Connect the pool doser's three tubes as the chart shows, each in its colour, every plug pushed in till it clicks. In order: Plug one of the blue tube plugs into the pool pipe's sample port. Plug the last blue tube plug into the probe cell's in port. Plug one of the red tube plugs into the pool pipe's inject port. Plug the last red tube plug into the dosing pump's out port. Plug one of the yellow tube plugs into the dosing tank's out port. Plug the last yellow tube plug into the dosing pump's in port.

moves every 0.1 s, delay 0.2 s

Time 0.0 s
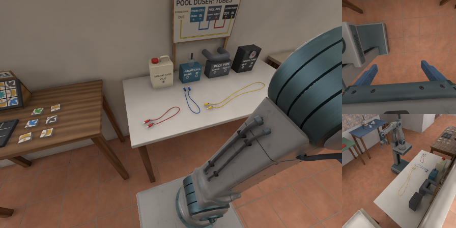C548 R627592295501600499596500529110e541524281 E482548

hold
R500502500
R500508500e500508500
R500516500e500517500
R500522500e500522500
R500526500e500522500
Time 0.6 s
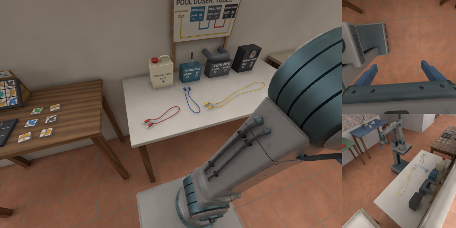C548 R627593295501600499596500529110e541523281 E482548

R500526500e500522500
R500523500e500522500
R500521500e500521500
R500520500e500520500
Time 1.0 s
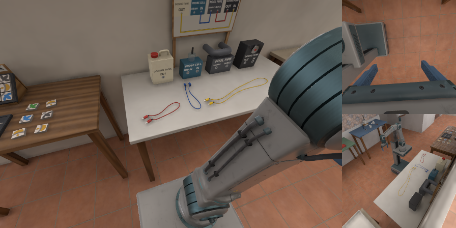C548 R627594295501600499596500529110e541524281 E482548

R500520500e500520500
R500519500e500521500
R500517500e499521500
R500511500e499518500
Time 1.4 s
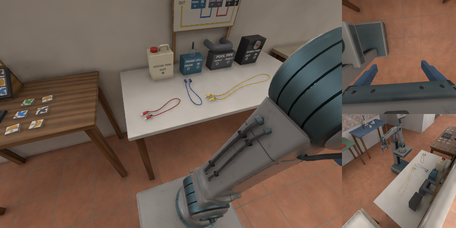C548 R627594295501600499596500529110e541523281 E482548

hold
hold
R500501500
hold
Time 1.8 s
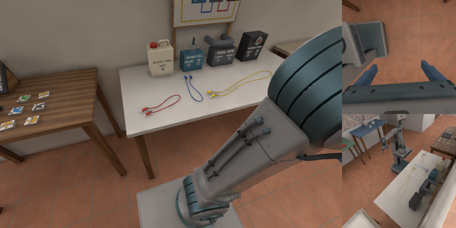C548 R627592295501600499596500529110e541524281 E482548

hold
R500500514500500500484
R500501530500499500475
R500502547501498500500
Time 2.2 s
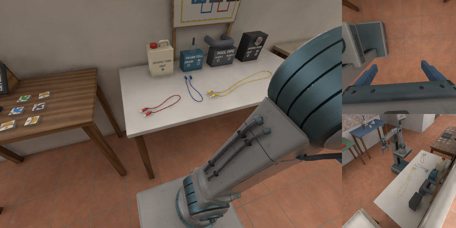C548 R627593296501600499596500529110e541524281 E482548

R501502557502497501492
R499502565504496501500
R496501569505494502492
R492501570505493502500
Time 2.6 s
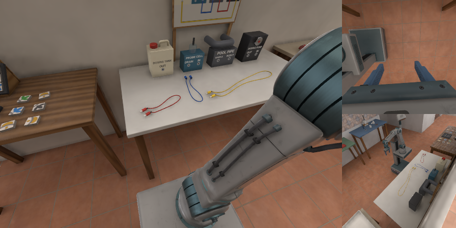C548 R627593317500600500595500532077e545525284 E482548

R489503570505492502492
R485505567506492502500
R481505563506492503492e514509516
R476504561506492503500e512508516
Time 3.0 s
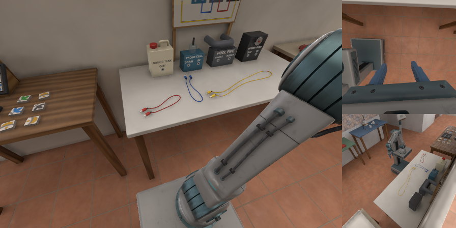C548 R624594346496600507591500542061e553528292 E482548

R471503560506492503492e509507518
R464502559506492503500e504506519
R459502557505492503492e501506519
R453502552505492503500e497504517
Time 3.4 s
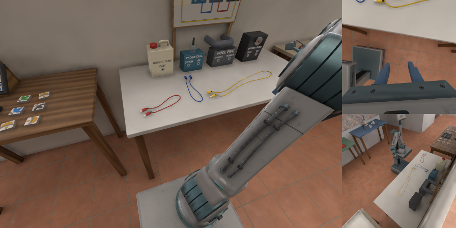C548 R615596370491599514586500552045e558532300 E482548

R448501546505492504500e494502513
R445501540505493504500
R443501536505493504500
R439500530505492504500
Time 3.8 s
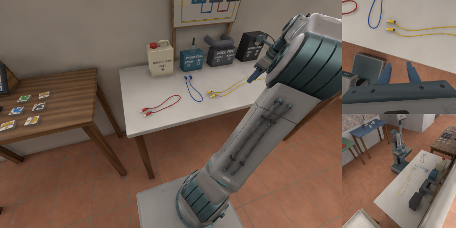C548 R592596394484597520578500562037e557534307 E482548

R438500524505492504503
R436500519504492504500
R434501515504492504500
R431502511504492505496
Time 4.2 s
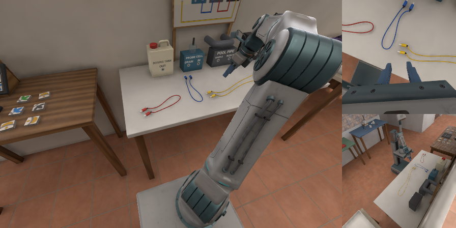C548 R567597407476594524571500571040e552533310 E482548

R430503507504492505500
R430502504504492505500
R430500502504492505500
R431501498503493505500
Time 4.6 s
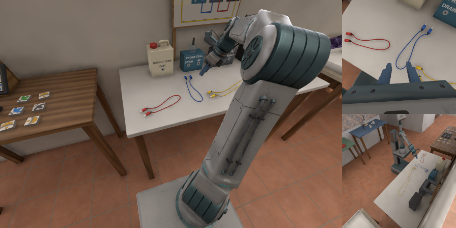C548 R537598411467591526562500579036e545531310 E482548

R432502495502494504500
R436502493502495503500
R442502493502497502500
R455502495501498501500
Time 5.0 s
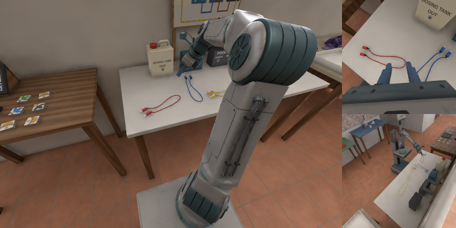C548 R507599410459588526553500585036e538529310 E482548

R468501496500499501500
R484500498
R495499499
hold
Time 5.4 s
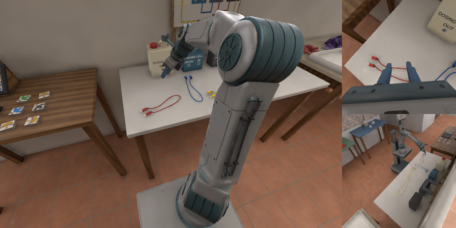C548 R490599408457587525551500586036e533529310 E482548

hold
R500500500
B500500497
B500500490
B500500482
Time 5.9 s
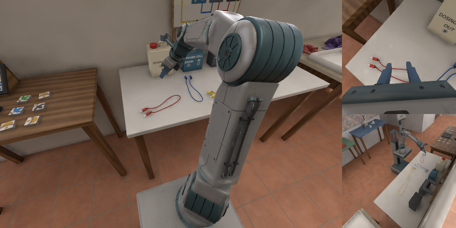C548 R489599408457587525551500586036e533528310 E482548

B500500474
R501500500 B500500468
B500500462
R501500500 B500500456
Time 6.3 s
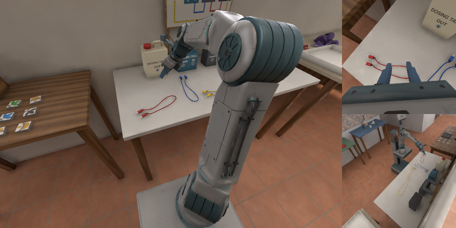C548 R489599408457587525551500586036e533528310 E482548

B500500450
R501500501 B500500445
B500500439
B500500434
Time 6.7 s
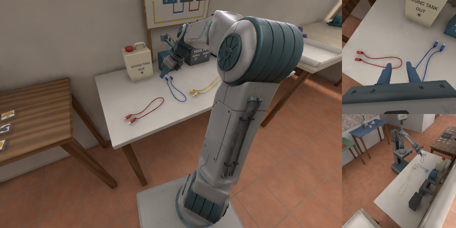C548 R490599408457587525551500586036e532528310 E482548

B500500430
B500500426
R501500500 B500500422
B500500419
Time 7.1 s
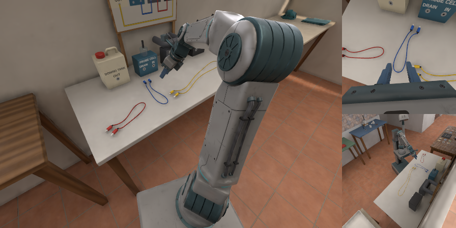C548 R490599409457587525551501586036e532529310 E482548

B500500417
B500500415
B500500413
B500500413
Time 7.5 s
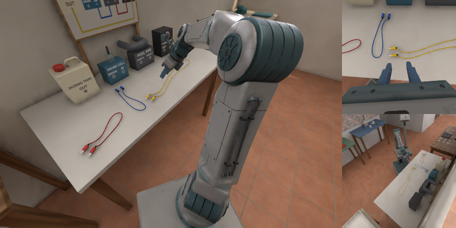C548 R490599409457587525551501586036e533529310 E482548

B500500413
B500500414
B500500414
B500500416
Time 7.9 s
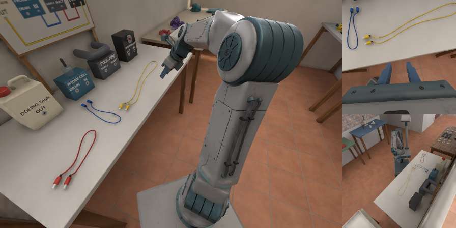C548 R490599409457587525551501586036e532529310 E482548

B500500419
B500500423
B500500426
B500500430
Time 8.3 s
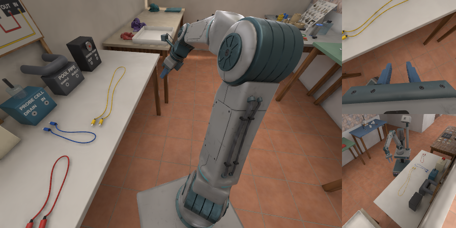C548 R490599409457587525551501586036e532529310 E482548

B500500434
B500500439
R499500499 B500500445
B500500451
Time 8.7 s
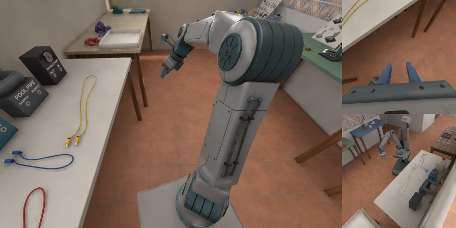C548 R490599409457586525551501586036e532529310 E482548

B500500457
B500500463
B500500470
R499500500 B500500477
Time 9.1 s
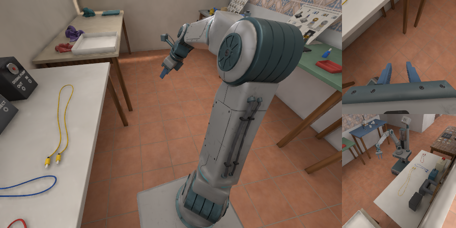C548 R490599408457586525551501586036e533529310 E482548

B500500484
R499500500 B500500491
B501500498
B506500507
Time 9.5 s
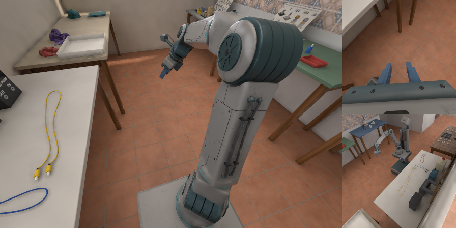C548 R490599408457586525551501586036e533529310 E482548

B514500518
B523501530
R498500500e503501500 B531501540
R498500500 B538502547
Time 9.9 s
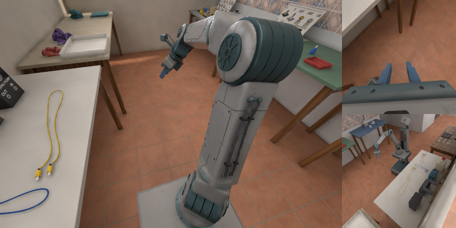C548 R490599408457586525551500586036e534529309 E482548

B545502554
B551503562
B556504568
R499500500 B560504574
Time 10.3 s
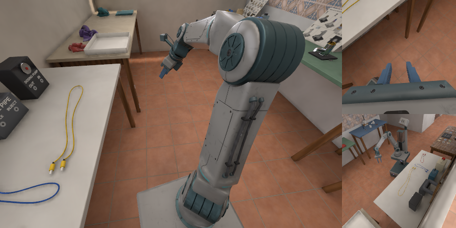C548 R489599408457586525551500586036e536529307 E482548

B563505576
B565505579
B566505581
B566505580
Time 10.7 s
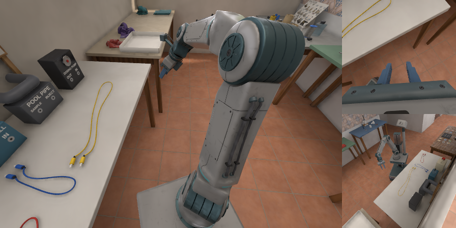C548 R489599408457586525551501586036e536529306 E482548

B566505579
B564505577
B560505572
B555504567
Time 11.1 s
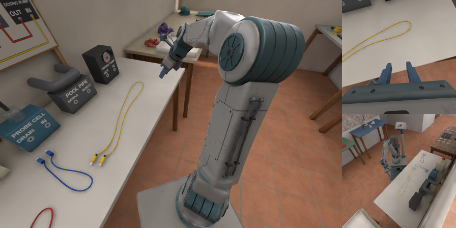C548 R489599408457587525551501586036e536529306 E482548

B550504559
B545503553
B538502545
B531502535
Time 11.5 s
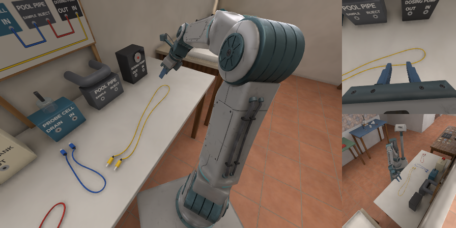C548 R489599408457587525551501586036e536529307 E482548

B523501527
R501500500 B514501517
R503500500 B506501507
hold
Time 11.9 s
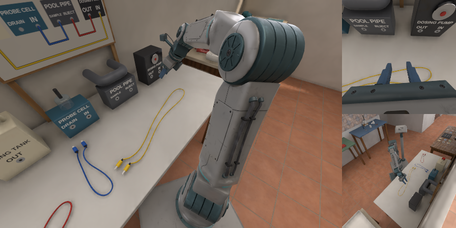C548 R489599408457587525551501586036e534529310 E482548

hold
hold
hold
hold
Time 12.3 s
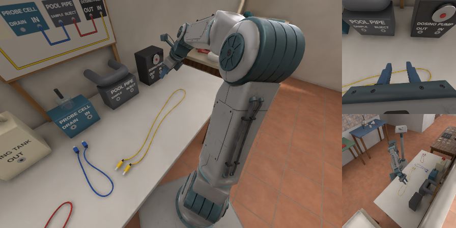C548 R490599408457587525551500586036e534529310 E482548

hold
hold
hold
hold
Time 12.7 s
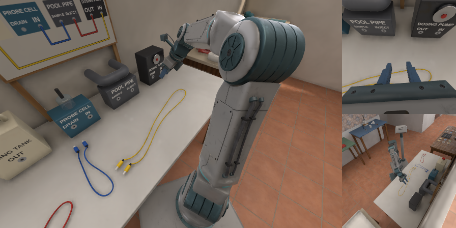C548 R490599408457587525551500586036e534529310 E482548

B500500500 E507500
E528500
E561500
E594500
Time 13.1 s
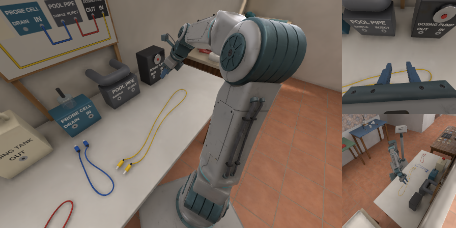C548 R492599409457587526553500585036e535529309 E483548

E616500
E621500
E609500
E580500
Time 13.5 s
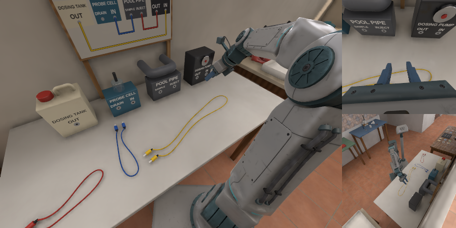C548 R558599398470587540581500559036e561529290 E505548

hold
hold
hold
hold
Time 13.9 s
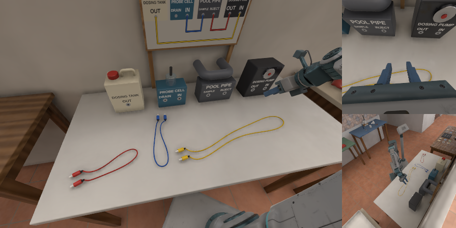C548 R609599369485587548596500529036e576529266 E524548

hold
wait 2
R488503499
R473506499
R456508498500501500500
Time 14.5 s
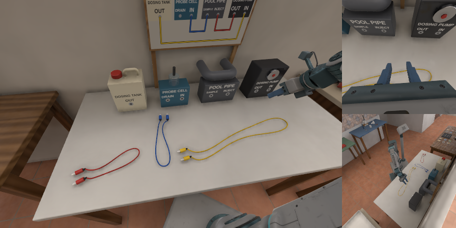C548 R610599368486587548596500528036e576529265 E525548

R445510498500503500500
R438511498500504500500
R436511499500504500500
R435512499500504500500
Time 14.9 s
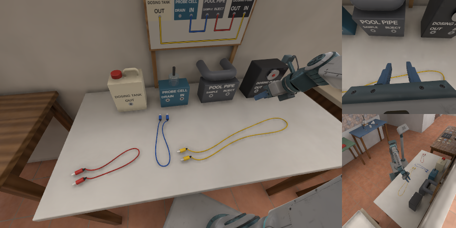C548 R597602367486586548596501527036e566525263 E525548

R435512498500504500500
R436512498500503500500
R437512498500503500500
R438512498500504500500
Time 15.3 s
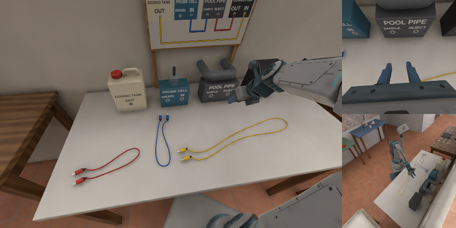C548 R566608367490586549598500520036e552523259 E525548

R438512498500504500500
R438512498500504501500
R438512498500504501500
R440512499500504500500
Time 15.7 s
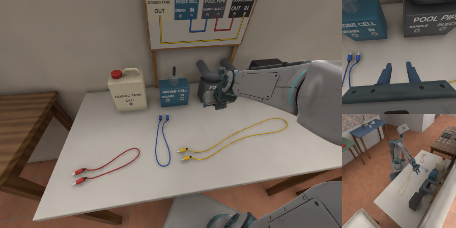C548 R542612366493586550599500515036e546523258 E525548

R441512501500504500500
R443515502500504501500
R446518502500503501500
R460521504
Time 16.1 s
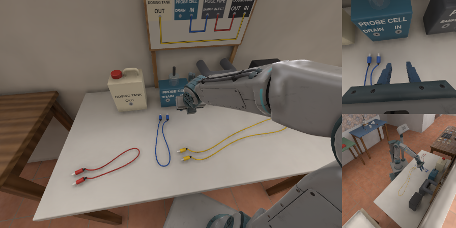C548 R513618366496586550600500509036e549524267 E525548

R477522506
R492516504
R498507501
hold
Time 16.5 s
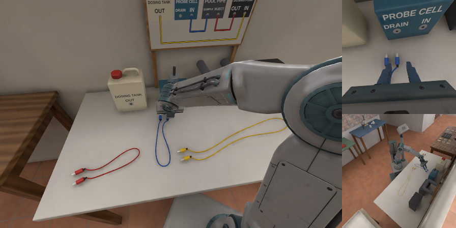C548 R496627368497587550600500506036e547528282 E525548

hold
hold
hold
R499507504500500500503
R498516508500499500500e501508518
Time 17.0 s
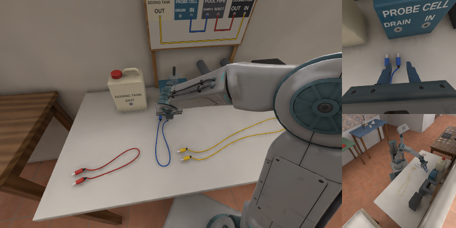C548 R495629368496586550600500507036e546529284 E525548

R498523508500499500496e500509521
R500523505500499500500
R499520502
R500515501
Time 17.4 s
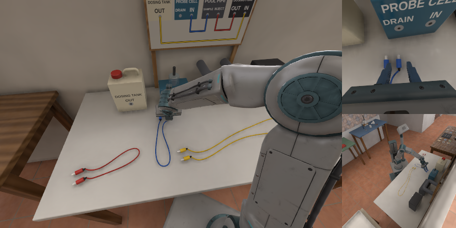C548 R495635370496587550600500507035e546532289 E525548

R500508500
hold
hold
R500499500500500500465
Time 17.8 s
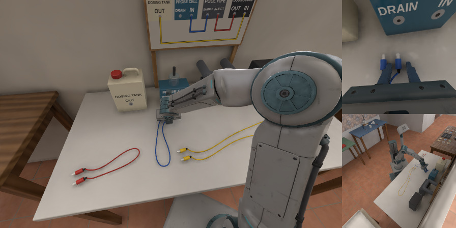C548 R495641371496587550600500508035e545534294 E525548

hold
hold
hold
hold
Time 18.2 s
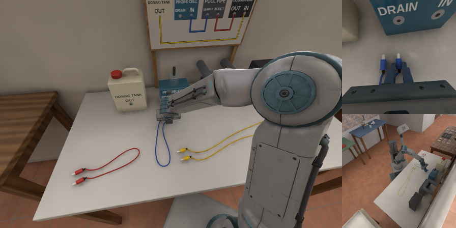C548 R494641371496587550600500508015e545534294 E525548

hold
R499489500
R500476500
R506462500
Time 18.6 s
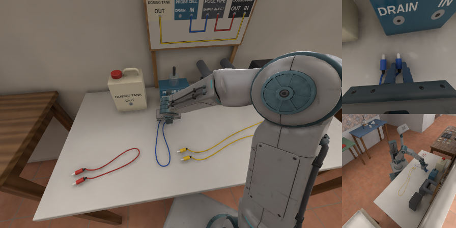C548 R494641371496587550600500508015e545534294 E525548

R514457500500499500500
R531464499
R547477498500498500500
R555490498
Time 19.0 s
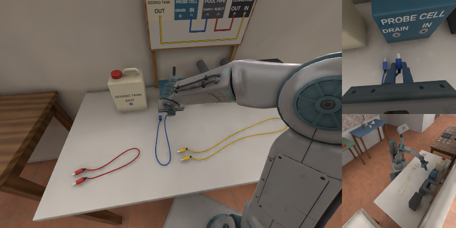C548 R498625371495586550600500509015e548529285 E525548

R557499499501498500500e514495477
R557504499e516497483
R559506498500499500500
R559506498500499500500
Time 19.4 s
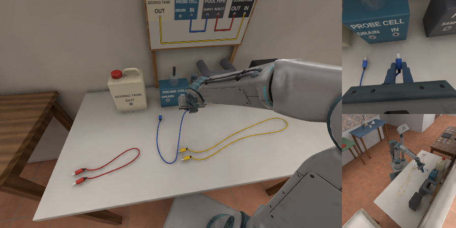C548 R522622370494586551599500511015e554525272 E525548

R558507501500498500500
R556507508
R550507517500499500500
R534509530501499499500
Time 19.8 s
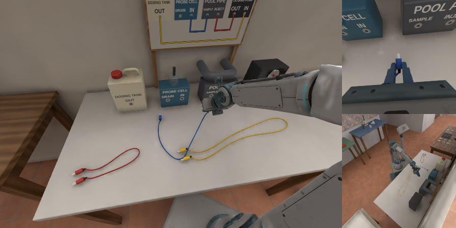C548 R546624370492586550599501514015e564526267 E525548

R518511539
R504510536500500499500
R499506526
R498501514
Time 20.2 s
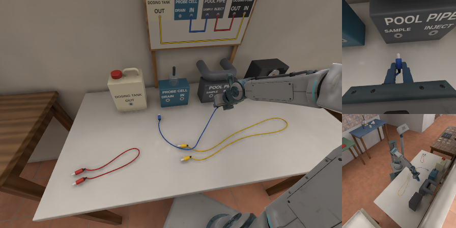C548 R559629383492586551599500515015e577532277 E525548

R499500505
hold
hold
hold
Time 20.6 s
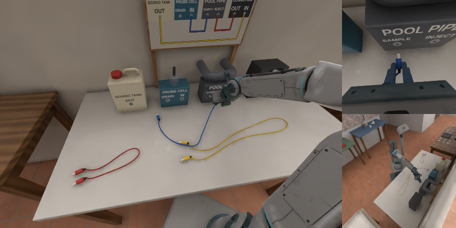C548 R559629388493586551599500515015e578535284 E525548

hold
R499499503
R499499505
R499500505499500500500
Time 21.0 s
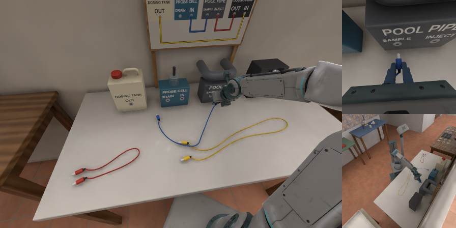C548 R559629388493586551599500515015e578535284 E525548

R500501505
R500501506
R500500506
R499500505
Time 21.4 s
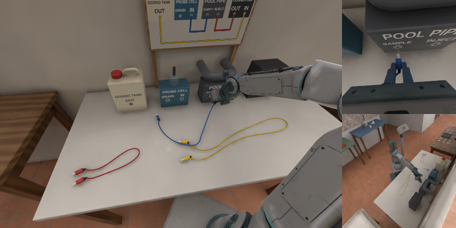C548 R558630391493586550599500515015e578536286 E525548

R499500505
R499500506
R499500506
R499500506
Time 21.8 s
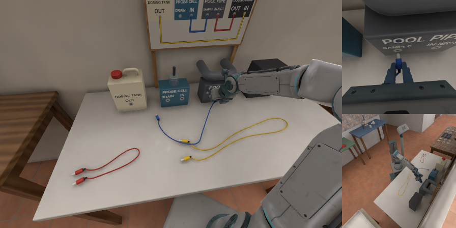C548 R558630393493586550599500515015e578537288 E525548

R499499506
R500499506
R500500505
R500500506
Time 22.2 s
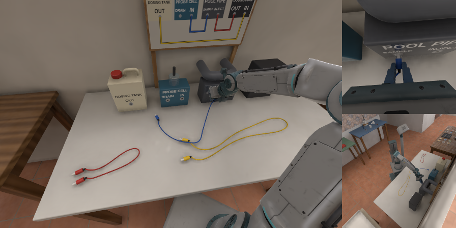C548 R557630396493586550599500515015e579538290 E525548

R499500507
R499501507
R499501509
R499500510e505506506
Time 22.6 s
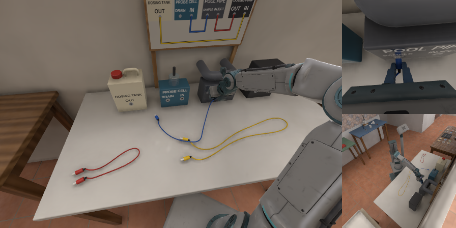C548 R557630398493587549599500515015e579539292 E525548

R499500510e505506506
R500501501500500500500e499499500
R500500501501500500500
hold
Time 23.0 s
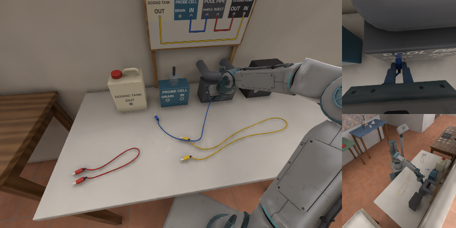C548 R557629399493587549599500515015e580540294 E525548

hold
R500500501
hold
R500500501501500501514
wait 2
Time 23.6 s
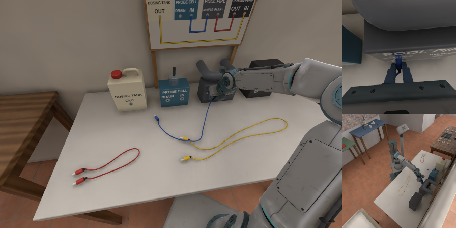C548 R557630399493587549599500514015e579540293 E525548

R500500500
R500499499501499500507
R501490493
R501478485500500500500
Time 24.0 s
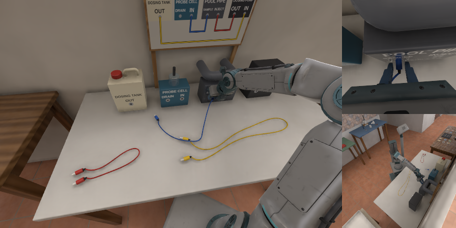C548 R557630399492586550599501514029e580540292 E525548

R493468474500499500500
R481465467500497500500
R463474466499493500500
R447489471499490500500
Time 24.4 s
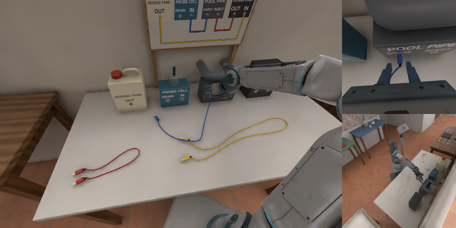C548 R556622393491586550599501516036e578535284 E525548

R439501477500489500500
R436506480500489500500
R436508482500489501500
R436508483500489501500
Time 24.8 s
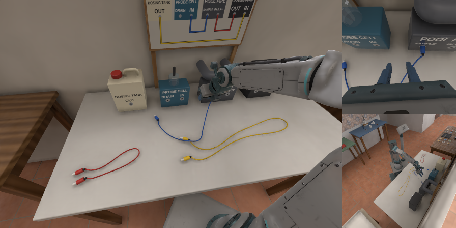C548 R536615380486586549596500528036e569529275 E525548

R436508482500489500500
R434509481500489500500e483502514
R436513483500490501500e483504518
R443517486500492501500e480506521
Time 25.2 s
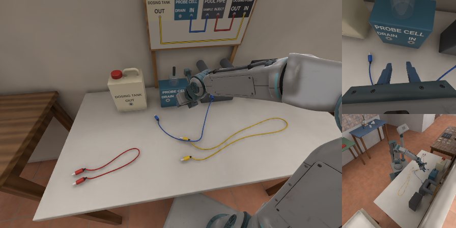C548 R509619373478586546590500543036e561528277 E525548

R459521493500495500500e482507521
R477521499
R492514502
R498505501
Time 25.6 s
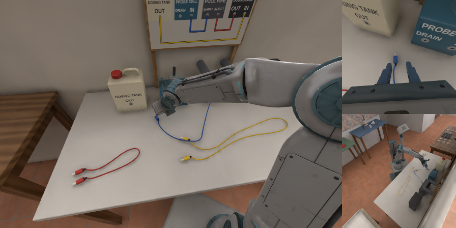C548 R485625367473586543585500553036e553530286 E525548

hold
hold
hold
hold
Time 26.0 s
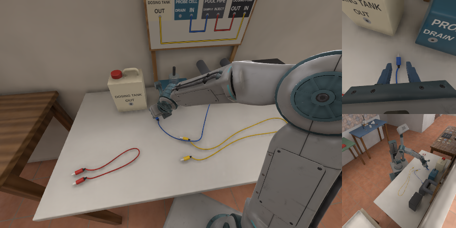C548 R483629368472586543585501553036e551531289 E525548

hold
R501499500
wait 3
R497508503500501500500
R494516507500502500500
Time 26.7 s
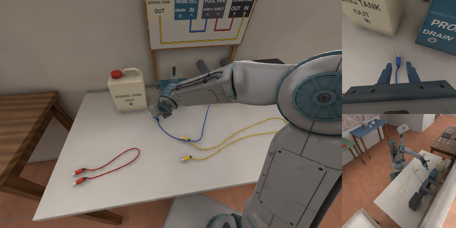C548 R483629368472586543585501553036e551531288 E525548

R492523507500502500500
R495524505500502500500
R498520503
R500514502
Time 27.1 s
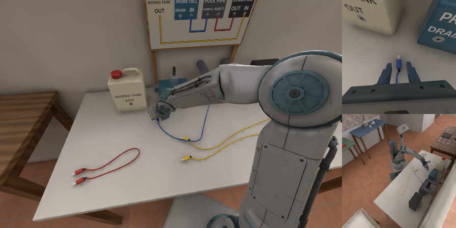C548 R481636370473586544586501551036e547533293 E525548

R501507500
hold
hold
R501500500500500500465
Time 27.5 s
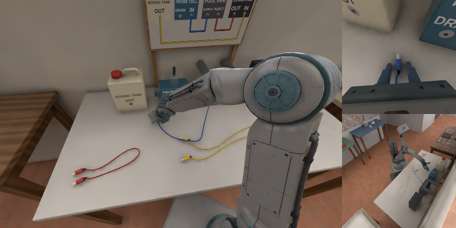C548 R481642371474586544586501550036e543535296 E525548

hold
hold
hold
hold
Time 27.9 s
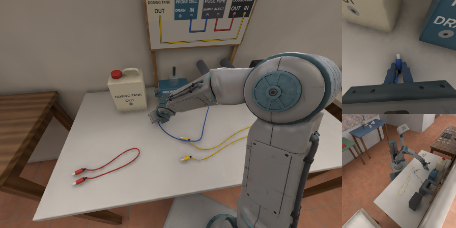C548 R481641371474586544586501550015e543535296 E525548

hold
R500486500
R502471499500501500500
R511458498501505500500
R523455497501510501500
R540468492501513501500
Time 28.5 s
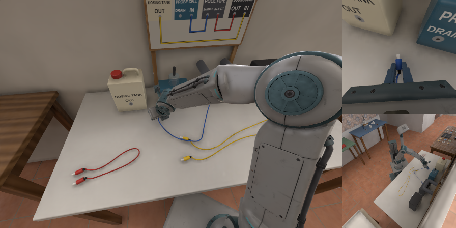C548 R482633371474586544587501549015e546533293 E525548

R554488490502515501500
R560504493502516500500
R559511500502515500500
R545514519501513500500
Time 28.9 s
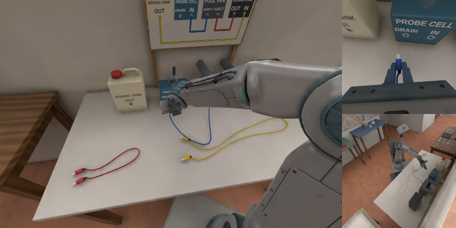C548 R497623368481584550594501534015e549526276 E525548

R529514536501510500500
R511512539
R501508530
R498503516e504507517
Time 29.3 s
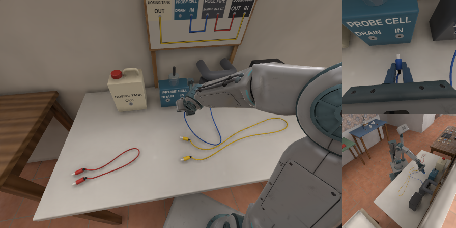C548 R516628375491583554599501515015e550527278 E525548

R499501505500501500500
hold
R499499500
hold
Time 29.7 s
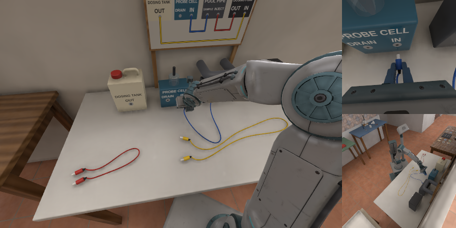C548 R516630383492583555599501513015e552530286 E525548

R500500501
R500499502
R500499504
R500499504
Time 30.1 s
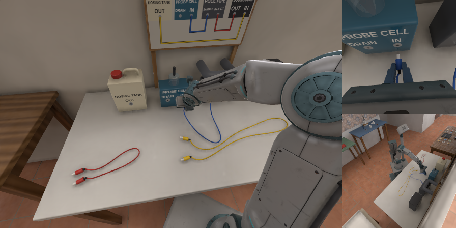C548 R516630383492583555599501513015e552530286 E525548

R500499505
R500499505
R499500505
R499500505
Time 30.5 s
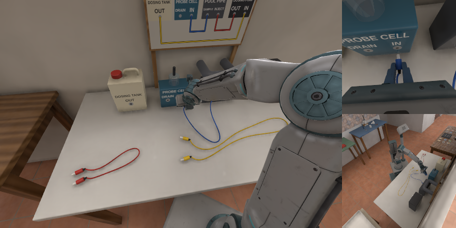C548 R516630385492583555599501513015e552531287 E525548

R500500505
R500500506
R500500506
R499500506
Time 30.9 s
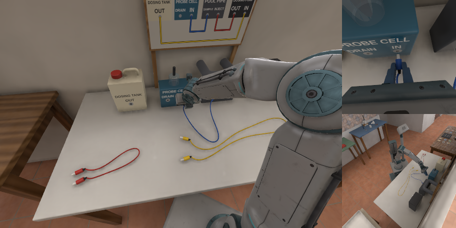C548 R516630387492583555599501513015e553531289 E525548

R499499506
R499499506
R499499506
R500499506
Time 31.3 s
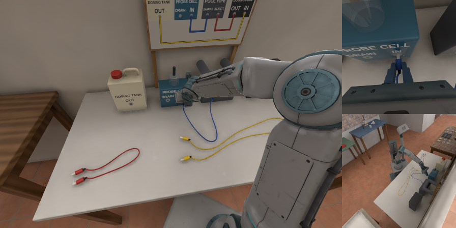C548 R516630390492583555599501513015e553533291 E525548

R500499507
R500499507
R500499508
R500499510501500500500
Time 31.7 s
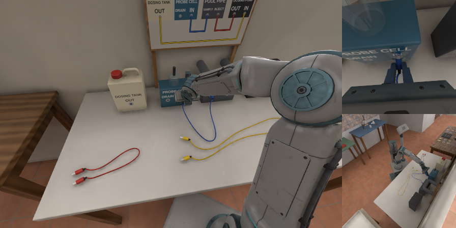C548 R515630392492584554599501514015e553534293 E525548

R500499510
R500500501500500500500
R501500501501500500500
hold
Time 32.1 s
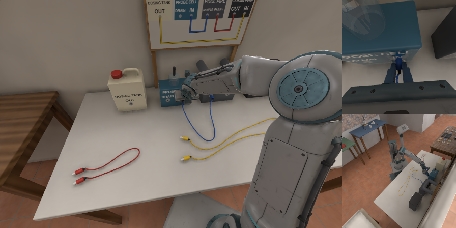C548 R515630393492584553599501514015e554535295 E525548

hold
hold
hold
R500500500
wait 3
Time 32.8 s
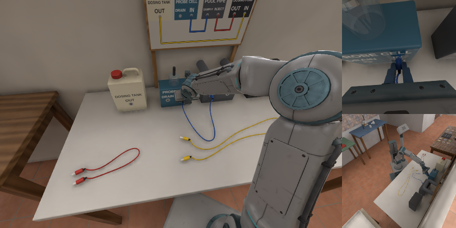C548 R515630393492584554599500514015e553534294 E525548

hold
R500500500500500500514
hold
hold
hold
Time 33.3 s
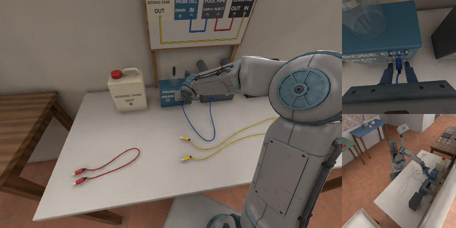C548 R515630393492584554599500514029e553534294 E525548

R501495497500500500507
R503485490
R502474481501499500500
R496467471501496500500
R483469464500491500500
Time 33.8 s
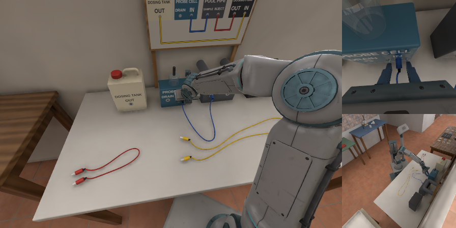C548 R515628392492584554599500514036e554533291 E525548

R467479458499483500500
R455490457499476500500
R449497459499472500500
R446502461499470500500e514502504
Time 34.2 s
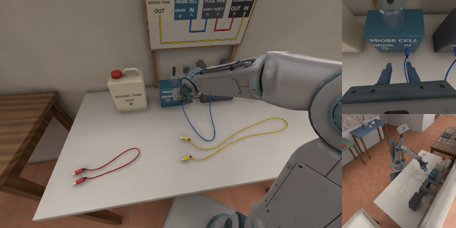C548 R508615377485583553596500527036e553526275 E525548

R446504462499469500500
R447505461499469500500
R446505461499469500500
R445505460499469500500
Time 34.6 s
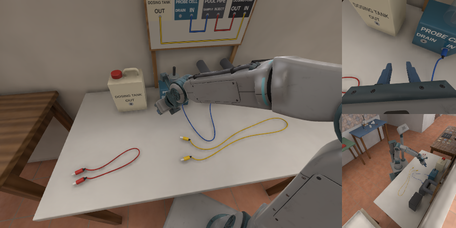C548 R487615360466584542577500564036e557526274 E525548

R445504460499469500500
R446504459499469499500
R446505459500470499500
R447505459500470500500
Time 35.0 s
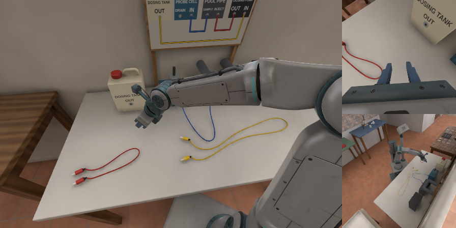C548 R466617345453585524546500589036e560532287 E525548

R449505459499470500500
R451505461499470500500e469532544
R451507461500470499500e461534540
R453509462500474500500
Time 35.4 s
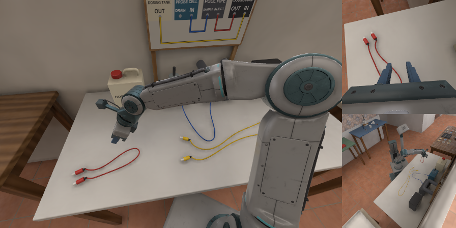C548 R444619328448586501502500600036e552541305 E525548

R456512465500481500500
R463515472500488500500
R474518482500494500500
R486515492
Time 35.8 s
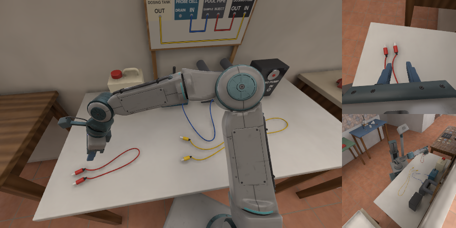C548 R421623310454586479460501592036e534554318 E525548

R495507498
hold
hold
R501502493500499500500
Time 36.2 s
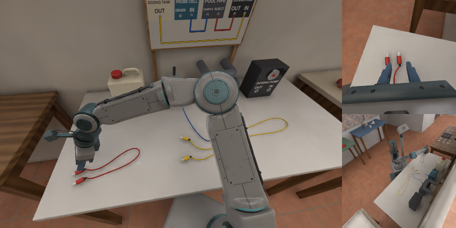C548 R413629305455586477455501589036e525558320 E525548

R501506484
R502511478500498500500
R503515477501497500500
R502518482
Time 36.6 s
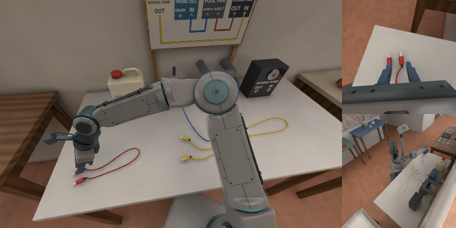C548 R413630302455586476454501589036e525557319 E525548

R501520489500499500500
R500518496
R500513498
R500506499
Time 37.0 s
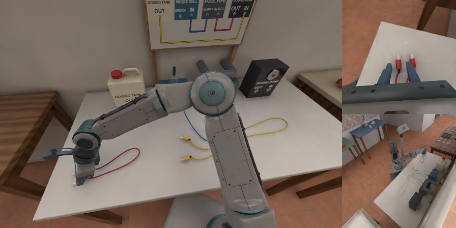C548 R414638294456586476452500588036e522557318 E525548

hold
hold
R500500500500500500465
hold
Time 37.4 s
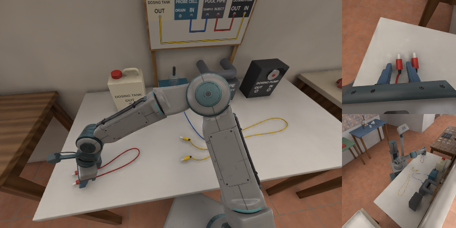C548 R414642294456586475452500587036e521558319 E525548

hold
hold
hold
hold
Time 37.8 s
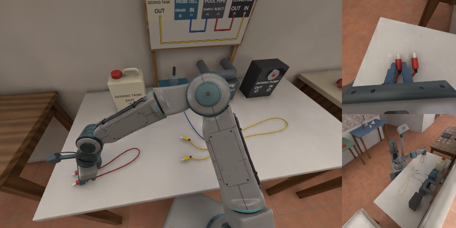C548 R414642294456586475452500587015e521558319 E525548

R500486500
R500471501
R506458506500501500500e518488495
R514454512500504500500e527485494
R526461524500508501500
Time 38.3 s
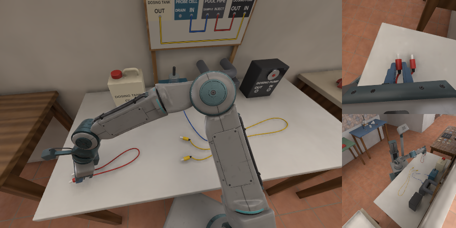C548 R414634294456586475452500588015e523556318 E525548

R536473532500511501500
R542486539499514500500
R544494542499517500500
R545498544500519500500
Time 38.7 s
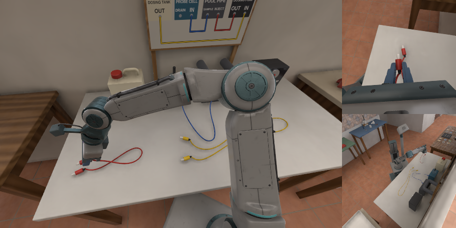C548 R426619305452586482464500593015e538549314 E525548

R546500544500520500500
R546499543500519500500
R547498542500519500500
R549498541500519500500e531492479
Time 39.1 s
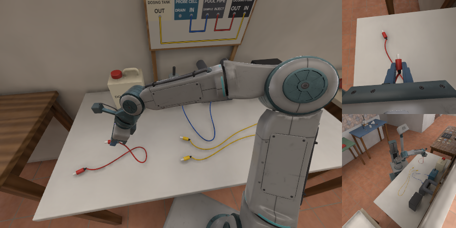C548 R443618322449585494488500599015e556543307 E525548

R549499539500520500500e528493479
R551501538500520500500
R552501535500519500500
R554501532500519500500
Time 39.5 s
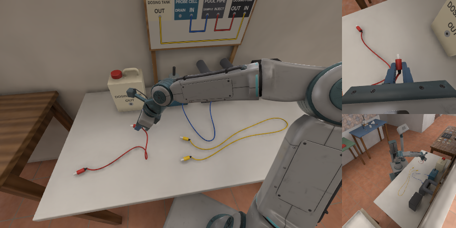C548 R467617341449585510520501598015e570539298 E525548

R555502530500520499500
R557502527500520499500
R559502523500519500500
R561502520501519500500
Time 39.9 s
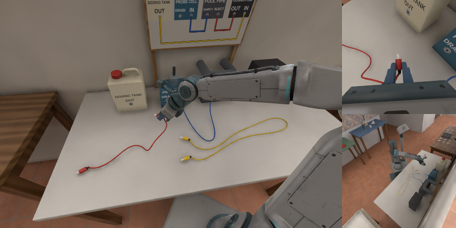C548 R490618354454585524548501588015e578536287 E525548

R560503518501520500500
R560504516500520500500
R561505514500519500500
R563505511500519500500
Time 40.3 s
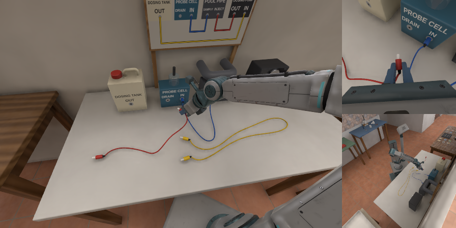C548 R516619363462585537571501571015e583534275 E525548

R563506509500520500500
R563506508500520499500
R563507507501519499500
R564506507501519500500
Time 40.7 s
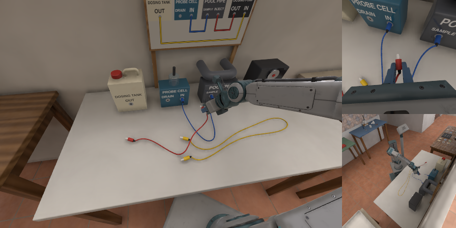C548 R543622367474585546588501548015e584532267 E525548

R564506509500518500500
R561507516500515499500
R555509523500511499500
R539510535500507500500e519516529
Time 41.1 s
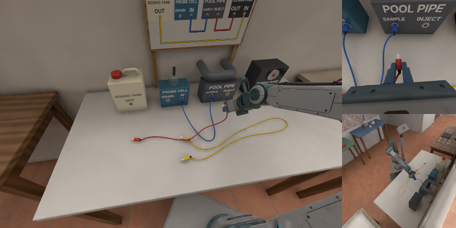C548 R570624371487585552597501523015e585532263 E525548

R522511543500504500500e516519538
R507510540e507516536
R498506530e501511527
R496502516501500499500e499506515
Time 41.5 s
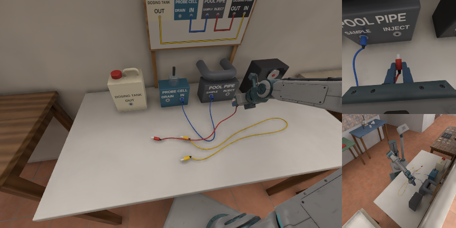C548 R584629386492585553599501513015e592538274 E525548

hold
R499500500
hold
hold
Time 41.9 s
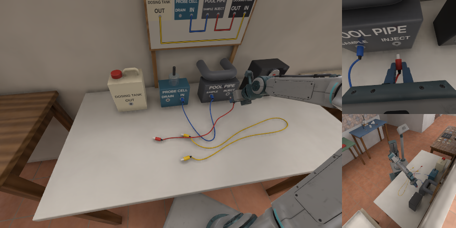C548 R584630392493584553599500513015e593541282 E525548

hold
hold
R499500500
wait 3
R500499501
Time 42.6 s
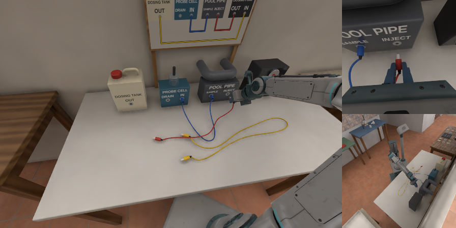C548 R583630392493584553599500513015e592541282 E525548

R499499504
R499499505
R499500506
R499499506
R499499506
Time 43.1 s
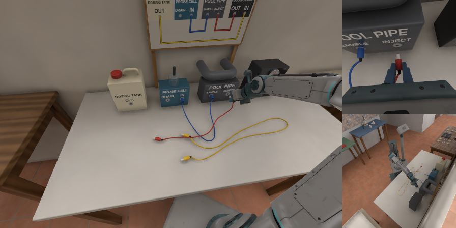C548 R583630393493584553599500513015e592541282 E525548

R499499505
R499500506
R498500506
R499499505
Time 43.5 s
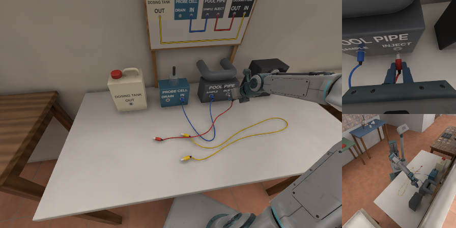C548 R583629396493584553599500513015e592542284 E525548

R499499505
R499500506
R499500506
R500500505
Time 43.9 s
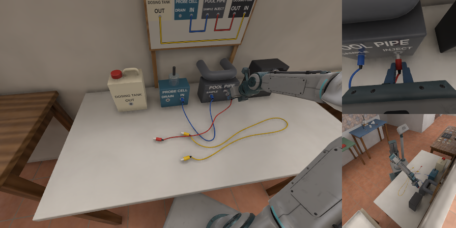C548 R582629398493584553599500513015e592543286 E525548

R500500505
R499500508
R499500510
R500501501500500500500
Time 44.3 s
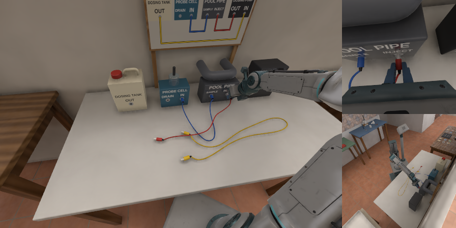C548 R582629400493585553599500514015e592544288 E525548

hold
R500500501501501500500
hold
hold
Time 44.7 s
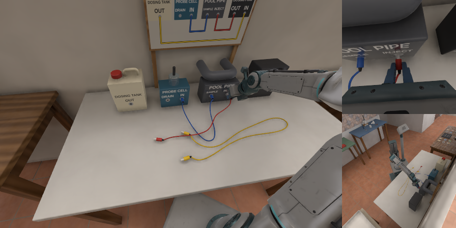C548 R582630400493585552599500513015e592544288 E525548

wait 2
R500498502
R500498504
R499499506
R499499507
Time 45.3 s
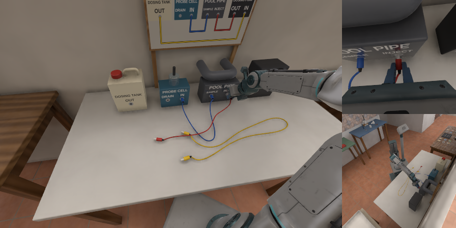C548 R582630400493585552599500513015e592544289 E525548

R499498506502500500500
R499498506
R499498507
R498499508
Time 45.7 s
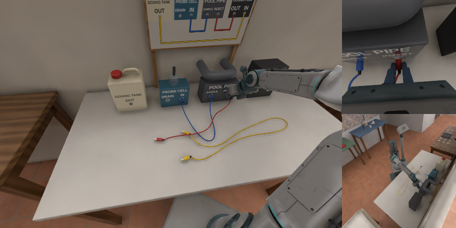C548 R582630402493585552599500513015e592545290 E525548

R498499509
R498498508
R498498509
R498498510
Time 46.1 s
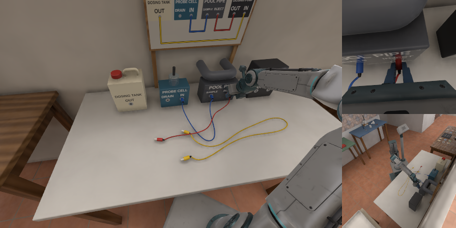C548 R582630403493586551599500513015e592545292 E525548

R498498511
hold
R499500502502500500500 B500500500
hold
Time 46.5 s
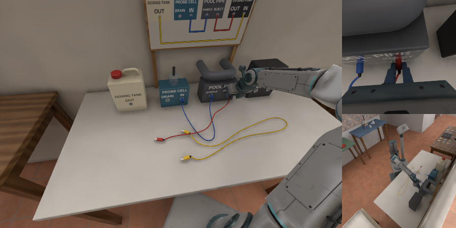C548 R581630403493586551599500513015e592546293 E525548

hold
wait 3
R500500500500500500500
hold
hold
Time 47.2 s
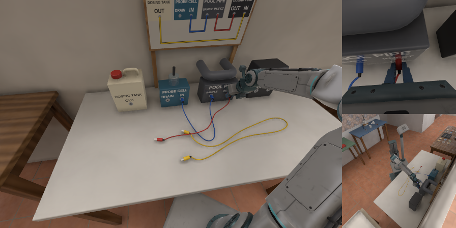C548 R581630403493585551599500513015e591545292 E525548

hold
R500500500500500500515
R500500500500500500514
hold
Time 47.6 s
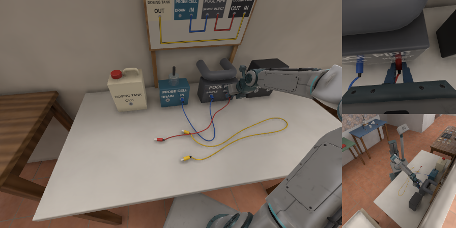C548 R582630403493585551599500513018e591545291 E525548

hold
R500496497501500501507
R500485491502500501500
R498473482501499501500
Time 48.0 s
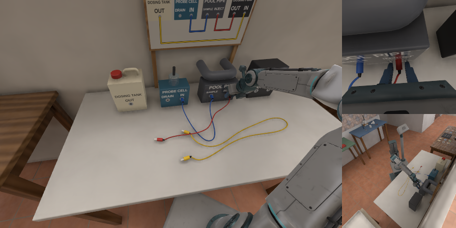C548 R581630403493585552599500513029e592545291 E525548

R492465471500496500500
R480468463500491500500
R464479459500483500500
R451491459499478500500
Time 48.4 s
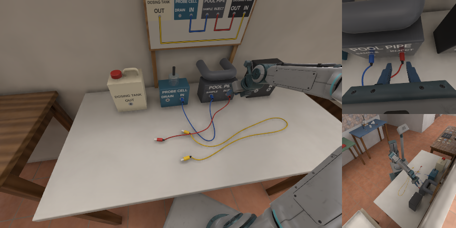C548 R579618393491584553599500517036e590540282 E525548

R446499462499475500500e512501479
R443503464499474500500
R442506465499474501500
R439506465499473501500
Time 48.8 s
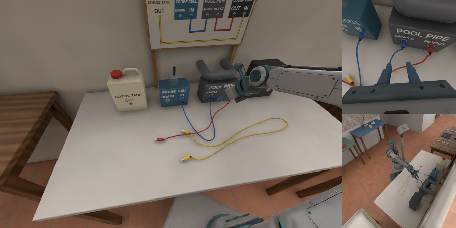C548 R559614377475585547588500547036e591536269 E525548

R439506465499473500500
R440507465499474500500
R439507464500474500500
R440506464500474501500
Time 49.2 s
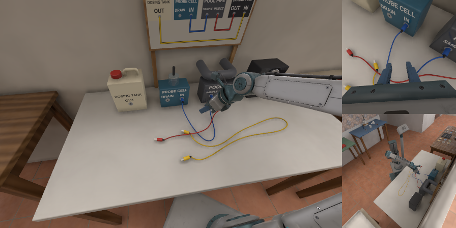C548 R533617362460585533564500577036e595538268 E525548

R440506464499474500500
R442508465499475500500
R446512468500479500500
R455517474500486500500
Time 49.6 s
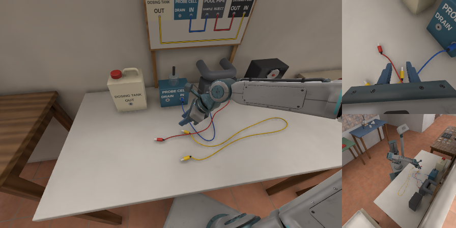C548 R508620347451586516531500595036e596541276 E525548

R469520485500493500500
R482518494
R493510499500499501500
hold
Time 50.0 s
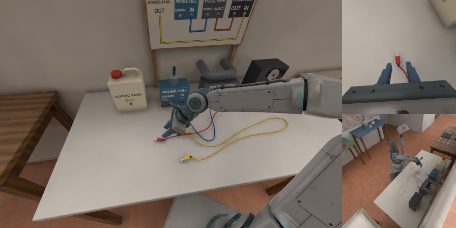C548 R492626338449586507514500599036e589542288 E525548

hold
hold
R496507500
R492515500500499500500
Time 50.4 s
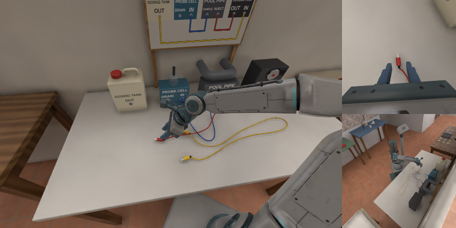C548 R490629338449586507513500599036e588542290 E525548

R492522499500498499500
R495524499
R497520499
R498513499500500500500
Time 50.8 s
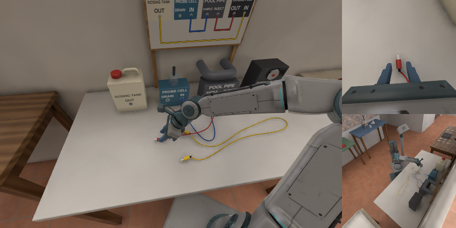C548 R487636338449586506512500599036e585543294 E525548

R500506499
R500502500
hold
R500500500500500500465
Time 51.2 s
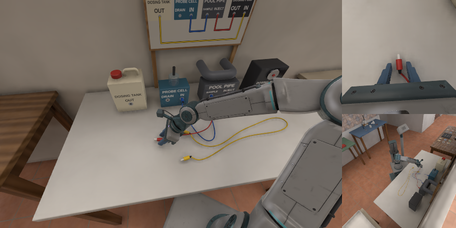C548 R487641338449586505512501599036e582544298 E525548

hold
hold
hold
hold
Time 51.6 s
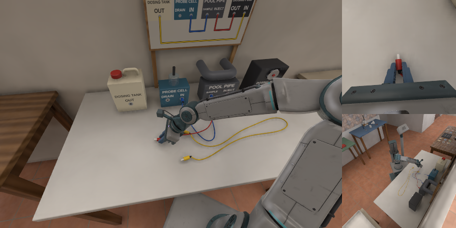C548 R487641338449586505512501599015e582544298 E525548

hold
R500487500
R502472501
R507459503500501500500
R515455506500504500500
R531463510500508501500e525498471
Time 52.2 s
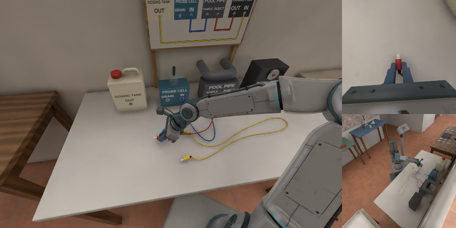C548 R487635338449586506512500599015e584543295 E525548

R546477514499511501500e529502469
R555490518499514501500e527503468
R557498518500515500500e523502468
R559503518500516500500e519502470
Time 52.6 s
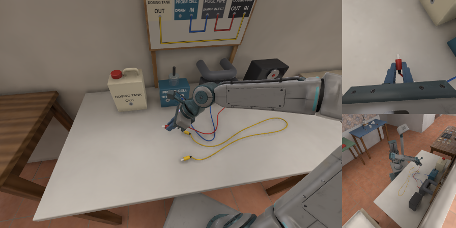C548 R499620342449586511522501598015e593541282 E525548

R560505519500517500500e515502472
R558504518500517500500e512502474
R557502517500517500500e510501476
R559502518500517500500
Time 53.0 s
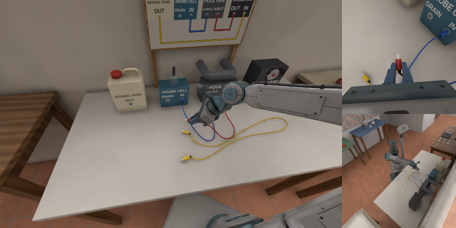C548 R524621349453585522544501590015e602543269 E525548

R561502519500516499500
R560502519500516499500
R558501519501517500500
R558502518501517500500
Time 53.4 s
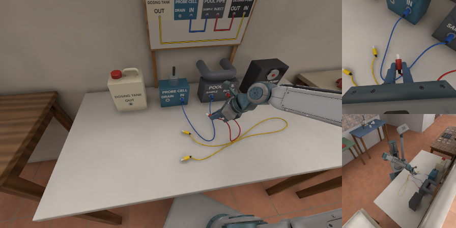C548 R546621356458585532563502578015e606544260 E525548

R558504517500516500500
R558504517500516500500
R559504518501517499500
R559504518501517499500
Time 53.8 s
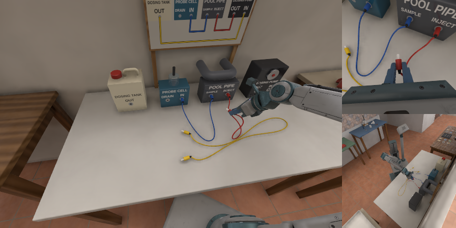C548 R575623365468585542581501558015e608545257 E525548

R558504518500517500500
R558504519500517500500
R558503520500516499500e508510514
R555503526501514499500
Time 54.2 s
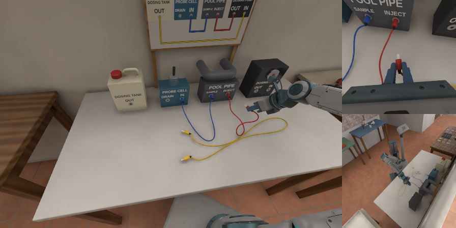C548 R600624372479585549593501536015e610547259 E525548

R550504533501511500500
R533507541500507500500
R517509545500504499500
R503507540
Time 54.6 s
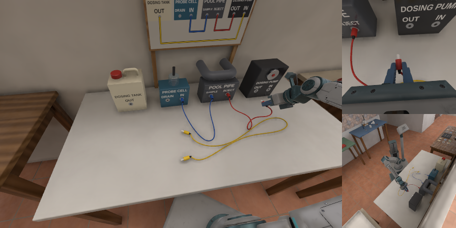C548 R623626383490584553599501517015e614554268 E525548

R497505528
R496502515
hold
hold
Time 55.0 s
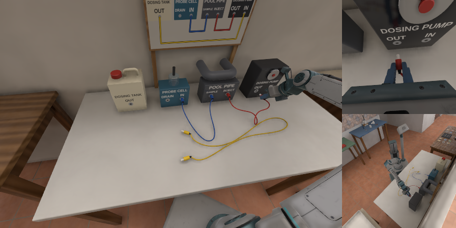C548 R628629399492585553599501513015e615561283 E525548

hold
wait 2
R500500501
R500500503500501500500
R499500505
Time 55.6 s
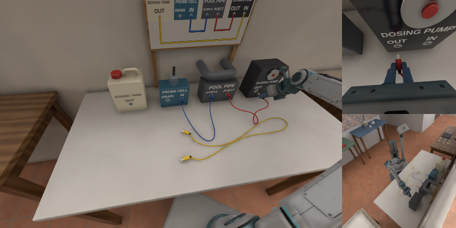C548 R627629400492584553599501513015e615561284 E525548

R499500506
R500500505
R500500505
R499500505
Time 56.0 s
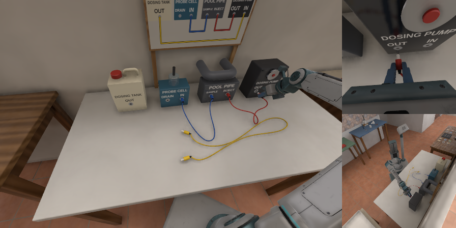C548 R627629402493584553599501513015e614562286 E525548

R499501505
R499500505
R499499505
R499499506
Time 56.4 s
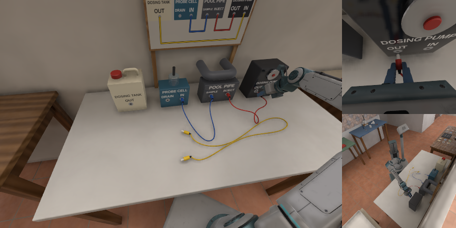C548 R627629404493584553599501513015e614563288 E525548

R499500506
R499500506
R499499506
R499499507
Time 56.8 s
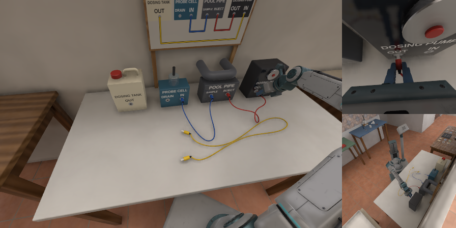C548 R626629406493585553599501512015e613564290 E525548

R499499507
R498498507
R498499508
R498499510
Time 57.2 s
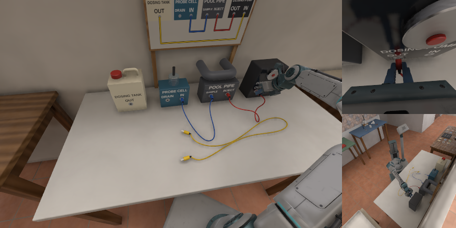C548 R626629408493585552599501513015e613565293 E525548

R498499511
R498499510
R500500501501500500500
hold
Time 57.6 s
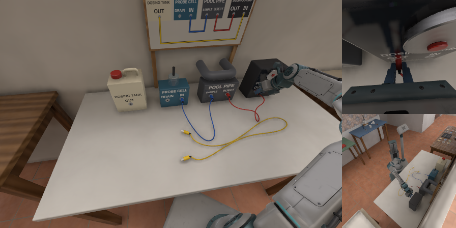C548 R626629410493585552599501513015e612566295 E525548

hold
hold
hold
R500500501
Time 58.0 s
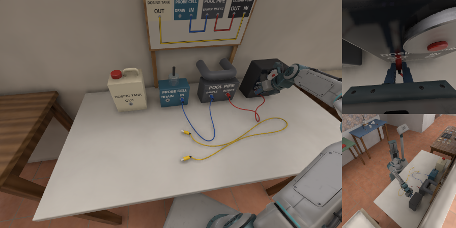C548 R626629409493585552599501512015e612566294 E525548

R500500500500500500500
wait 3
R500500500500500500514
hold
hold
R500500500
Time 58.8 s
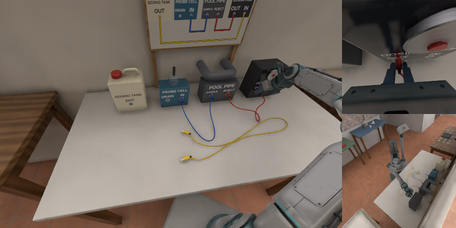C548 R626629409493585551599501512028e612565294 E525548

R500497498501500500507
R501486492
R500475482501500500500
R494466470501497500500
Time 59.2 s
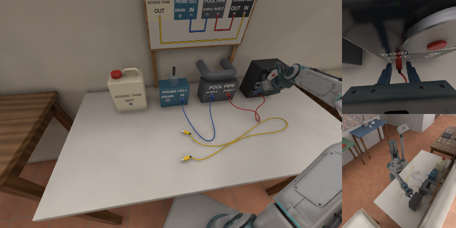C548 R626629409493585552599501512036e612565293 E525548

R484466462500493500500
R468474457500485500500
R455486456499478500500e502485459
R448496456499474500500e506493464
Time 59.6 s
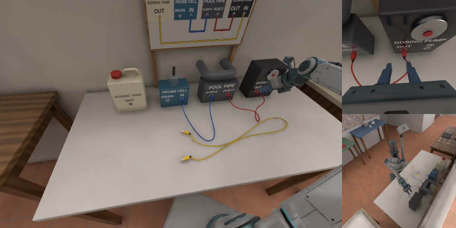C548 R621615396490585552598500519036e611555281 E525548

R445502458499473500500e507498469
R443505459499472500500
R443506459499471501500
R445506458499471501500
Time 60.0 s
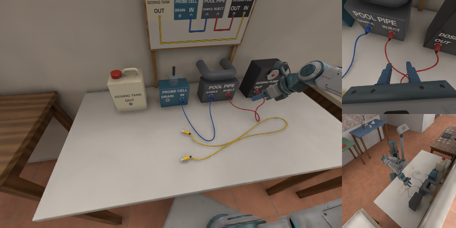C548 R602613379474585546587500549036e612550265 E525548

R446506457500472501500
R444507456500472500500
R443507456499472500500e509508494
R443506458499471500500
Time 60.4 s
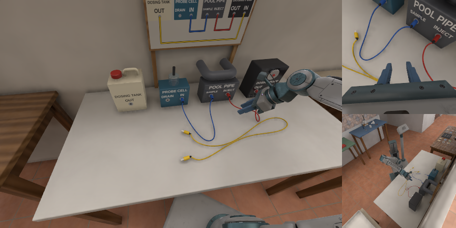C548 R576616360457585530556500583036e615552257 E525548

R444505459499471500500
R446504459499472500500
R448503459500472501500
R449504458500472501500
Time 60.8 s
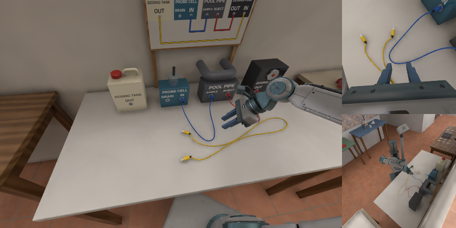C548 R552619342450586510518500598036e617554257 E525548

R448507460499474500500
R449511464499480500500
R456515470500486500500
R470518479
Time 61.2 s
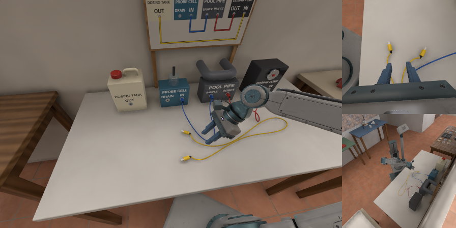C548 R531621325450586490480500598036e617556264 E525548

R483517489500497501500
R493510496
hold
hold
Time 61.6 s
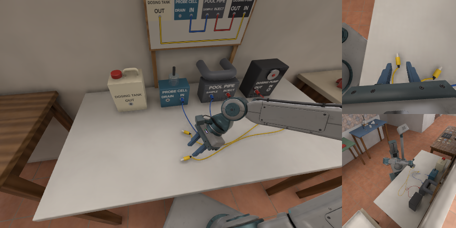C548 R519629317451586485471500596036e614554273 E525548

hold
R497508498500498500500
R493517496500495499500
R492523496500495499500
R493524497500496500500
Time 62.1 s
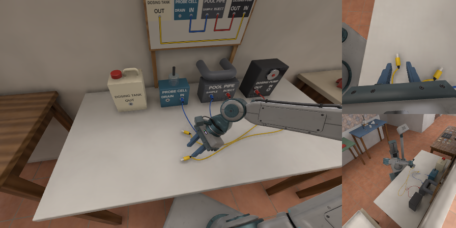C548 R519630317451586484470500595036e614555274 E525548

R496520497
R499514498
R501507499
hold
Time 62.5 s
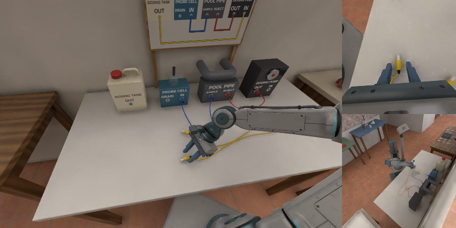C548 R516640316452586481464501593036e612557282 E525548

hold
R500500500500500500465
hold
hold
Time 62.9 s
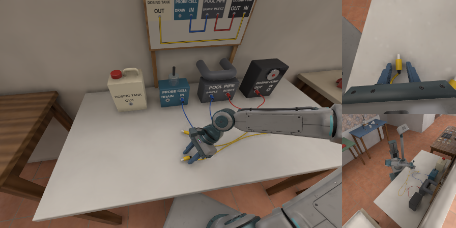C548 R516641315452586481464500593036e612557282 E525548

hold
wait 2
R499486501
R497472501
R488460502
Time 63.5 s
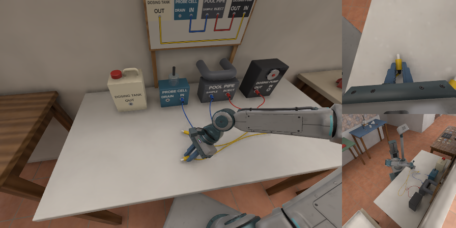C548 R516641316452586481464501593014e612557282 E525548

R475456504
R458466506
R445481508
R439491510
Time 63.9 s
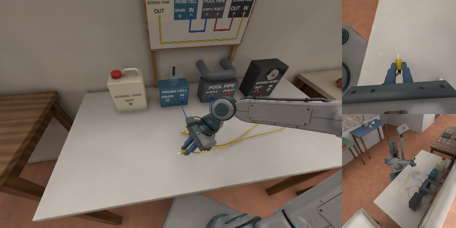C548 R512629317452586482464500593014e609553280 E525548

R438496511
R439498513501505500500
R441500516501511500500
R451501517501520501500
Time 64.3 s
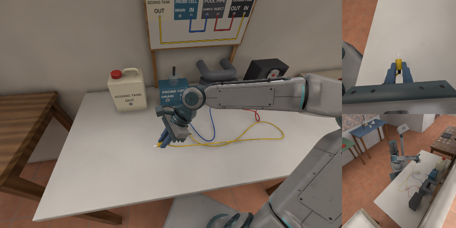C548 R486621321453586481464501593014e590546295 E525548

R462502518500529501500
R470503518500534501500
R472504519501535501500
R476505522501535500500
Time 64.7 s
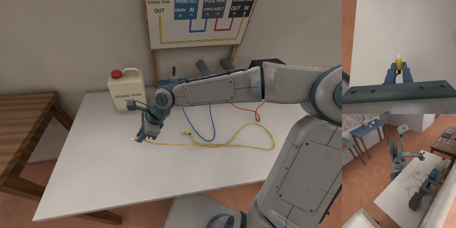C548 R465621328449586494490501600014e569538296 E525548

R480504524501535500500e451486475
R486504528501535500500e459493484
R491505531501535501500e463498492
R494506532501534501500e465502497
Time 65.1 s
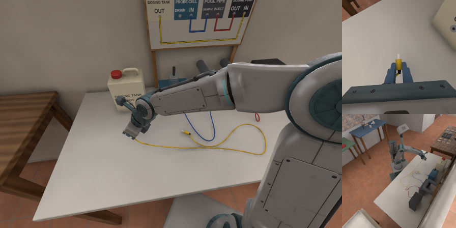C548 R454623337453586520540501592014e548530285 E525548

R495506533501534500500e465505499
R497506532501534500500e464508503
R498506532501534500500
R499507536501533500500
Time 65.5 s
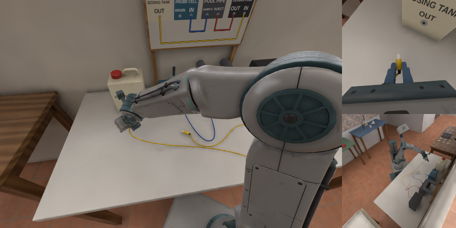C548 R450625350468586540579501562014e533530284 E525548

R498508539501530500500
R498508536501519500500
R498506529
R500503518
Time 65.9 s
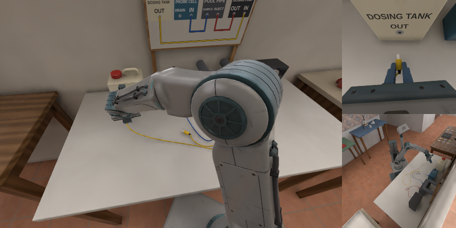C548 R449628364489585551598501519014e519536289 E525548

hold
hold
hold
R500500500
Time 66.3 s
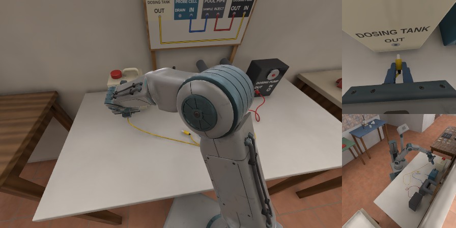C548 R448630372492585552599501513014e516540294 E525548

R499499502
R498499504
R498500506499500499500
R498500506
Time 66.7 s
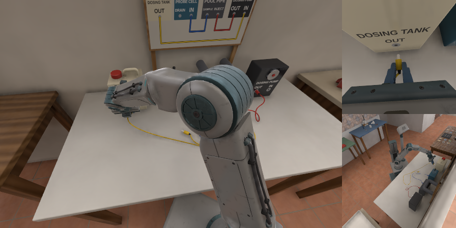C548 R448629373492585552599501513014e516540294 E525548

R498499505
R498499505
R499500506
R499500506
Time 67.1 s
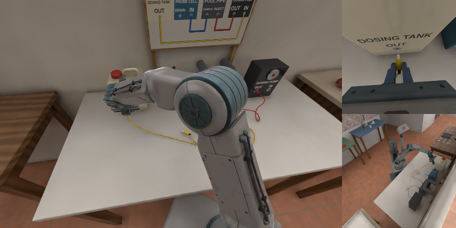C548 R447629375493586551599500513014e515542296 E525548

R499499505
R499499505
R499500506
R499500506
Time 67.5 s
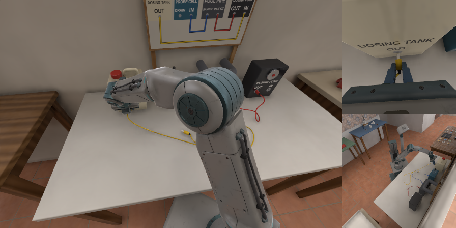C548 R446629378493586551599500513014e515543298 E525548

R499500506
R499500506
R500499506
R500500507
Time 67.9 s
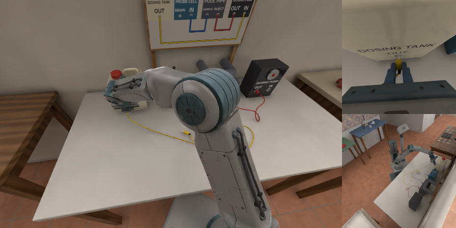C548 R446630380493586551599500513014e514544300 E525548

R500499507
R500499508
R499499510
R499500511
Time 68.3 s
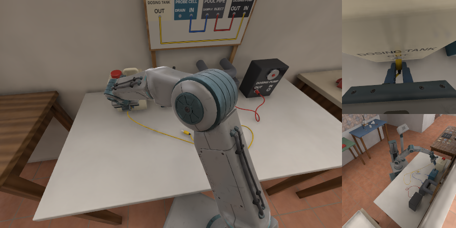C548 R446629382493586550599500513014e514545301 E525548

R498500510
R500500501501500500500
hold
R500500501501500501500
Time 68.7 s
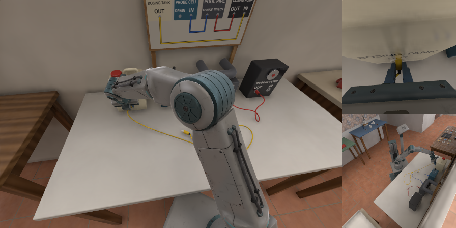C548 R445630383494587550599499513014e513546303 E525548

hold
hold
hold
R500500500500500500500
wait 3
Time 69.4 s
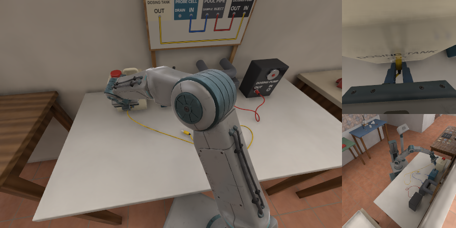C548 R445630383493586550599500513014e514546302 E525548

R500500500500500500515
R500500500500500500514
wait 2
R501497498501500500508
R502488492
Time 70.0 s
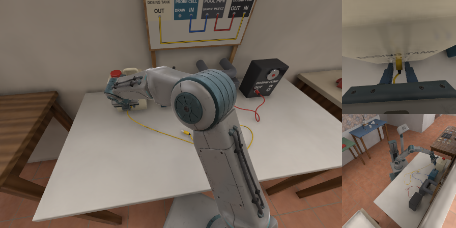C548 R445630383493586550599500513028e514546302 E525548

R505477483501498501500
R511469475501493501500
R518468471500487500500
R527476472499480500500
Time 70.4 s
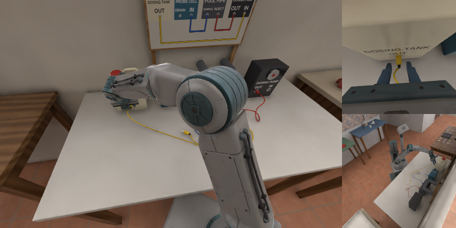C548 R446625379492586551599500515036e516542298 E525548

R535486476499475500500
R539495481500474500500
R538500482500475500500
R537503484499476499500e531491482
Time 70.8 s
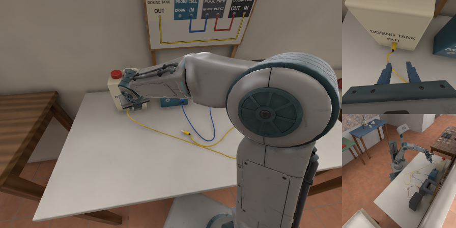C548 R459614366476585546589501545036e532531286 E525548

R537503486499477499500e525493484
R538504487499477500500e521495484
R541505486499478500500e517496483
R545505485500482500500e513495480
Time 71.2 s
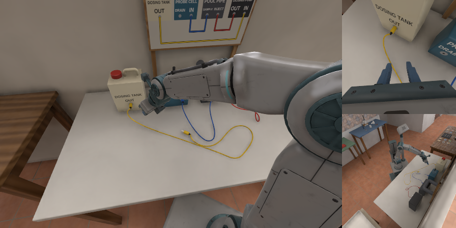C548 R475615359463586535569500573036e545527277 E525548

R549505484500490500500e505494474
R552506483
R552507482
R551509483
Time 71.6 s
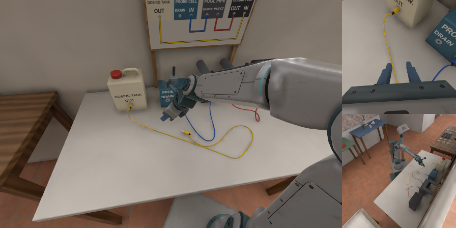C548 R492617354456586527553500585036e550524268 E525548

R550512485
R542517488
R526522494
R512521499
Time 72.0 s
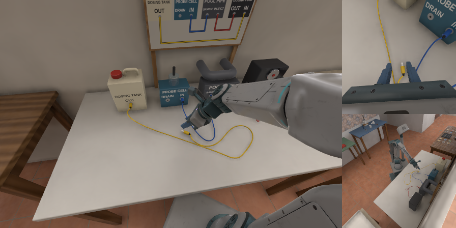C548 R517622346456586527552500585036e545523257 E525548

R504512500
hold
R500500500500500500500
hold
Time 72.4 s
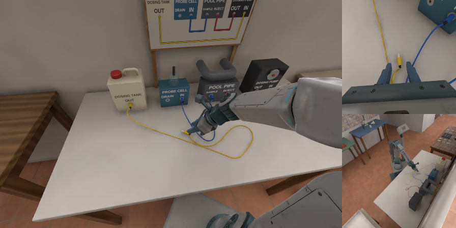C548 R521629345456586527552500585036e550523261 E525548

R500500500
R498502501500499500500
R495509504500498500500
R494517506500497500500
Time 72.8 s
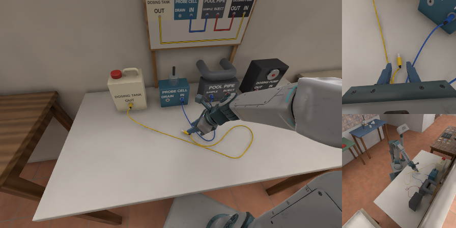C548 R521629345456586526552500585036e550523261 E525548

R495523505500497500500
R496524503500498500500
R498520501
R499514500
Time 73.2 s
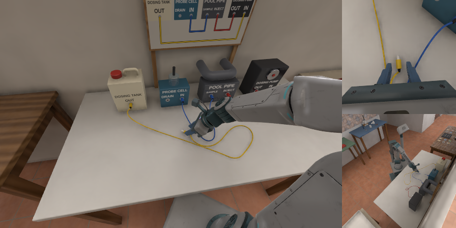C548 R519637347455586525549501587036e558525269 E525548

R500507500
hold
hold
R501500500500500499464
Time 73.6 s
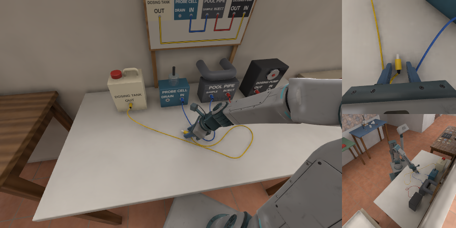C548 R519642347455586524548501588036e563528275 E525548

hold
hold
hold
hold
hold
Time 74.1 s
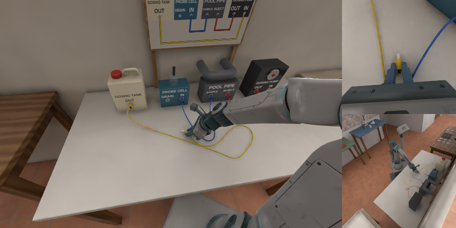C548 R519642347455586524548500588015e562527275 E525548

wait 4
R500487500
R501473500
R507460502500501500500
R516456506500503501500
R532464511500506501500
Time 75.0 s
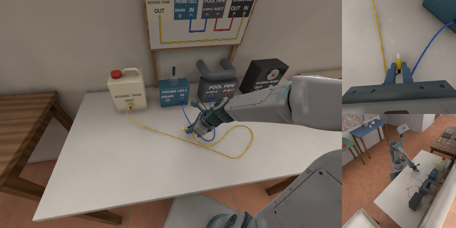C548 R519636347456586525548500588015e558525270 E525548

R547477514500509500500
R556490516500511500500
R558498516500512501500
R558502516500512500500
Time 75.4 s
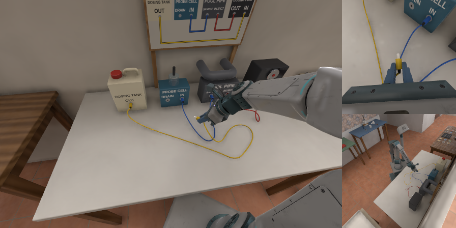C548 R535620352458586529557500582015e551523261 E525548

R559502516500513500500
R559501517500513500500
R560501518500513500500
R559503517500512499500
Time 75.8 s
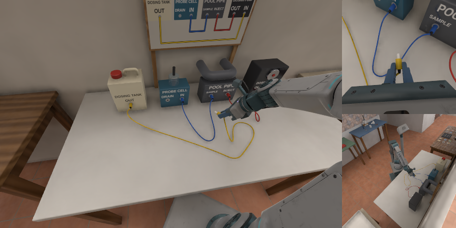C548 R560621359463586536571501570015e560525265 E525548

R558504517501512499500
R559504518501513500500
R559503517500513500500
R558503517500513500500
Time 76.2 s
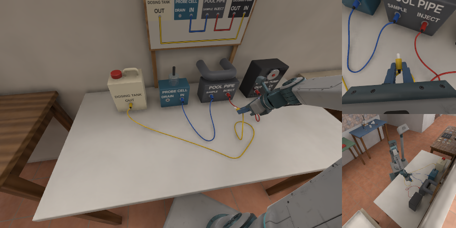C548 R585622366470585543583501556015e572528270 E525548

R558502517501513499500
R559502516501513499500
R560502514500513500500
R559504516500513500500
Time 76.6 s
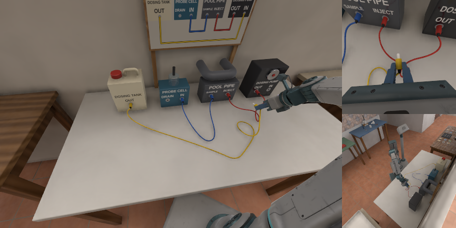C548 R610623373479585548592501539015e583534276 E525548

R558506519501512500500
R554507525501511500500
R549508531500509499500
R532508540500506499500
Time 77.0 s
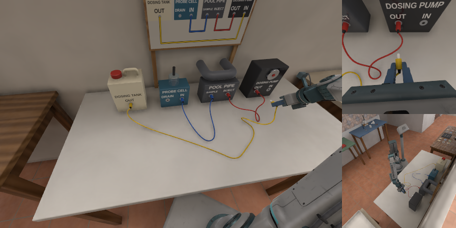C548 R632625379486585550597501524015e594542283 E525548

R515508546
R503506540
R498505529
R496501515501501500500
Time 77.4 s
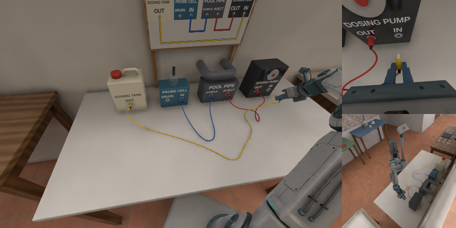C548 R647628395491586551599501515015e602556297 E525548

hold
hold
R500500500
hold
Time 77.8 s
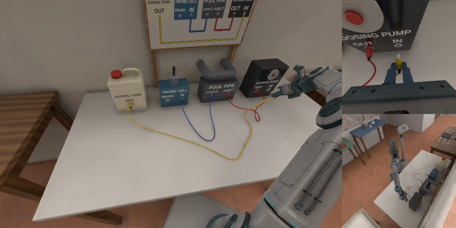C548 R647629403492585552599501514015e602561302 E525548

R500500502
R501500505
R501501506
R500501506
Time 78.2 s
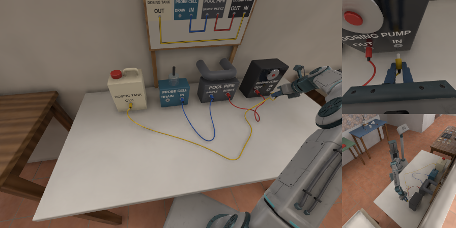C548 R647630403492585552599501514015e602562302 E525548

R499500506
R499500506
R499500506
R500499506500500499500
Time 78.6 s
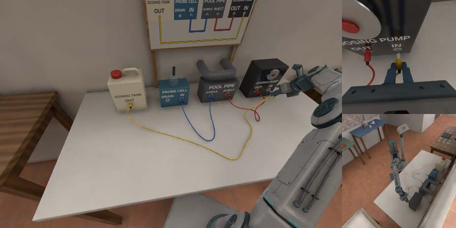C548 R647630406492585552599501514015e602564304 E525548

R500499506
R499500506
R499500506
R499500506
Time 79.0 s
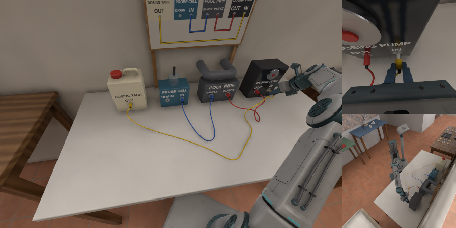C548 R647630408492585551599500514015e602566306 E525548

R499500507
R500500507
R500501507
R500501508
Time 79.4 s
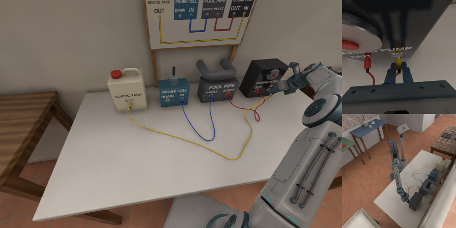C548 R646630411492586551599500515015e602568308 E525548

R500501509
R500500511
R500500510
R501501501501500500500
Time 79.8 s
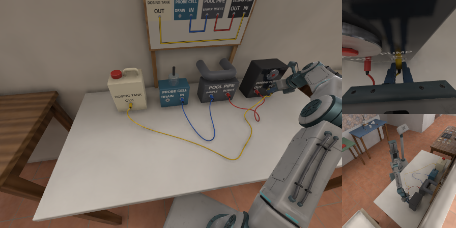C548 R646630412492586551599501515015e602570310 E525548

hold
hold
hold
hold
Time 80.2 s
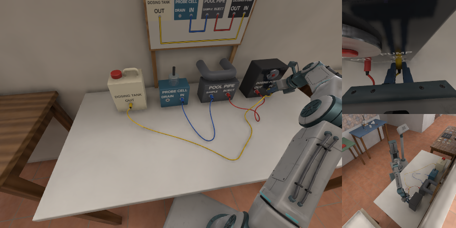C548 R646630412491586551599501515015e602570310 E525548

hold
R500500500
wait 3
R500500500500500500515
R500500500500500500514
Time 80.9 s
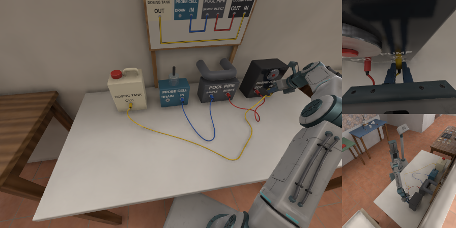C548 R646630412492586551599501515015e602569310 E525548

hold
R500500500
R500499500500500500507
R502491494
R505481486501500499540
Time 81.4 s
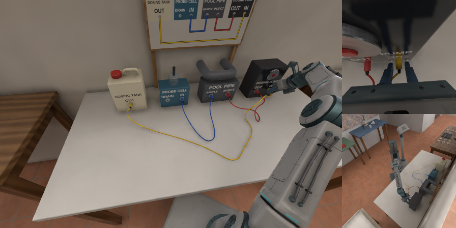C548 R646630412492586551599501515029e602569310 E525548

R507471477501500499540
R507466470500500500524
R506465463
R506467458
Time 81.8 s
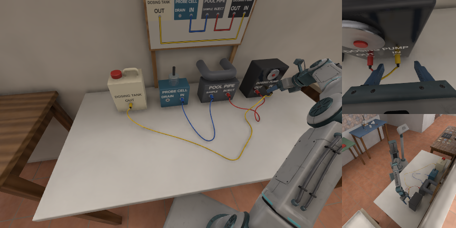C548 R648623407493585552599500515076e601564305 E525548

R506471456
R505474457
R504480464
R503486474
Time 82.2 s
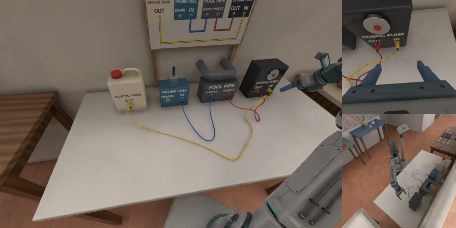C548 R650610392493585552599500515090e599551292 E525548

R502494486
hold
hold
hold
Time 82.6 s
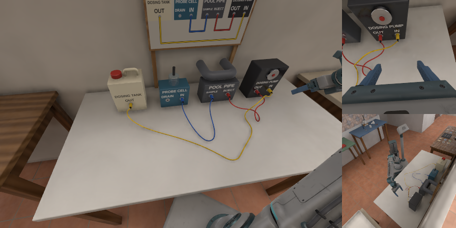C548 R652602378492585552599500515090e596544284 E525548

hold
hold
hold
hold
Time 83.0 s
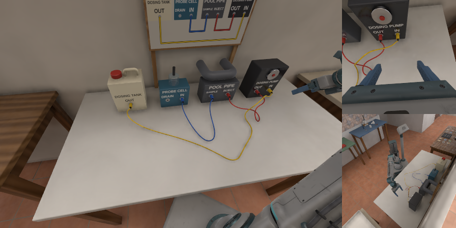C548 R651602378492585551599500515090e596544284 E525548

hold
hold
hold
hold
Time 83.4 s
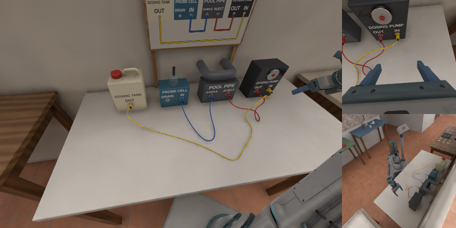C548 R651603378492585551599500515090e596544284 E525548

hold
hold
hold
hold
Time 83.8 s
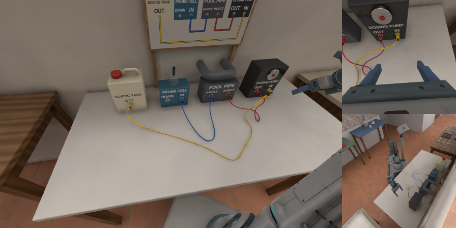C548 R651603378492585551599500515090e596544284 E525548

done
